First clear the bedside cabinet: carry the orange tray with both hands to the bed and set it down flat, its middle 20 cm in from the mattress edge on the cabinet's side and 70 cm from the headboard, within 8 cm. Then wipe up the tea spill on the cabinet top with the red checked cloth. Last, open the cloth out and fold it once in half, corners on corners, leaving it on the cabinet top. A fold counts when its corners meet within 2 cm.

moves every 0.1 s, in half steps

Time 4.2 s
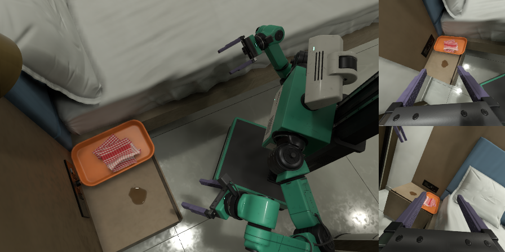C568 R548721406417507445448458574080e639773421 L517708281437573527559522578080e606712249

R501500501 L501498501
R501504501 L501504501
R501518501e500518500 L501518501e500518500
R501534499e499536501 L501534499e500536500
R500544500e503544497 L500544500e501544501
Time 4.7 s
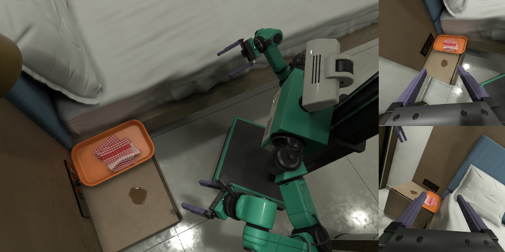C568 R548726406417507445448458574080e639777421 L517714281437573527559521578080e606716249

R500548500e506542492 L501548501e504544501
R501546501e504542493 L501544501e504542501
R501540501e501540499 L500538500e500540500
R501534501e499538504 L500534500e497538500
R500524500e491536514 L503524500e493534499
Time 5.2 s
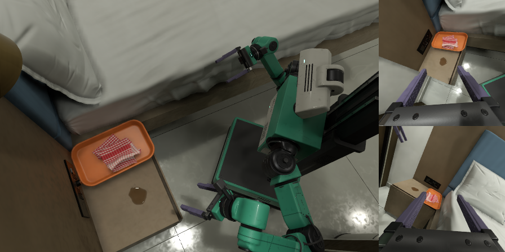C568 R548738406417507445448458574080e640788420 L517725281437573527559521578080e606728249

Re491522514
hold
hold
R503500500
hold
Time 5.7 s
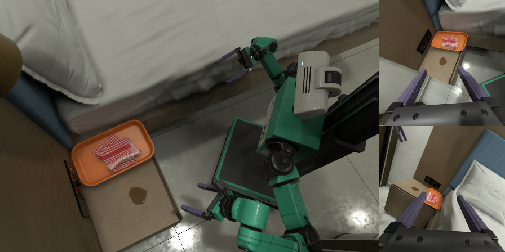C568 R548738406417507445448458574080e639791422 L517726281437573527559521578080e606730249

R497506497503500500494 L497506503501498499494
R483520489508496500500 L489524511506494494500
R466536477516494502486 L481544521511488489489
R454548470521492502500 L473558529516484485500
R449556466525490500491 L470568532517482483490
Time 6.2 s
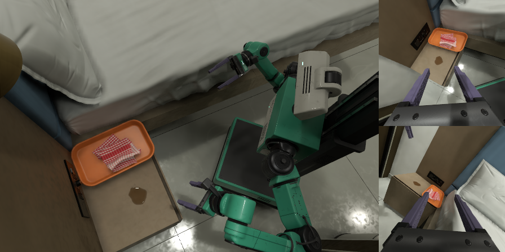C568 R540747400420514442444448565057e637791423 L512737286442577528552508585053e604729249

R445558464527490502500 L467572532519480482500
R445558464527492502491 L469570534519480482490
R445560464528492500500 L469570534519480482500
R447560466528490500491e458500508 L467570535520480483490
R447558468527490502500 L467568535520480483500
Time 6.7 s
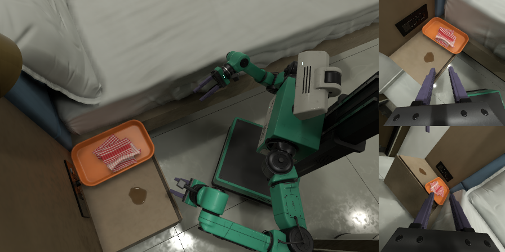C568 R524764390425529440440433544039e627790427 L503757296451581532534484593033e597726248

R444558468527490502491 L467566535519480482491
R444558471527492502500 L467566538519480482500
R444558471527492502500 L466566539519480482500
R445558473528490500500 L466562536519478485500
R444556477528490500500e445492492 L466560536519478485500
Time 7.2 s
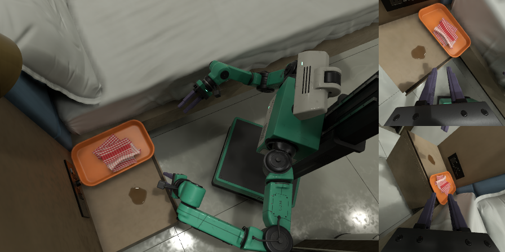C568 R508781382431544443437425519030e614789428 L493776306459583538511463592024e582727248

R445554478527490502500e445492487 L466560539519480482500
R444554477528490503500e446488488 L464560541519480482500
R441556480530492502500e445484487 L463558539519480485500
R441554483528492500500e445480484 L464558541519480485500
R442554484527490502500e445478481 L463558542519480482500
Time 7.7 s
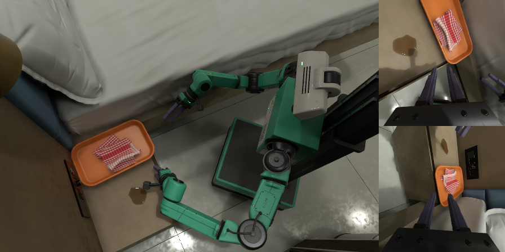C568 R491797376435557450437423492030e598785424 L483793317466582546486447584024e566733253

R442554484528490503500 L461556541519480482500
R442554484528490503500 L463558542519478485500
R445550484527492502500 L464552541517480486500
R455540488523494500500 L470542532516484487500
R469526491516496502500 L479528521511488492500
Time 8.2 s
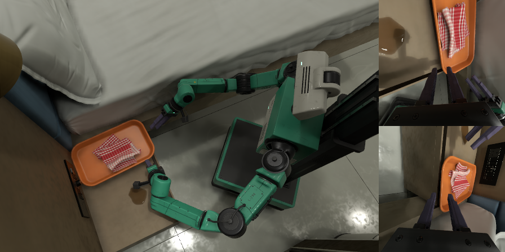C568 R477811372439568459440427469030e584777417 L473808327471579554464439570024e554742262

R486512497507498501500 L490512510
L499500504500498500500
hold
hold
L500498500
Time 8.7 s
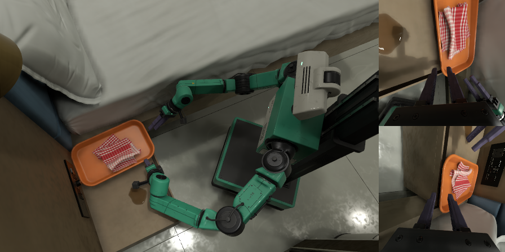C568 R476812371439568460440427467030e582776416 L473809328471579554462439569024e552743264

hold
R500496500
hold
R501496501
hold
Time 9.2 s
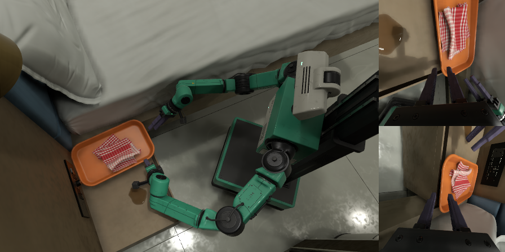C568 R476811371439568460440427467030e582775416 L473809328470579554462439569024e552743264

hold
R493510496 L498510510
R483522489 L497522520
R476528484 L494532525500498500500
R476528484 L494534525e480510522
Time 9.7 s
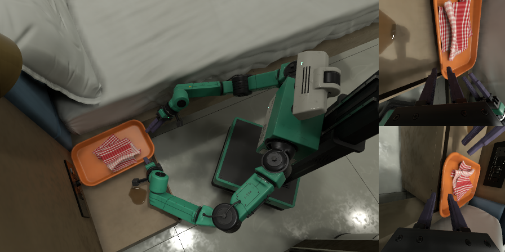C568 R471817369439568460440427467030e579773412 L471815332470579554461439569024e550745266

R482524487 L494528523e486510520
R485518490 L493518515e489512517
R490512493 L497516511
R494506494 L497508508
R496504496 L499504504
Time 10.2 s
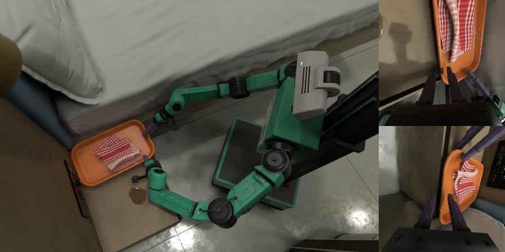C568 R468821366439568460440427467030e574768407 L470820336470579554461439569024e547748270

hold
L501500501
L501498501
hold
R503498500500498500470 L501498501500500500476
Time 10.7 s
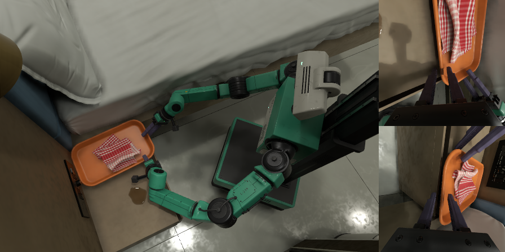C568 R467822366439568460440427467030e573767406 L470820336470579554461439569024e547748271

hold
hold
hold
hold
hold
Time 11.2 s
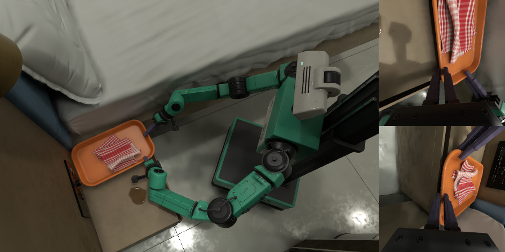C568 R467821366439568459440427467007e573767406 L470820336470579554461439569008e547748271

hold
hold
L503496500
hold
hold
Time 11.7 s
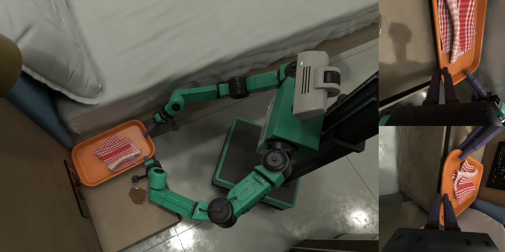C568 R467821366439568459440427467007e573767406 L470820336470579554461439569008e547748271

hold
R508486503500502500500 L510482502
R518470504 L518468502
R528454503 L527452502
R535446502e528530529 L535444502
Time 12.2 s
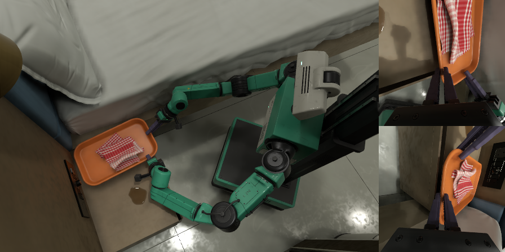C568 R472814366439568460440427468007e577771411 L474813337470579553461439568008e549744267

R541444502501500501500e528526526 L540442500499504501500
R542446503e525518526 L540446503
R534458503e517510520 L533456502
R523472503 L523468500500504500500
R513484502 L513482502
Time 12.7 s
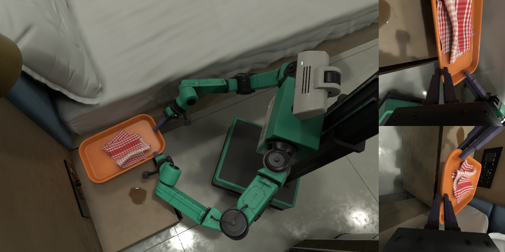C568 R480804367438568460440427468007e583777417 L482802337470579553461439569008e555738261

R506494503501500501500
hold
hold
hold
R513484502 L513482502500502503500
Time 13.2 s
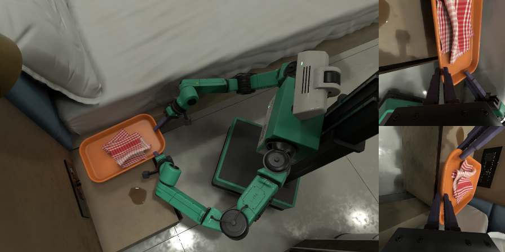C568 R481803367438568461439427469007e584777417 L483802337470579554461439569008e555738261

R527468504503498503500 L527468504501504504500
R541452507503498506500 L541452507501504504500
R552444510503500506500 L551444509500504503500
R564436513501500504500e525512529 L562434512500506503500
R572428516501500504500e525508529 L571426515501508504500
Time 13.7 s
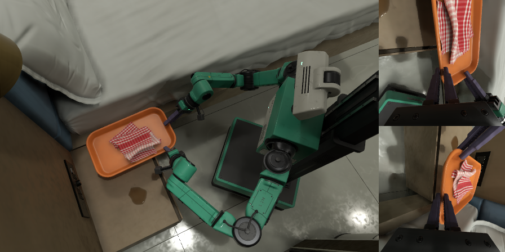C568 R494789369435566463441425469007e589779424 L496787339468577555465437569008e563734255

R575426519503502503500e522502531 L572424519
R575426522503502503500e518496530 L573426520501508501500
R575428525501502501500e512494530 L572426522500508500500
R575430528501502501500e508490528 L570428526500508500500
R570434540501502501500e511488531 L568434540500510500500
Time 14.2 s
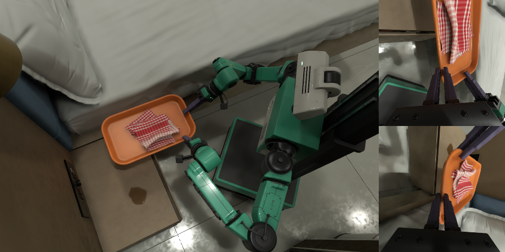C568 R515769376432565466441424471007e594779432 L515768346469576556469436570008e571730251

R566442556501502501500e517488537 L562440554500510500500
R559460574501504501500e534492543 L553458574500510500500
R552476590503506500500e552496544 L543474589500512500500
R546486598503508500500e563498542 L539484597500514500500
R544492599503508500500e572498536 L536490599500514500500
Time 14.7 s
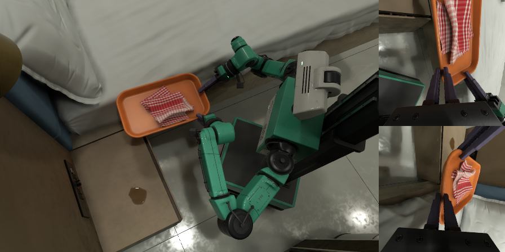C568 R530761398430565469440424475008e606777442 L527760369473577558474436572008e553730262

R543494601503510500500e573500529 L536492599500514500500
R543494601503510500500e572500519 L534492601500514500500
R543494601503512500500e565502509 L534492601501514501500
R543494601503512500500e558502502 L534494601503514500500
R543496601503512500500e550504496 L534494601503516500500
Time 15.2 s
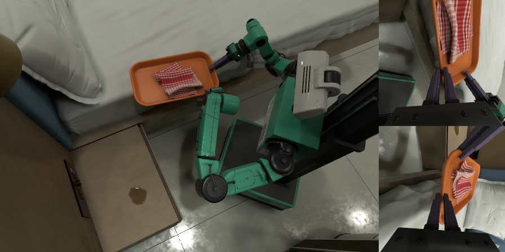C568 R542759426428565476437424482008e625778446 L536758397480577561482436575008e534727289

R543496601503514500500e554496500 L532492601500516500500
R543494601503514500500e554488506 L532492601501516501500
R543492601506514500500 L532492601501516501500
R542494599506516500500e540488503 L532492601501516501500
R542498599503516500500e542486503 L530496602501518501500
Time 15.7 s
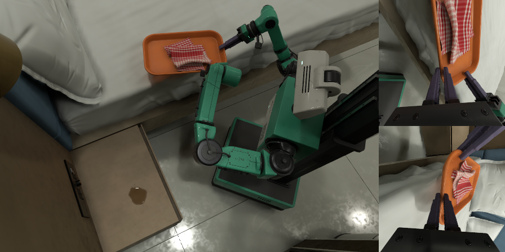C568 R553758453425565486436424490008e637777446 L544757425488577562492437577008e531724317

R543506598503516500500 L530504602503518500500
R542518594503516500500 L530516596503516500500
R532534575503514500500 L523532578503514500500
R524548553503510500500 L518544555503512503500
R514546528503506500500 L511544528
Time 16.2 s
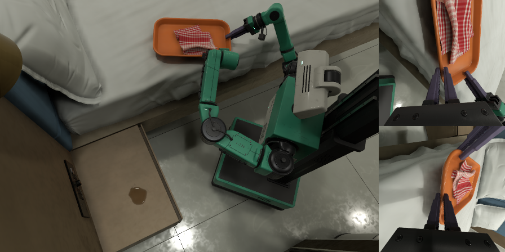C568 R562767473424565495435424498008e644778442 L550766446495577564501436577008e536728338

R506536511 L507534510
R501520504 L504518501
R501506501 L504504499500502500500
hold
hold
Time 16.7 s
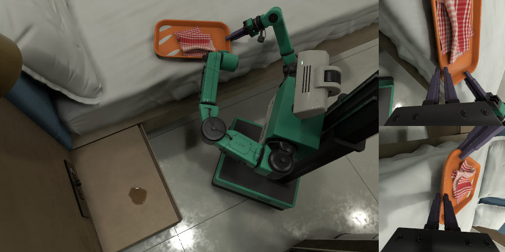C568 R562771474424565495435424498007e645780439 L550770447495577564501436577008e537731339

hold
R500502500500500494500 L501498499496504496500
R500504500497502489500 L501502499494504491515
R500504500497500491500 L503500497496502493500
R501502499499500496500 L503494492497502497516
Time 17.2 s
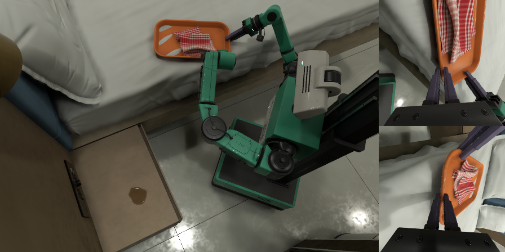C568 R562771474427568494432427499007e645778441 L550770447499579562499438579008e537731340

L503478480
L499462470500502500519
L483452472500502508500
R500500500 L468458490498502516500
L452474514497504523500
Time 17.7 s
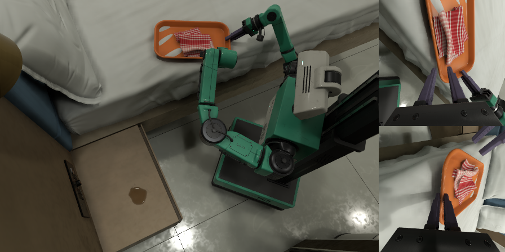C568 R562771475428569494431428499007e645778442 L545761443493579561506439579027e536727337

L440486533500506528504
L439494540500506531500
L443500542500506531500
L456508538500504523500
L470518532501500513500
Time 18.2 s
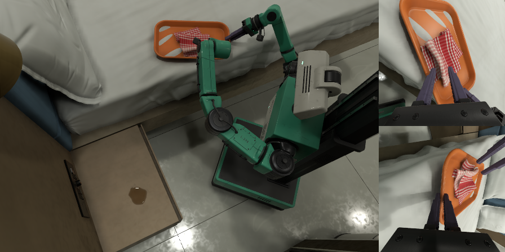C568 R562771475428569494431428499007e645778442 L531761454478576561524444579031e541724345

L480526528
L488530525
L494528520
L497520514501500501495
L499510507
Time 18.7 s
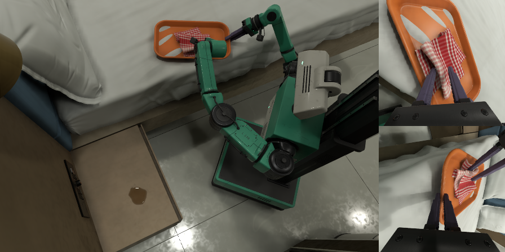C568 R562771475428569494431428499007e645778442 L528768460477576561524444579031e545728351

L497502503500500500483
L499502501
L500504503501500499493
L499506504503500500493
L500504503501500501495
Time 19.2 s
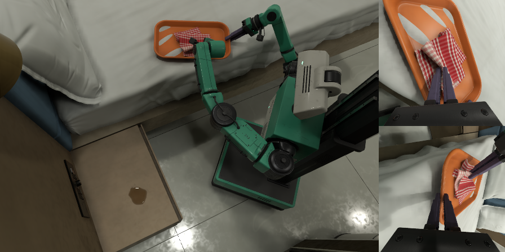C568 R562771475428569494431428499007e645778442 L527770461477575562524443579003e546729352

hold
hold
hold
hold
L500498497
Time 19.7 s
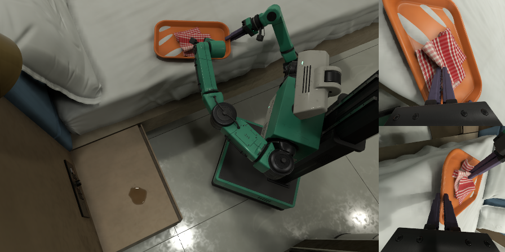C568 R562771475428569494431428499007e645778442 L527770461477575562524443579003e546729352

hold
L500498497
L500498497
hold
hold
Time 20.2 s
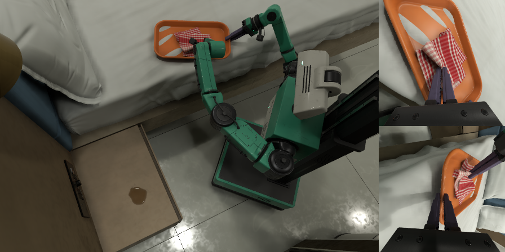C568 R562771475428569494431428499007e645778442 L527770461477575562524443579003e546729352

L504482487
R500502497 L509466477
L512456466
L515452458
L515454452
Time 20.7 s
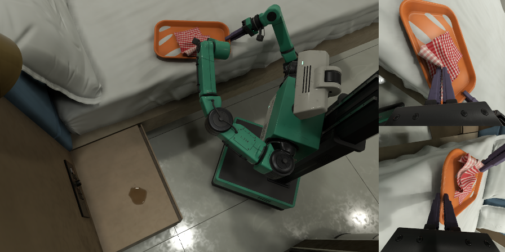C568 R562771475428569494431427499007e645778442 L530760453476575562524443578003e541724345

L516460448
L516464445
L516468442
L516470439
L516468442
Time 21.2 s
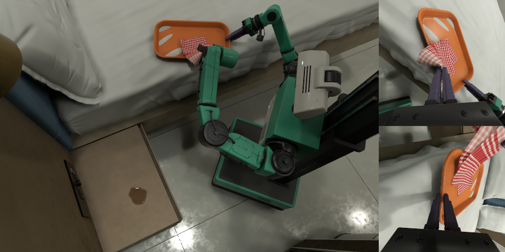C568 R562771475428569494431427499007e645778442 L534750437476575562525443578003e535719332

L515466446
L513464448
L510460451
L509460452
L509460455e500480466
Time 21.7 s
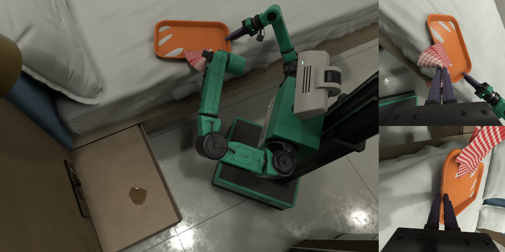C568 R562771475428569494431427499007e645778442 L537740423477575562524443578003e533715320

L507462459
L507468465
L504476473
L502486484499500499500
L501494496
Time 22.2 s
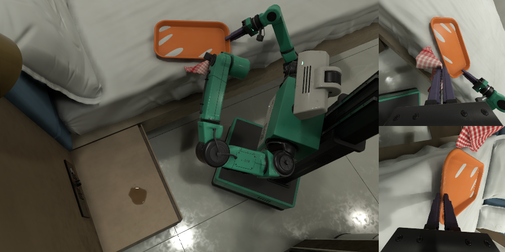C568 R562771475428569494431427499007e645778442 L538734416477576561524443579003e533712314

hold
hold
hold
hold
hold
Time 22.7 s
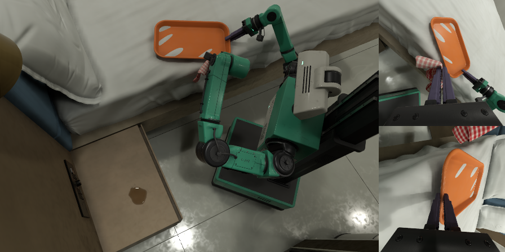C568 R562771475428569494431427499007e645778442 L538734417477576561524443579003e533712314

hold
hold
hold
hold
hold
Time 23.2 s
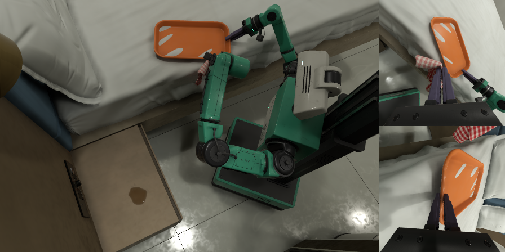C568 R562771475428569494431427499007e645778442 L538734417477576561524443579003e533712314

hold
hold
hold
hold
hold
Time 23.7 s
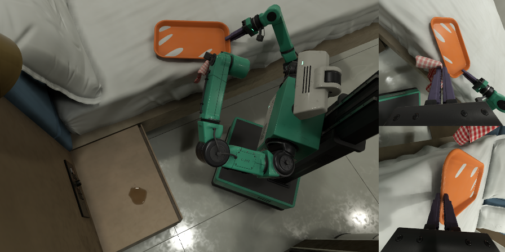C568 R562771475428569494431427499007e645778442 L538734417477576561524443579003e533712314

hold
hold
hold
hold
hold
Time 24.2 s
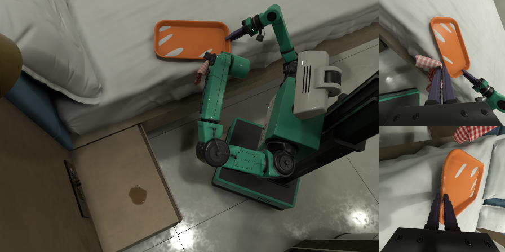C568 R562771475428569494431427499007e645778442 L538734417477576561524443579003e533712314

hold
hold
hold
hold
hold
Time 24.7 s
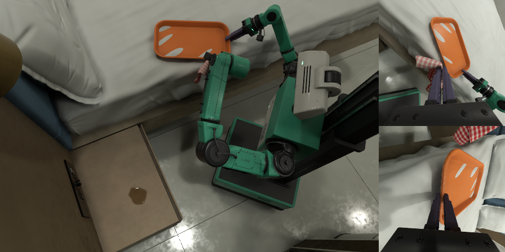C568 R562771475428569494431427499007e645778442 L538734417477576561524443579003e533712314

hold
hold
hold
hold
hold
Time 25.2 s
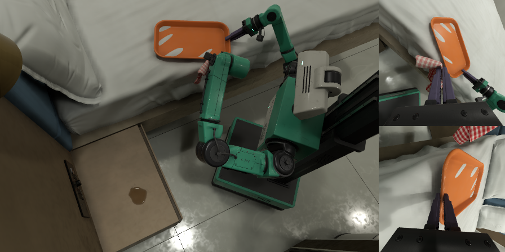C568 R562771475428569494431427499007e645778442 L538734417477576561524443579003e533712314

hold
hold
hold
R501500499499500499514 L479504479496498504500
R501496499499500499515 L455512454494496508500
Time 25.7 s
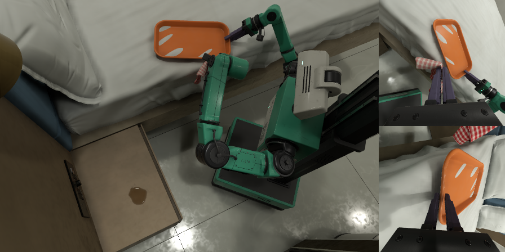C568 R562771475427568494432427499020e645778442 L535735414475576560525445580003e533712313

R503494497 L438518437491494511500
R510494499 L430520431487492513500
R524480499 L426520427487492513500
R534462497e523478512 L423522424486492514500
R535448488497500500500e537464517 L424522423487492515500
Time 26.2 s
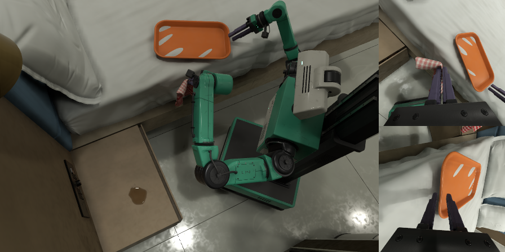C568 R568765474428569494431428500022e647775443 L514741394462578549525457587003e533716298

R526442472493502501500e525468517 L426520424489490514500
R493452450483502503500 L423522424487490513500
R460468430473502504503 L421522426486492514500
R444478420470504504500 L424522426489492514500
R439482417472504505500 L426522424489492514500
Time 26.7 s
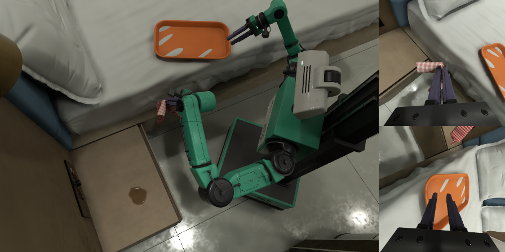C568 R560755458426565483433428517025e648771448 L493748374448577537523470593003e537720284

R434482416470504507500 L426526424487492515500
R434482416470504507500 L427532429486490514500
R436484415470504507500 L430540431489490508500e512510477
R436490415470504507500 L434546433489492503500
R439500415472508503500 L440550436490492498500
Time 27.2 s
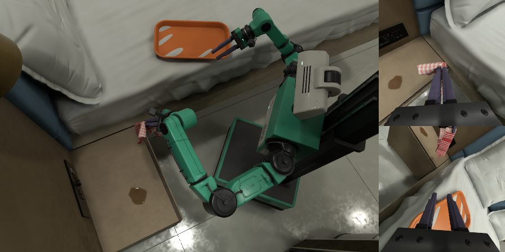C568 R542752435422555470437433540025e642768452 L473759354440577524517483597003e540724277

R443510413475510497500 L443556439492492494500
R447520415477514491500 L445562442490494493500
R451530416477516488503 L447566443490492493500
R457536416477516486500e442484518 L448568444490492493500
R458540418477518486500e424512499 L451570447492492494500
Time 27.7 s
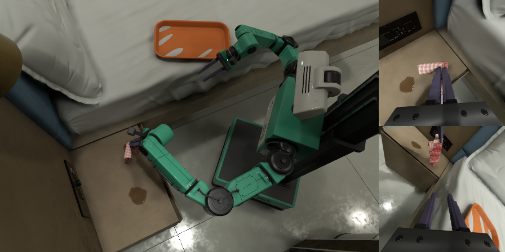C568 R528761411425558469438452562028e630761459 L457777338445583512509491599003e539729278

R455540418477518486500e414532481 L458574452492492494500
R455538415477516486500e410540465 L466576460492494494500
R455538415480516486500e411542453 L476572467493494493500
R455536415480516486500 L485568476496494493500
R453532415480516489500 L490566482496496493500
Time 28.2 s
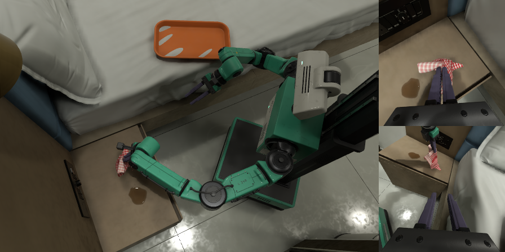C568 R515772388429563469444476579028e607771449 L449798329451587504503497600003e536735283

R448530416482514490503 L494566483496496493500
R446528416485510493500 L497568486497496494500
R443524416484508496500 L499566487497496494500
R441520417484508498500 L500554489497496494500
R444518420486508497500 L501540493499496496500
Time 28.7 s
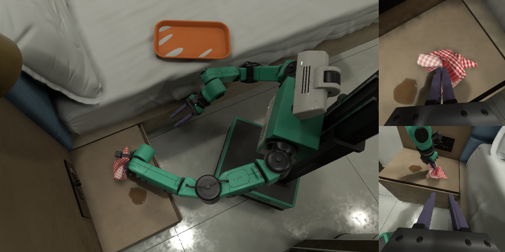C568 R499779366430563466451492587031e590775432 L448816325457590500499500600003e534742289

R454514433489506497500 L503520497499498499500
R465510450492504500500e478504452
R482504473
hold
hold
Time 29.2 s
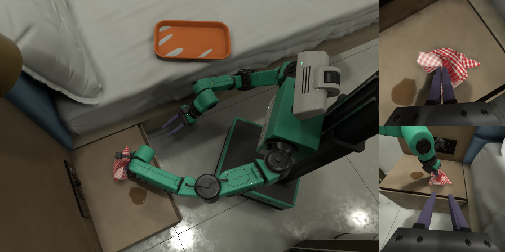C568 R493782357430562465453497588031e584776422 L449818324458591499499500600003e534743290

hold
hold
hold
L501498501
L503498503
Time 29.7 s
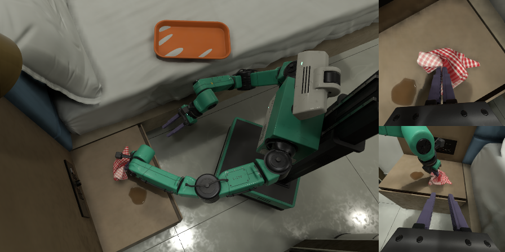C568 R493782357430562465453497588031e584776422 L448818325458591499499500600003e534744290

hold
hold
hold
L510504490
L520512480500500497500
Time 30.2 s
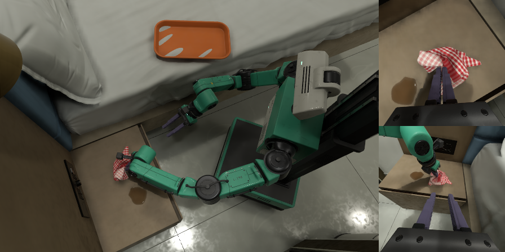C568 R493782357430562464453497588031e584776421 L450819323458591499499500600003e535744289

L529518469499504496500
L533516462497510497500
L540508455496522496500
L544504448493530496500
L544500445493534496500
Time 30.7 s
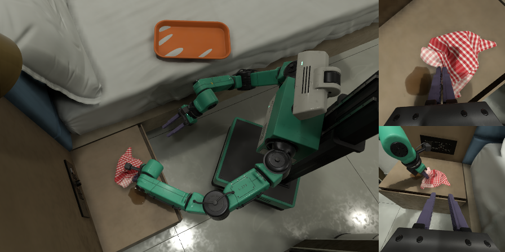C568 R493782357430562464453497588031e584776422 L460822311460592503517504598003e541743276

L543500444493536496500
L542500442493534496500
L539498440493532496500
L537498435494532497500
L535498432493532499500
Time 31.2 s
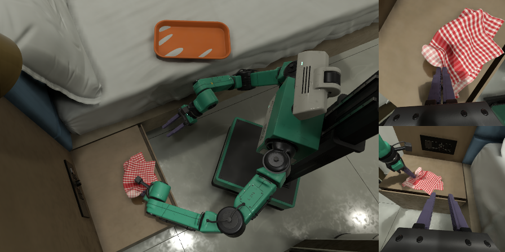C568 R493782357430562464453497588031e584776422 L471822294465593509547509588003e552740263

L530500437493534499500
L520500444493534499500
L498498460494534500500
L475498483493532501500
L463498517496522501500
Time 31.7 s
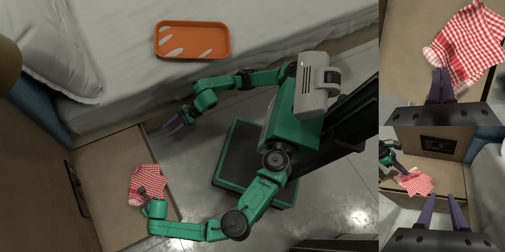C568 R493782357430562465453497588031e584776422 L470822284469594514571513569003e556740260

L461498544496512501500
L463498559
L465498568e460506542
L468498570
L465496565
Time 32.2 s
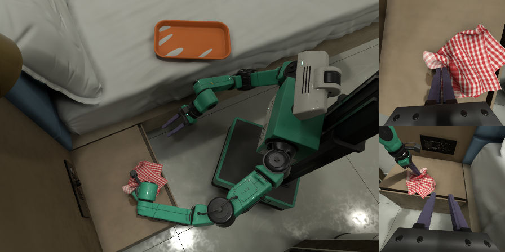C568 R493782357430562465453497588031e584776422 L460822301469594514574515566003e545743271

R501498499 L459498535
L458498500501500501500
L482498464
R501498501 L510498439
L527498431
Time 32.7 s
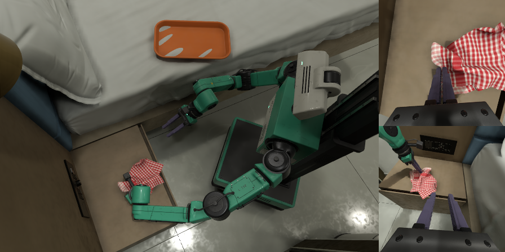C568 R493782357430562465453497588031e584776421 L455822294468594514573515566003e542745276

L535498430
L536498431
L537498441
L537498483
L532498527
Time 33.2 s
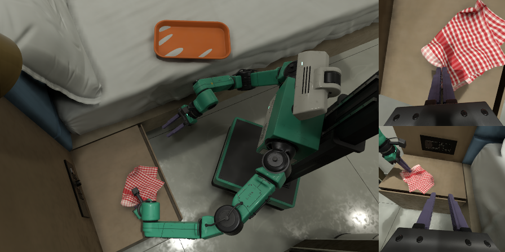C568 R493782356430562464453497588031e584776421 L465822283468594514573515566003e551743265

L508498554
L480498565
L467498569
L467498569
L467498569500500506500
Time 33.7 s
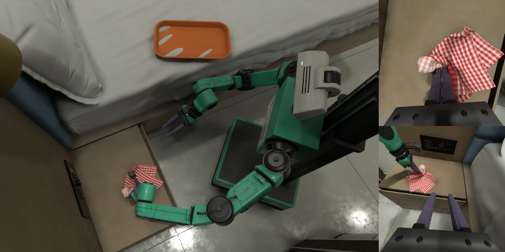C568 R493782357430562465453497588031e584776421 L459822301469594514573514566003e545744272

L465496570503502511500
L465496570504502518500
L464496569504502521500
L461496563505504520500
L459496552506504517500
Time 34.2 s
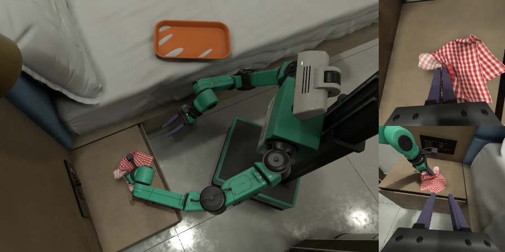C568 R493782357430562465453497588031e584776421 L448822319455587519572523565003e539747281

L460496531
L467496512500500506500
L483496503
hold
hold
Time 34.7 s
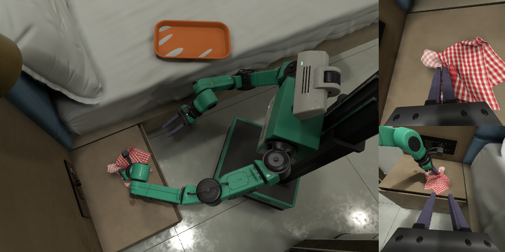C568 R493782357430562465453497588031e584776421 L442821322452585520572525565003e537749288

hold
L501498501
L500498489499500501500
L499498467494498503500
L495498446493496504500
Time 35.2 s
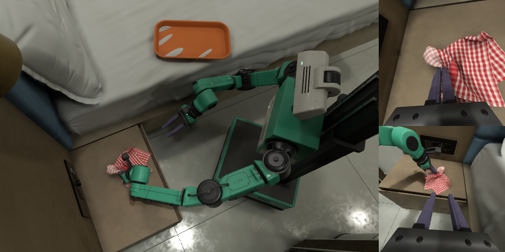C568 R493782357430562464453497588031e584776421 L442821317451585517571528565003e537749287

L492498429491496508500
L494498422490498510500
L498498421489498508500
L505498422491496503500
L518498427494498497500
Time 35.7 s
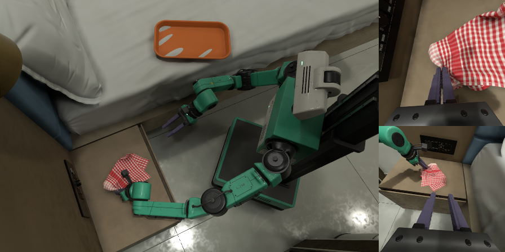C568 R493782357430562464453497588031e584776421 L441822296446584509567536565003e541749280

L525498431497500494500
L529498432499500493500
L532498432499500493500
L530498434499500493500
L536498442499500493500
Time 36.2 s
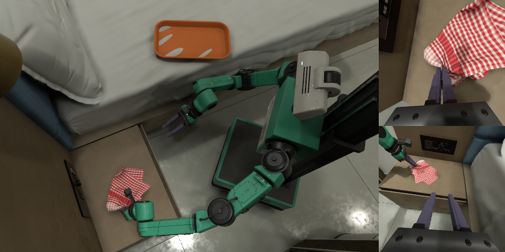C568 R493782357430562464453497588031e584776421 L449822277452587508569533564003e546748271

L547498459
L540498495499500496500
L518498536
L497498562
L482498571
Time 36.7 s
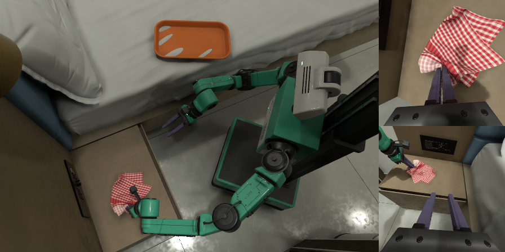C568 R493782357430562465453497588031e584776421 L454822282454588507570531564003e550745266

L475498569e466500536
L474498568
L475496572504502501500
L480498573507502501500
L482496573507502501500
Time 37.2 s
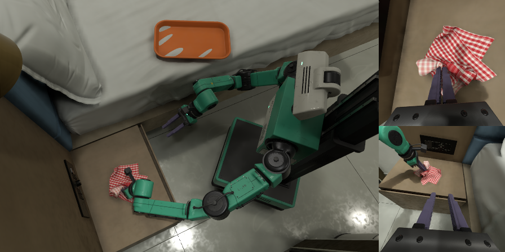C568 R493782357430562465453497588031e584776421 L447822302454588511571529564003e542746277

L484496572507502501500
L485498565507502501500
L490498552506502500500
L494498534
hold
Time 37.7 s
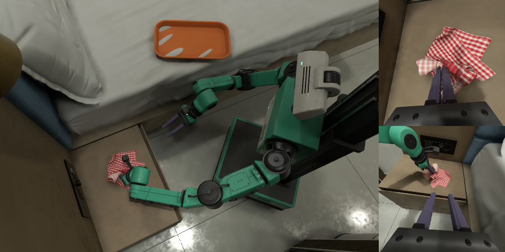C568 R493782357430562465453497588031e584776421 L444822316454588516572526565003e537748286

hold
hold
hold
hold
L503496506497508503500
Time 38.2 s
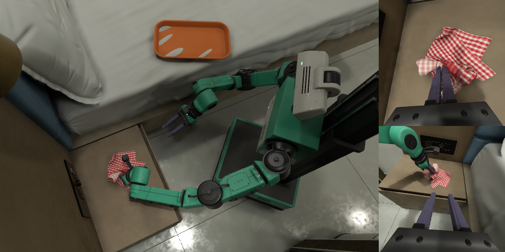C568 R493782357430562464453497588031e584776421 L444822316454587516572527564003e537748286

L504496510493516504500
L506498511489522503500
L504498513487526504500
L506496514486528506500
L506496514486530506500
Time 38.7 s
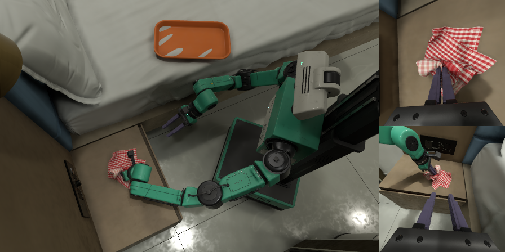C568 R493782357430562465453497588031e584776421 L445822319454587517583536542003e537748286

L506496514487530504500
L506496514487528504500
L504496513490522504500
L504498510491516503500
L503498506496510501500
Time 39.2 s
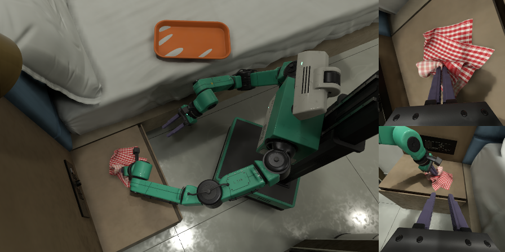C568 R493782357430562465453497588031e584776421 L445821322455587518589542520003e537748286

hold
hold
hold
L508498509
L515498516
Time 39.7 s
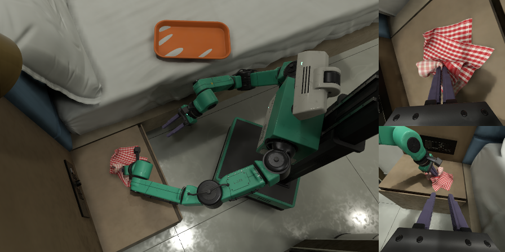C568 R493782357430562465453497588031e584776421 L446821323455587518589542519003e537748286

L517496517
L515496516500500500514
L510496510500500500513
L506494503500500500523
L507484499
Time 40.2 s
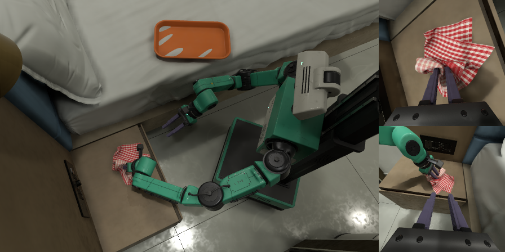C568 R493782357430562464453497588031e584776421 L449821326455587518589542520016e537747284

L513474496
R500502503 L516466496501492499500
R496506507499502499500 L517462494506482497500
R493510510 L521458496509474497500
R491512511 L525458497510468496500
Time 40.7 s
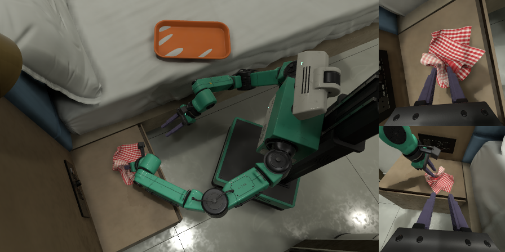C568 R491784358430562465453498588031e584776422 L453811324453587515585540535026e540741278

R493514513501500499500 L527464504511466497500
R493514513 L527472507511468497503
R493512513499502499500 L524482507510468496500
R493512513499502499500 L520488511510466496500
R490514513 L518492513510466496500
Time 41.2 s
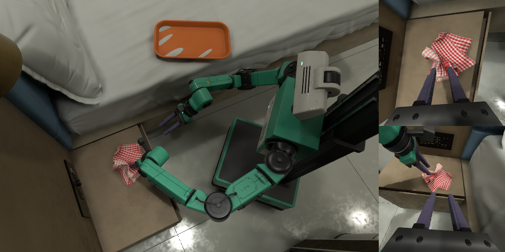C568 R489788361431563465454499589031e585776422 L460806327452587509570532564029e541738275

R490514513501502499500 L521492513511468497500
R493512513 L523494514511468497500
R494512511499500499497 L522498517510468496500
R491514511500500497500 L522500520510468496500
R490514513 L524500519511466497500
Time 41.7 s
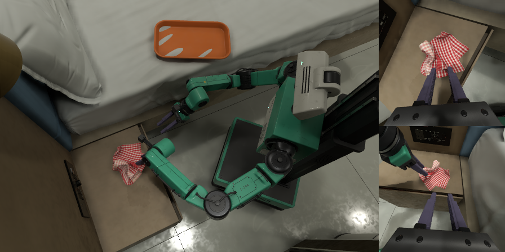C568 R486792364432565466455499589028e584776423 L465805331453588503547522586029e541738276

R491512511500502500500 L524498516511466497500
R493512513 L524498519510468496500
R493512513501502499500 L522500520510468496500e490496515
R491512511 L524500519511466497500e491496514
R491512511499500499500 L522498517511466497500e493502513
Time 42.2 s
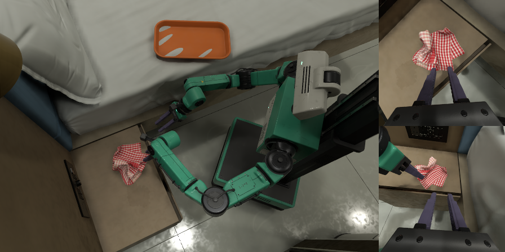C568 R483796367432566467456499590028e584775423 L472805336455589498517511598029e539737278

R493512513499500499500 L524500519511468497500e493502513
R493514513 L524500519510468496500
R491512511501502499500 L522498517510468496500
R493510510 L520500514509474497500
R496506507 L514500511507480499500
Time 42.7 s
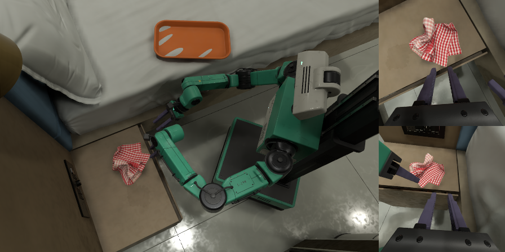C568 R481800370433567468456500590028e584775423 L477806340459591495489501599029e537738282

L508498509
R501500501
L501498499500500500500
L501498499
hold
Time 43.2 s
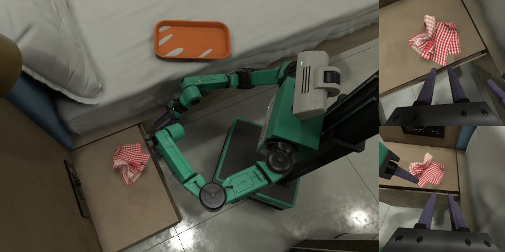C568 R480800371433567468456500590028e584775423 L478806341459591494487500599029e537738282

hold
hold
hold
R501496499e496508496 L501496501e499506501
Re494514497 Le499512501
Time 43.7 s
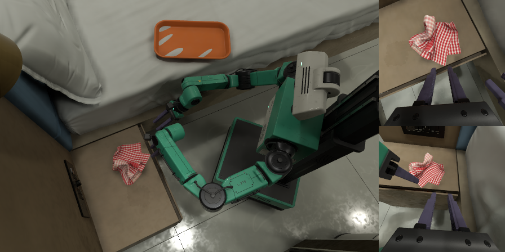C568 R480800370433567468456500590028e584776422 L478806341459591494487500599029e537738282

Re492516500 Le500516500
Re490518501 Le500518500
Re490520501 Le500520500
Re490522501 Le500522500
Re487524501 Le499526501
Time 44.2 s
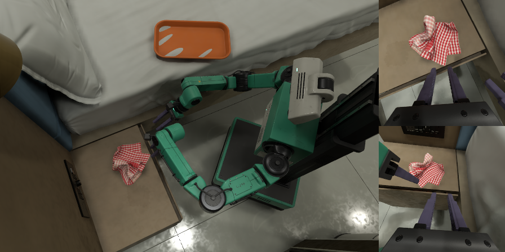C568 R480800371433567468456500590028e582781423 L478806341459591495487500599029e537743281

Re487524501 Le499528501
Re486524500 Le499526501
Re486524500 Le499528501
Re486524500 Le499530501
Re486524500 Le499528504
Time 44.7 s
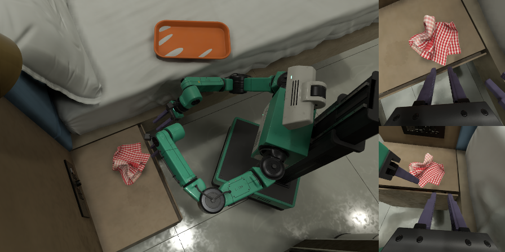C568 R480800370433567468456500590028e578789423 L478806341459591495487500599029e537751281

Re486524497 Le499528504
Re486522497 Le499528504
Re487520498 Le497528506
Re487518498 L500498500e497526506
Re489516497 Le497522506
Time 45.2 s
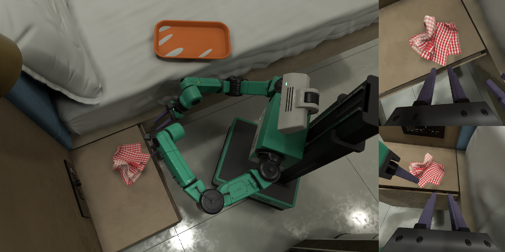C568 R480800370433567468456500590028e575795423 L478806341459591495487500599029e537759281

R501500501e490514498 Le497518506
Re493512499 Le499514504
Re494508497 L501500501e499512504
Re496506499 Le499508504
hold
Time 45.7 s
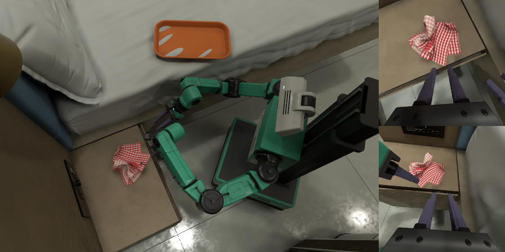C568 R480800371433567468456500590028e573798423 L478806341459591495487500599029e537762282

hold
hold
hold
L497512500500490500500
L490526501500482497500
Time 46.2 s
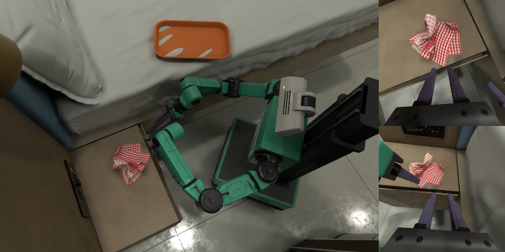C568 R480800371433567468456500590028e573798423 L477808341460591493482500598029e537763283

L486536503500476497500
L484540504500472500500
L486540503500476500500
L486538500500482500500
L487534498500490500500
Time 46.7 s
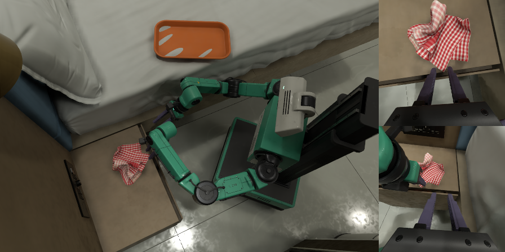C568 R480800371433567468456500590028e573798423 L473819341464592485462501592029e533766290

L489528497
L492522497
L493516499501500501500
L496508499
L499502499500500500489
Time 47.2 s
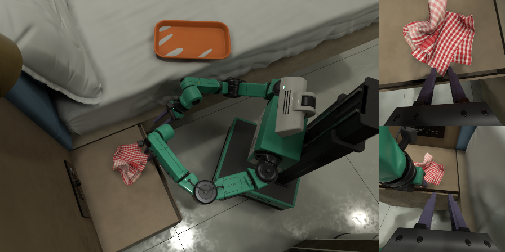C568 R481800371433567468456500590028e573798423 L471824341464592485461500592029e533768291

hold
L501502499500500500490
L501502499500500500491
L501502499500500500491
L501502499500500500491
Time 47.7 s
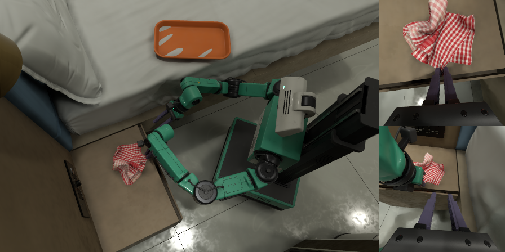C568 R480800371433567468456500590028e573798423 L470824341464592485461500592008e533768290

L503502500500500500495
hold
L501502499499500499495
hold
hold
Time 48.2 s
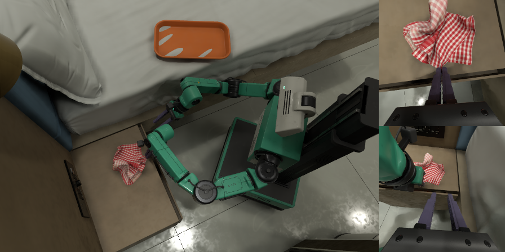C568 R481800371433567468456500590028e573798423 L471824341464592485461500592003e533768291

hold
hold
R493506493 L496486496500508503500
R486514486 L487470490499516504500
R480520480499500501500 L480454483499524504500
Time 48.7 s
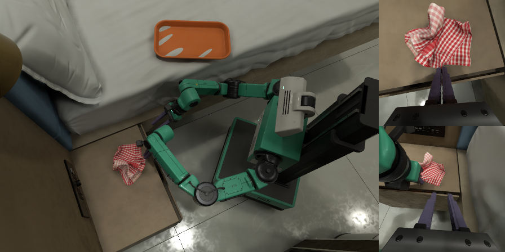C568 R478803369433567468456500590028e572798421 L469820339462591487469500595003e534767289

R478522477497500503500 L475450480499528504500
R476524476 L469454474497530506500
R475526477499500504503 L466460471493532507500
R475524477 L461468469491532508500
R476524479 L458474466491530508500
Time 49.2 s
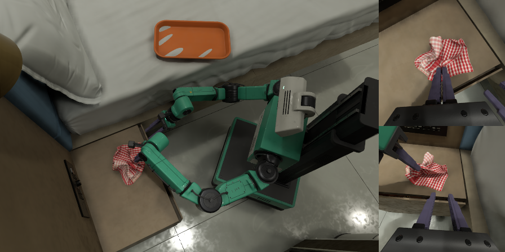C568 R471810362432565467456500590031e571797416 L459809331454589495498505600003e536764283

R476524476499500504500 L458476466491530508500
R478524477 L458476466491530508500
R482520481e496492487 L465480473493526507500
R487514487497500503500e493490493 L473484481494518506500
R493506496 L487490490497510503500
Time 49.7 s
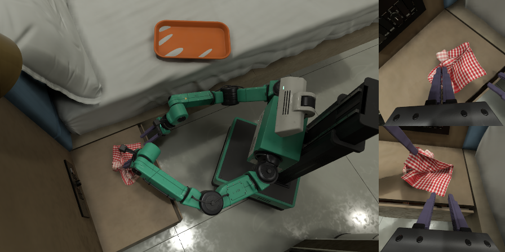C568 R465816357430563466456501590031e569795411 L449804324449586501520511597003e537764281

hold
hold
hold
hold
L500498500
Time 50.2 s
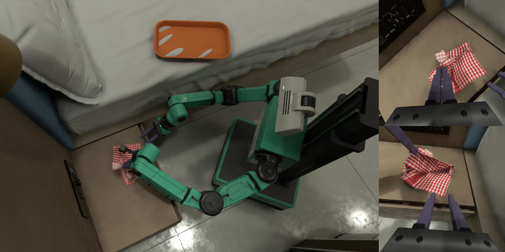C568 R465816357430563466456501590031e569795411 L449804323449586501521511597003e537764281

hold
hold
hold
R496504496
R489510491e492486491
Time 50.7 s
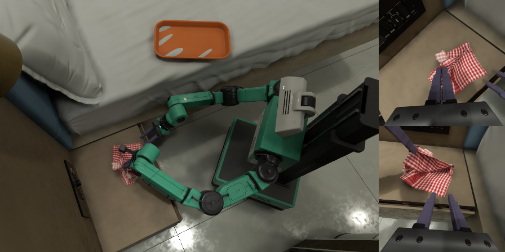C568 R464817356430563466456501590031e569795410 L449804323449586501521511597003e537764281

R485512490e489480489
R483516491e489480483
R482518490e489478477
R480516489e489476474
R483512491
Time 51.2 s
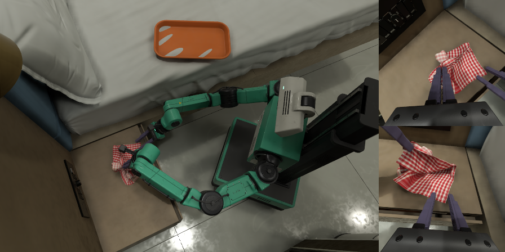C568 R459822353430563466456501590031e566789405 L449805323449586501521511597003e537764281

R489508494
R494504497
R500504500500500500490
R501504501501500499490
R503504503501500499490
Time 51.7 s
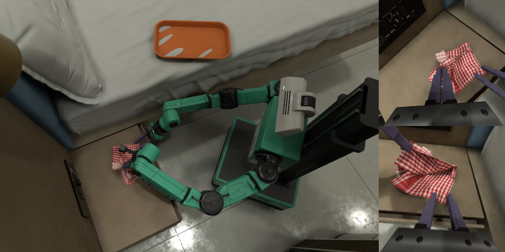C568 R457823352430563465456501590021e565787402 L449804323449586501521511597003e537764281

R503504503500502500490
R503504503500502500490
R503504503503500500491
R503504503501500499494
hold
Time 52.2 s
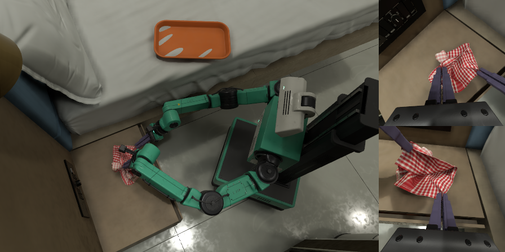C568 R457823352430563465456501590003e565787403 L449804323449586501521511597003e537764281

hold
hold
hold
R507482499500500503500 L494484491493506504500
R510460493499500504500 L487468484484514507500
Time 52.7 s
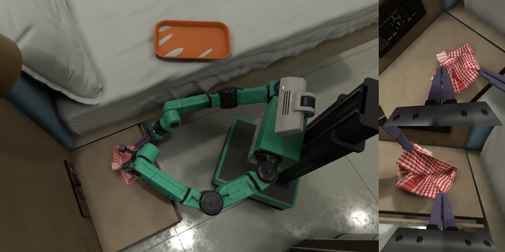C568 R458820352429562465456500590003e565788404 L448802322447585500524515596003e537764281

R514438486497498506495 L483456477480518508500
R516424485496498507500 L479450473479522510500
R516420482496498510500 L476446473477524511500
R516422482496496510500 L476446473476522513500
R516424482496496507500 L476448473476522513500
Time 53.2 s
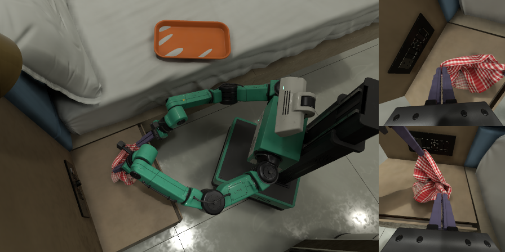C568 R462800347426555462454500589002e565786408 L441789315439579494541538583003e538760282

R514422483496498507500 L476446473477522511500
R516422479494498508500 L478446472477522511500
R516422476496498510500 L478448472476524513500
R519426470496498510500 L479450470476524513500
R523430466494496508500 L483450469479522513500
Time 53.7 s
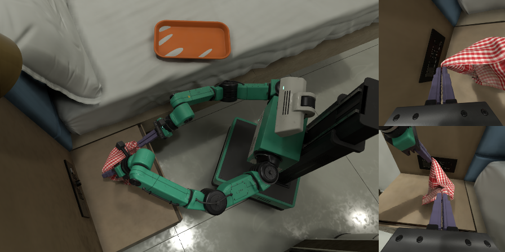C568 R466779340422547458453500588002e564780408 L435775306429570493552559562003e538756281

R524438462494494508500 L485452467479522513500
R526444458494490508500e497480494 L488456465477522511500
R526450455494488508500 L490460462474520508500
R527456454494486508500 L493462462470516507500
R530460451494486508500 L495466460469514505500
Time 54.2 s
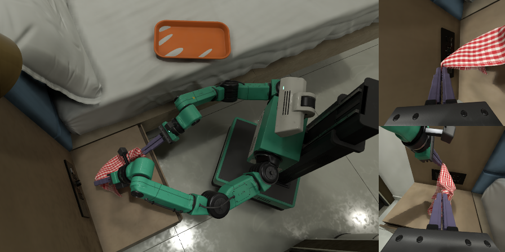C568 R473766327424539448444501583002e563775406 L431764296422562490556575535003e540754279

R530464448494486508500e499484490 L496470459469514503500
R530468445493486507500 L500470458469514503500
R532470447493486507500 L503472455469514505500
R530472445494486508500e499484484 L503474452469514505500
R530472445494488508500e499476484 L505472453470514504500
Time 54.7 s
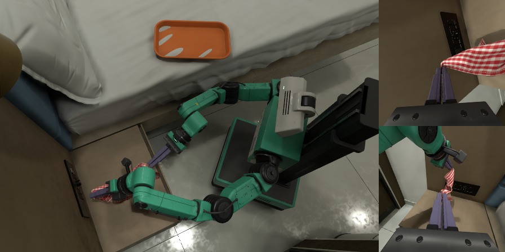C568 R481758312429530437434501575002e563771402 L431757283419556484556583503003e543753275

R532472447494488506500 L506474455469514503500
R533472448494486506500e500482480 L505474453469514503500
R527476456496488507500e500480486 L503478463475512503500
R520482469496492504500e502484490 L503484472483508503500
R510490485497496503500e500488494 L503490486490504501500
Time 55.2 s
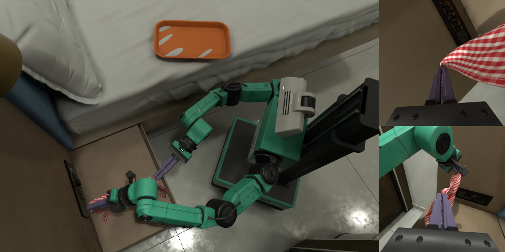C568 R487752300434525429427501569002e563766398 L432752273416550481554582478003e546753272

Re499498496
R503498503
hold
hold
hold
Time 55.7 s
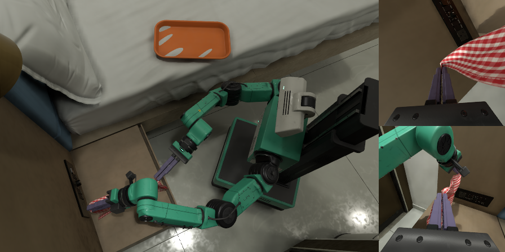C568 R487752300434524429427500568002e563765398 L432752273416550480554581477003e546753271

hold
hold
hold
hold
hold
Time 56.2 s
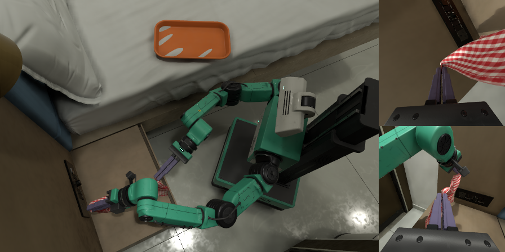C568 R487752300434524429427500568002e563765398 L432752273416550480554581477003e546753271

hold
hold
hold
hold
hold
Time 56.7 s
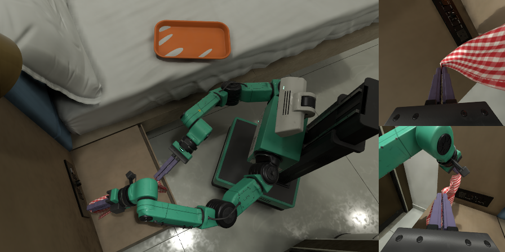C568 R487752300434524429427500568002e563765398 L432752273416550480554581477003e546753271

hold
hold
hold
hold
hold
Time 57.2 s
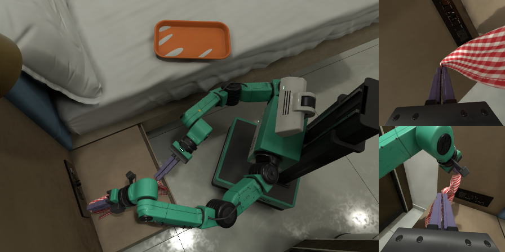C568 R487752300434524429427500568002e563765398 L432752273416550480554581477003e546753271

hold
hold
hold
hold
hold
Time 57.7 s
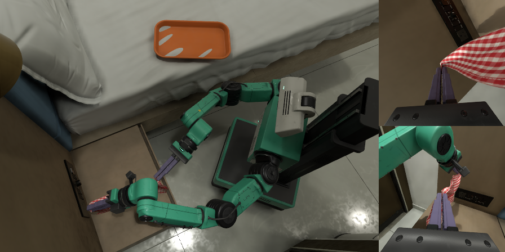C568 R487752300434524429427500568002e563765398 L432752273416550480554581477003e546753271

hold
hold
hold
hold
hold
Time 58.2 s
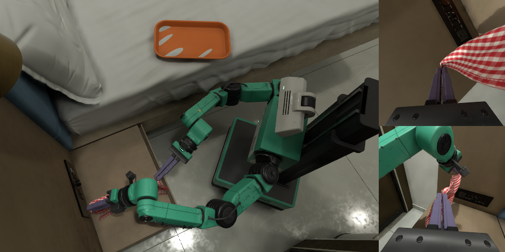C568 R487752300434524429427500568002e563765398 L432752273416550480554581477003e546753271

hold
hold
hold
hold
hold
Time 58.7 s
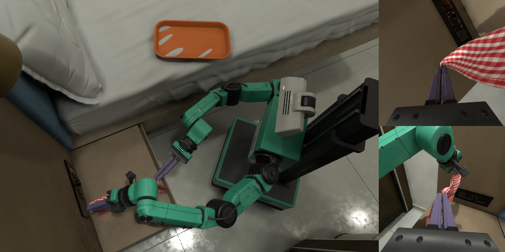C568 R487752300434524429427500568002e563765398 L432752273416550480554581477003e546753271

hold
hold
hold
hold
hold
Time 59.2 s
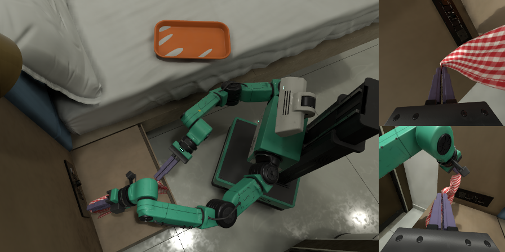C568 R487752300434524429427500568002e563765398 L432752273416550480554581477003e546753271

hold
R501500501 L500500503
R497516511503502497500 L496516510500502500500
R494534523506504494500 L489534520501502499500
R490548532509504492500 L483548531504502499500
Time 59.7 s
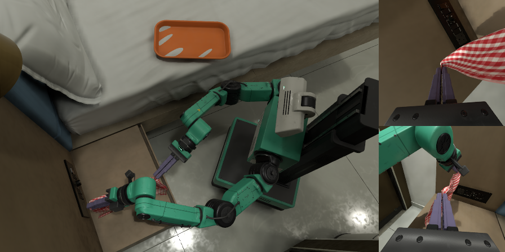C568 R486757303433528431429500570002e563767400 L429757276416551482554581478003e545754272

R484558541509506489500 L478556541506502500500
R480562548510510487500 L477562548506504503500
R475564555513512487500 L475562552507506504500
R477562556511512486500 L475560555508506503500
R475562558511514486500 L474560556508506503500
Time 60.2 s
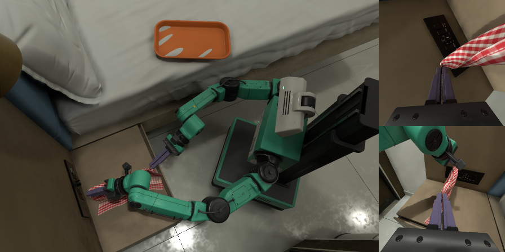C568 R479775317431543442436501577002e563771406 L422775290414550488552584481003e542759275

R475562558511514486500 L474560559508506506500
R475562558511512486500 L475562558508506506500
R475560558510514487500 L477560556508506509500
R474560556509516489500 L477560556508506511500
R474560556507516490500 L475558555508506514500
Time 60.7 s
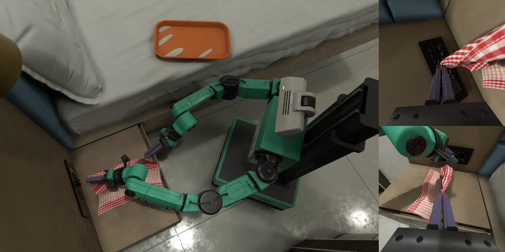C568 R472793333430556456447501585002e563773410 L415793305410544497544589486003e537766282

R474560556506516492500 L474558556510506516500
R474560556506516492500 L475558558510506516500
R475558555507516490500 L478556555508506514500
R481546547506514492500 L483546545507504513500
R487534535503510494500 L487532532506504511500
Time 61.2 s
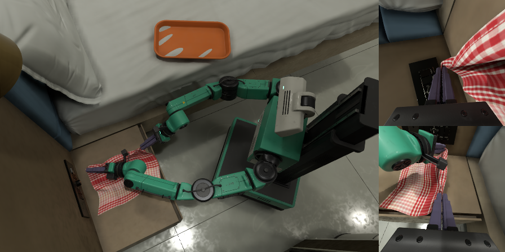C568 R465808347430564469459500591002e563777411 L408809319405532505532594491003e533774293

R494516520 L496514518
R500502506500502500500 L500502506
R503498500500502500500 L503496500
hold
hold
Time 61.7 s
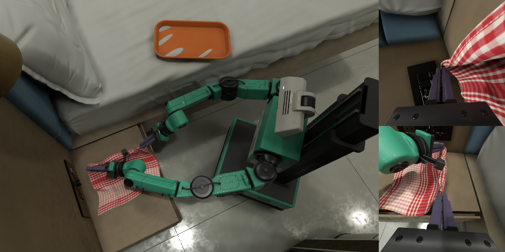C568 R465810348430565470461501592002e564777411 L407810321405531506530595492003e532776296

hold
hold
hold
R503496500 L504496501
hold
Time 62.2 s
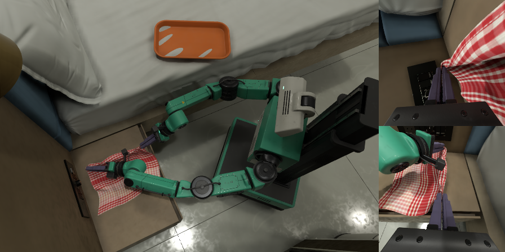C568 R465810348430565470461501592002e564777411 L407810321405531506530595492003e532776296

hold
hold
hold
hold
hold
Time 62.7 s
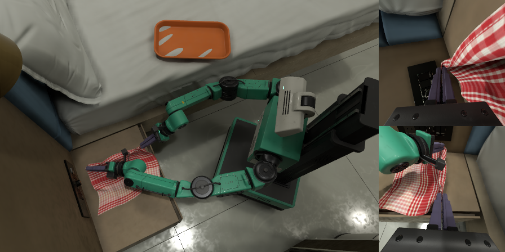C568 R465810348430565470461501592002e564777411 L407810321405531505530595492003e532776296

hold
hold
hold
hold
R510484482500496503500 L510482482496498493500
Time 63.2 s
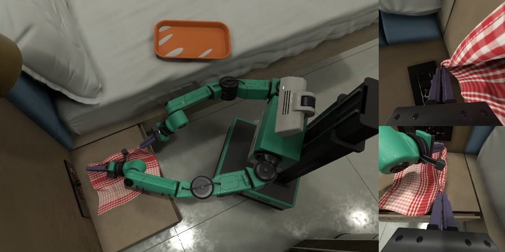C568 R465810348430564470461501592002e564777411 L408810320405532505531595491003e532776296

R520468461499488504500 L517466463492496486500
R529458444497484506500 L525456448487496479500
R535460435496480507500 L527458439486496474500
R537474427494478508500 L529472432486496472500
R537494427496478507500 L529490430486496472500
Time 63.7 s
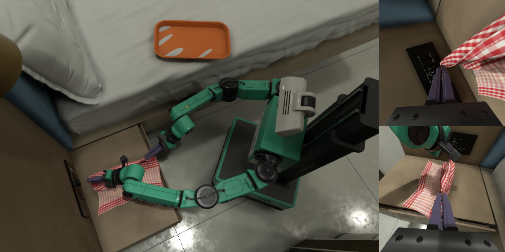C568 R473801330432559456445500584002e563776409 L414801304415552496552584482003e534769287

R536518431496480504500 L527512431487496476500
R534534438496482504500 L526528432489496480500
R530542442496484504500 L523540435490498482500
R530544445497484503500 L523542438492498483500
R529542452497486503500 L522542448493498487500
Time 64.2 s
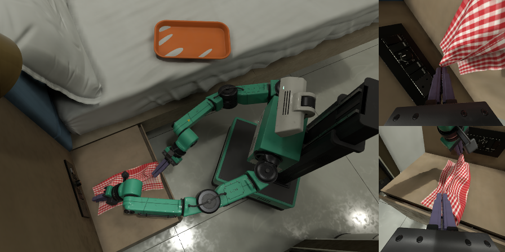C568 R482812314439555444433500574002e564783403 L420811286426566489567571476003e536769283

R524536459496488504500 L516536456494498491500
R519534468496488504500 L514532463496498493500
R517530472497490503500 L513528470496498496500
R514522480497494503500 L509522477
R511516486499496501500 L507516485499498499500
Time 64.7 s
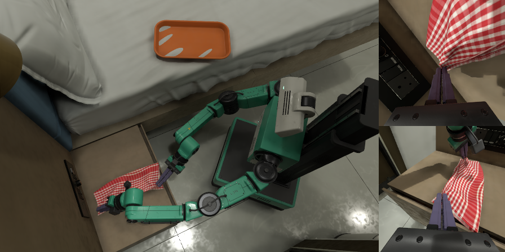C568 R486821305442552437427500568002e566789399 L423819277429569486570567475003e537772281

R509508494499496501500 L506506492
R506500500
hold
hold
R499500504 L496498499
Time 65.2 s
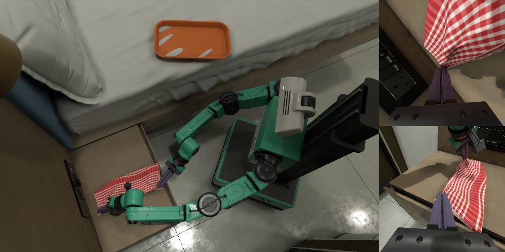C568 R486821305442551436426500567002e567790399 L424820276430570485571566475003e538773280

R496500504501500499515 L492498497499500501511
R497500503501500499512 L492496500
R499498501500500500522 L491492503500500503519
R500496503 L493490504
R504496504 L497490503
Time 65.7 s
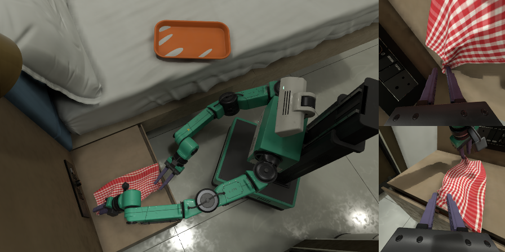C568 R485822305443552436426501567024e567790398 L421819276429569486570567475022e536773284

R506494509 L504484499
R511490511 L510478493500500500503
R515482516 L516472490
R517472520 L520464492
R524462527501500499503 L530456493501498499500
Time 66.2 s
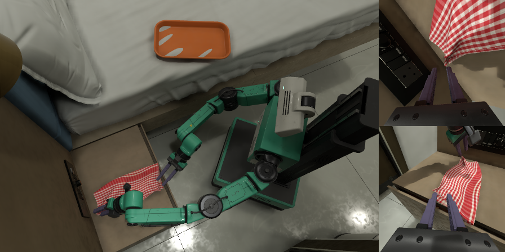C568 R489817309442552437426501567024e566790404 L425813274429569485570567475025e538770279

R528452534503502497500 L537448495503496497503
R532444541504506496500 L551442500509492492500
R535438547507510493500 L566438508514488489500
R536434551509510492500 L572436511516486487500e530472468
R535434550509510492500 L571440512516486485500
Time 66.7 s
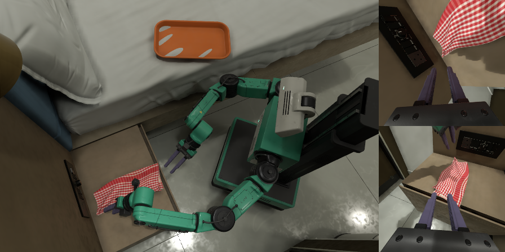C568 R498801322441558444431500573027e565782417 L441797275437576486577562489028e547764267

R528446543506510492500 L558452510514488486500
R521460530504506493503 L544464507510490490503
R513478516504504496500 L525480506506494494500
R504492507
hold
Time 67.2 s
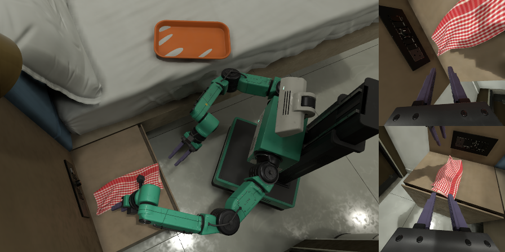C568 R501794327440562449435500576030e566776421 L448791276442581488581558498031e550762265

hold
hold
hold
hold
hold
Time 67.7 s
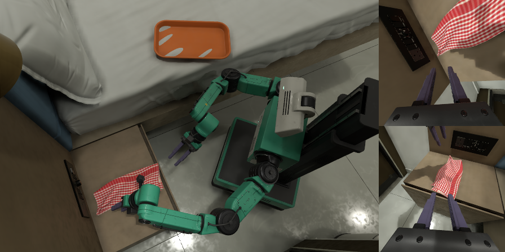C568 R501794327440562449435500576030e565776421 L448791276442581488581558498031e550761265

L499498501
hold
hold
hold
L480512500503498506493
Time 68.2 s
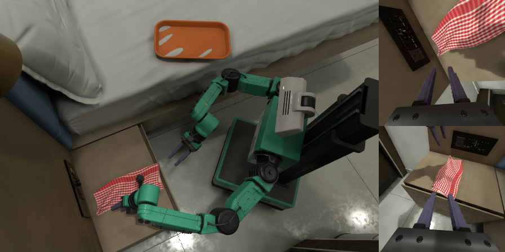C568 R501794327440562449435500576030e565776421 L447791276442580488581559498031e549761265

L455530497503494511483
L438544494504490516500
L429550494507488521493
L424552494508488523500
L427552494507488521495
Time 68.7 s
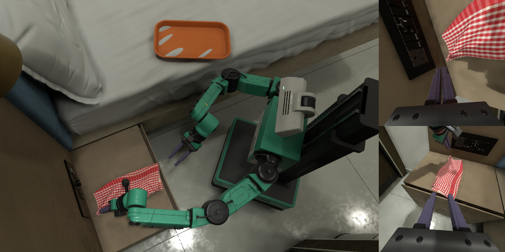C568 R501794327440562449435500576030e565776421 L428805275431571486571570510000e542766273

L443552497504490516500
L462550498503494511500
L479546498
L492544500499500504500
L496536501
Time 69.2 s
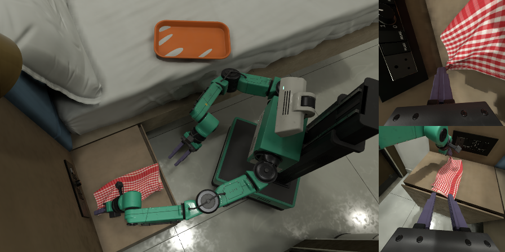C568 R501794327440562449435500576030e565776421 L421819274427567485566574514000e536772283

L497526500
L500514503
L501506501
hold
L503496500
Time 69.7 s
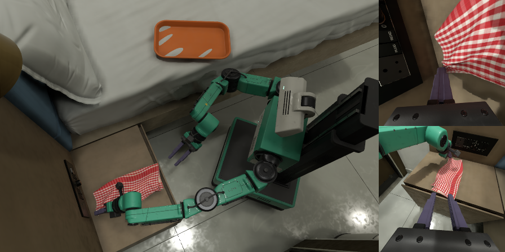C568 R501794327440562449435500576030e565776421 L420822274427567485565575514000e535775285

L506478500
L510454502
L523436506501498499500
L539436512503496494500
L565460520504492490500
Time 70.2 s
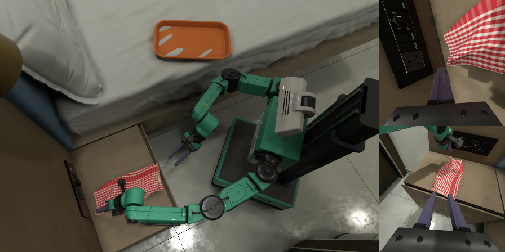C568 R501794327441562449435500576030e565776421 L426810276429569484567573516000e539769277

L587488529506488486500
L596502532506486483500
L597504533507488482500
L597504533507488482500
L599504535507486482500
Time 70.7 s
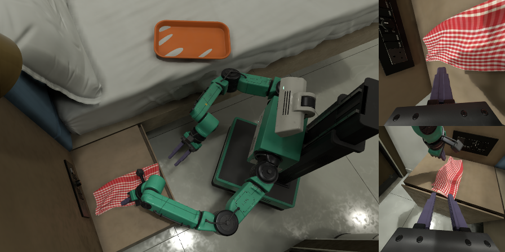C568 R501794327441562449435500576030e565776421 L453810285441579481574562528000e551766264

L599504535507486482500
L597502533507488482500
L596502535507488482500
L594504533507486482500
L579502529504488484500
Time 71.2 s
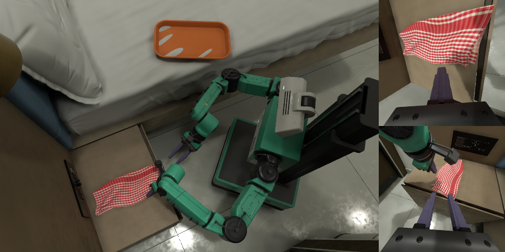C568 R501794327441562449435500576030e565776421 L478811294456588480577548541000e558766258

L559500523504492487500
L534500512
hold
hold
hold
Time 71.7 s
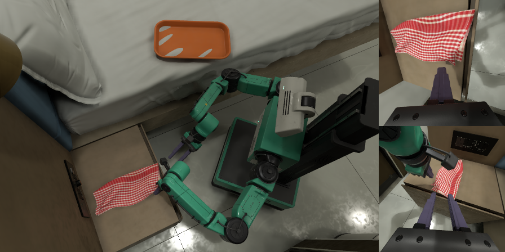C568 R501794327441562449435500576030e565776421 L484812296460590480578544544000e559766257

L496510513
L493524521
L498534518
L507538510
L511532503
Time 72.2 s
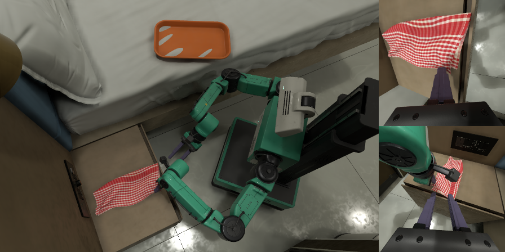C568 R501794327441562449435500576030e565776421 L484820299461590480578544544000e557767259

L510524499
L507514499
L506508500
L506504503
L508504506
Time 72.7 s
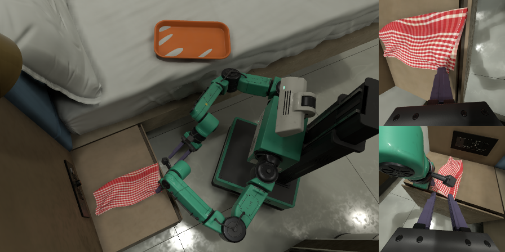C568 R501794327440562449435500576030e565776421 L485823299460589480578545544000e558768258

L510504507
L508502506
L507496504
L506488503
L503472500
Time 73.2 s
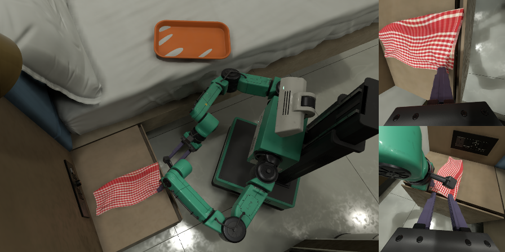C568 R501794327441562449435500576030e565776421 L487821300460590480578544543000e558768258

L500456497
L497444491
L490436484500500500514
L478434472504502499512
L466436463507504499523
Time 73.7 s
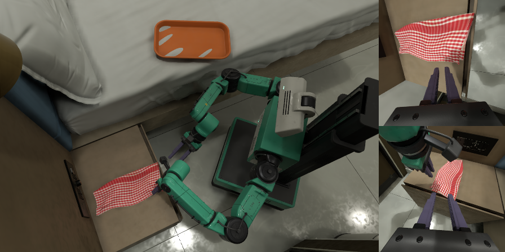C568 R501794327440562449435500576030e565776421 L483805295461590483579543544014e558766258

L459440456507506501500
L458442452507506501521e497484506
L457442450507504501500
L458444454507504501528
L466454463506504500500
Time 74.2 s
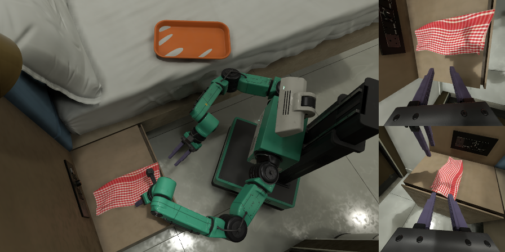C568 R501794327440562449435500576030e565776421 L471790282461592492582539543040e556762259

L476466473504504501500
L487480484
hold
hold
hold
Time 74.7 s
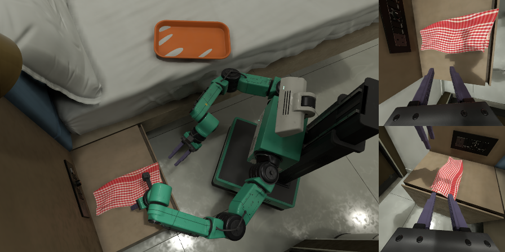C568 R501794327441562449435500576030e565776421 L469787279460591494582539542040e555761261

L513516513497498500493
L528538526494496500481
L539552537493496501500
L546560544493494501489
L548564546493494499500
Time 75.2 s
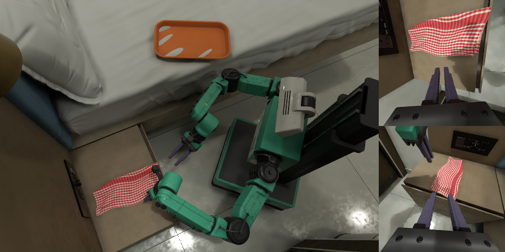C568 R501794327441562449435500576030e565776421 L478800288459590487580542543010e559764257

L549566544492494497490
L548566543493496499500
L541564539494496500500
L528556526
L518546516499500499500
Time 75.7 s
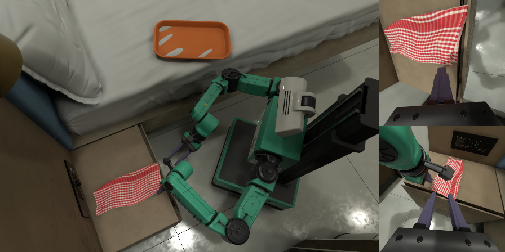C568 R501794327441562449435500576030e565776421 L488818298460590480578544544000e560767257

L510536510
L506526506
L503516503
L504508501
L506504506
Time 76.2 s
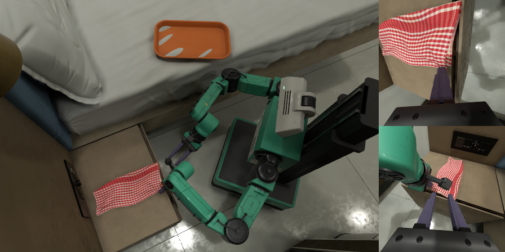C568 R501794327440562449435500576030e565776421 L489823299460590480578544543000e560768257

L508504509
L510502510
L511502509
L508496506
L504488501
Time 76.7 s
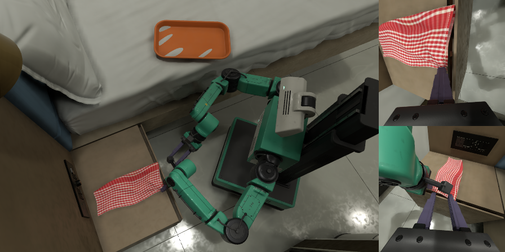C568 R501794327441562449435500576030e565776421 L491823301461590480579544543000e560768257

L501472499
L500454497500500500514
L494440491500500500506
L486434483503500500513
L471434470504502501500
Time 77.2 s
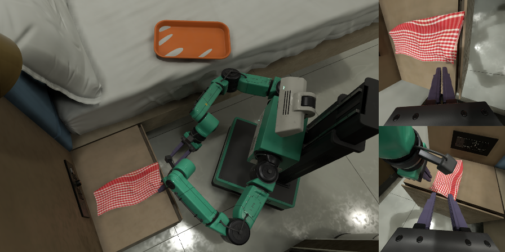C568 R501794327440562449435500576030e565776421 L488808298460590482579543544002e560766257

L458436460506504500520
L452440454507506499500
L449444454507506501511
L448444453507504501500
L449444454507504501506e481482515
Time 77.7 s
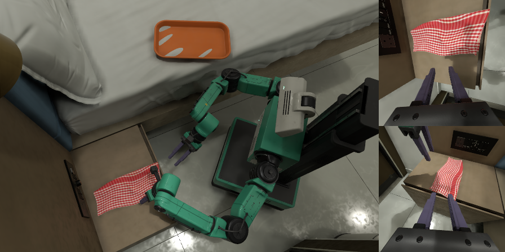C568 R501794327440562449435500576030e565776421 L474793285461592491581539543041e558764258

L459454461506504503500
L469466471503504503500
L483482486
L496492496
hold
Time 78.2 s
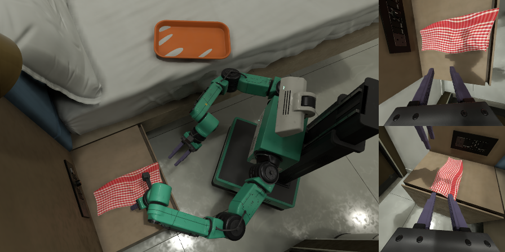C568 R501794327440562449435500576030e566776421 L469787279460591494582539542040e555761261

hold
L501498501
hold
hold
hold
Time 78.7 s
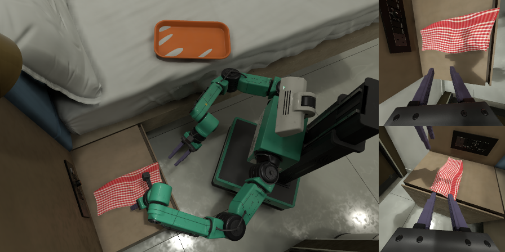C568 R501794327441562449435500576030e566776421 L469787279460591494582539542040e555761261

hold
hold
hold
hold
hold
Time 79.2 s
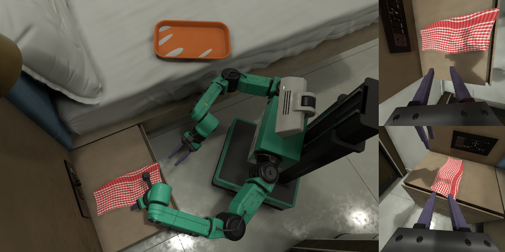C568 R501794327441562449435500576030e566776421 L469787279460591494582539542040e555761261

done
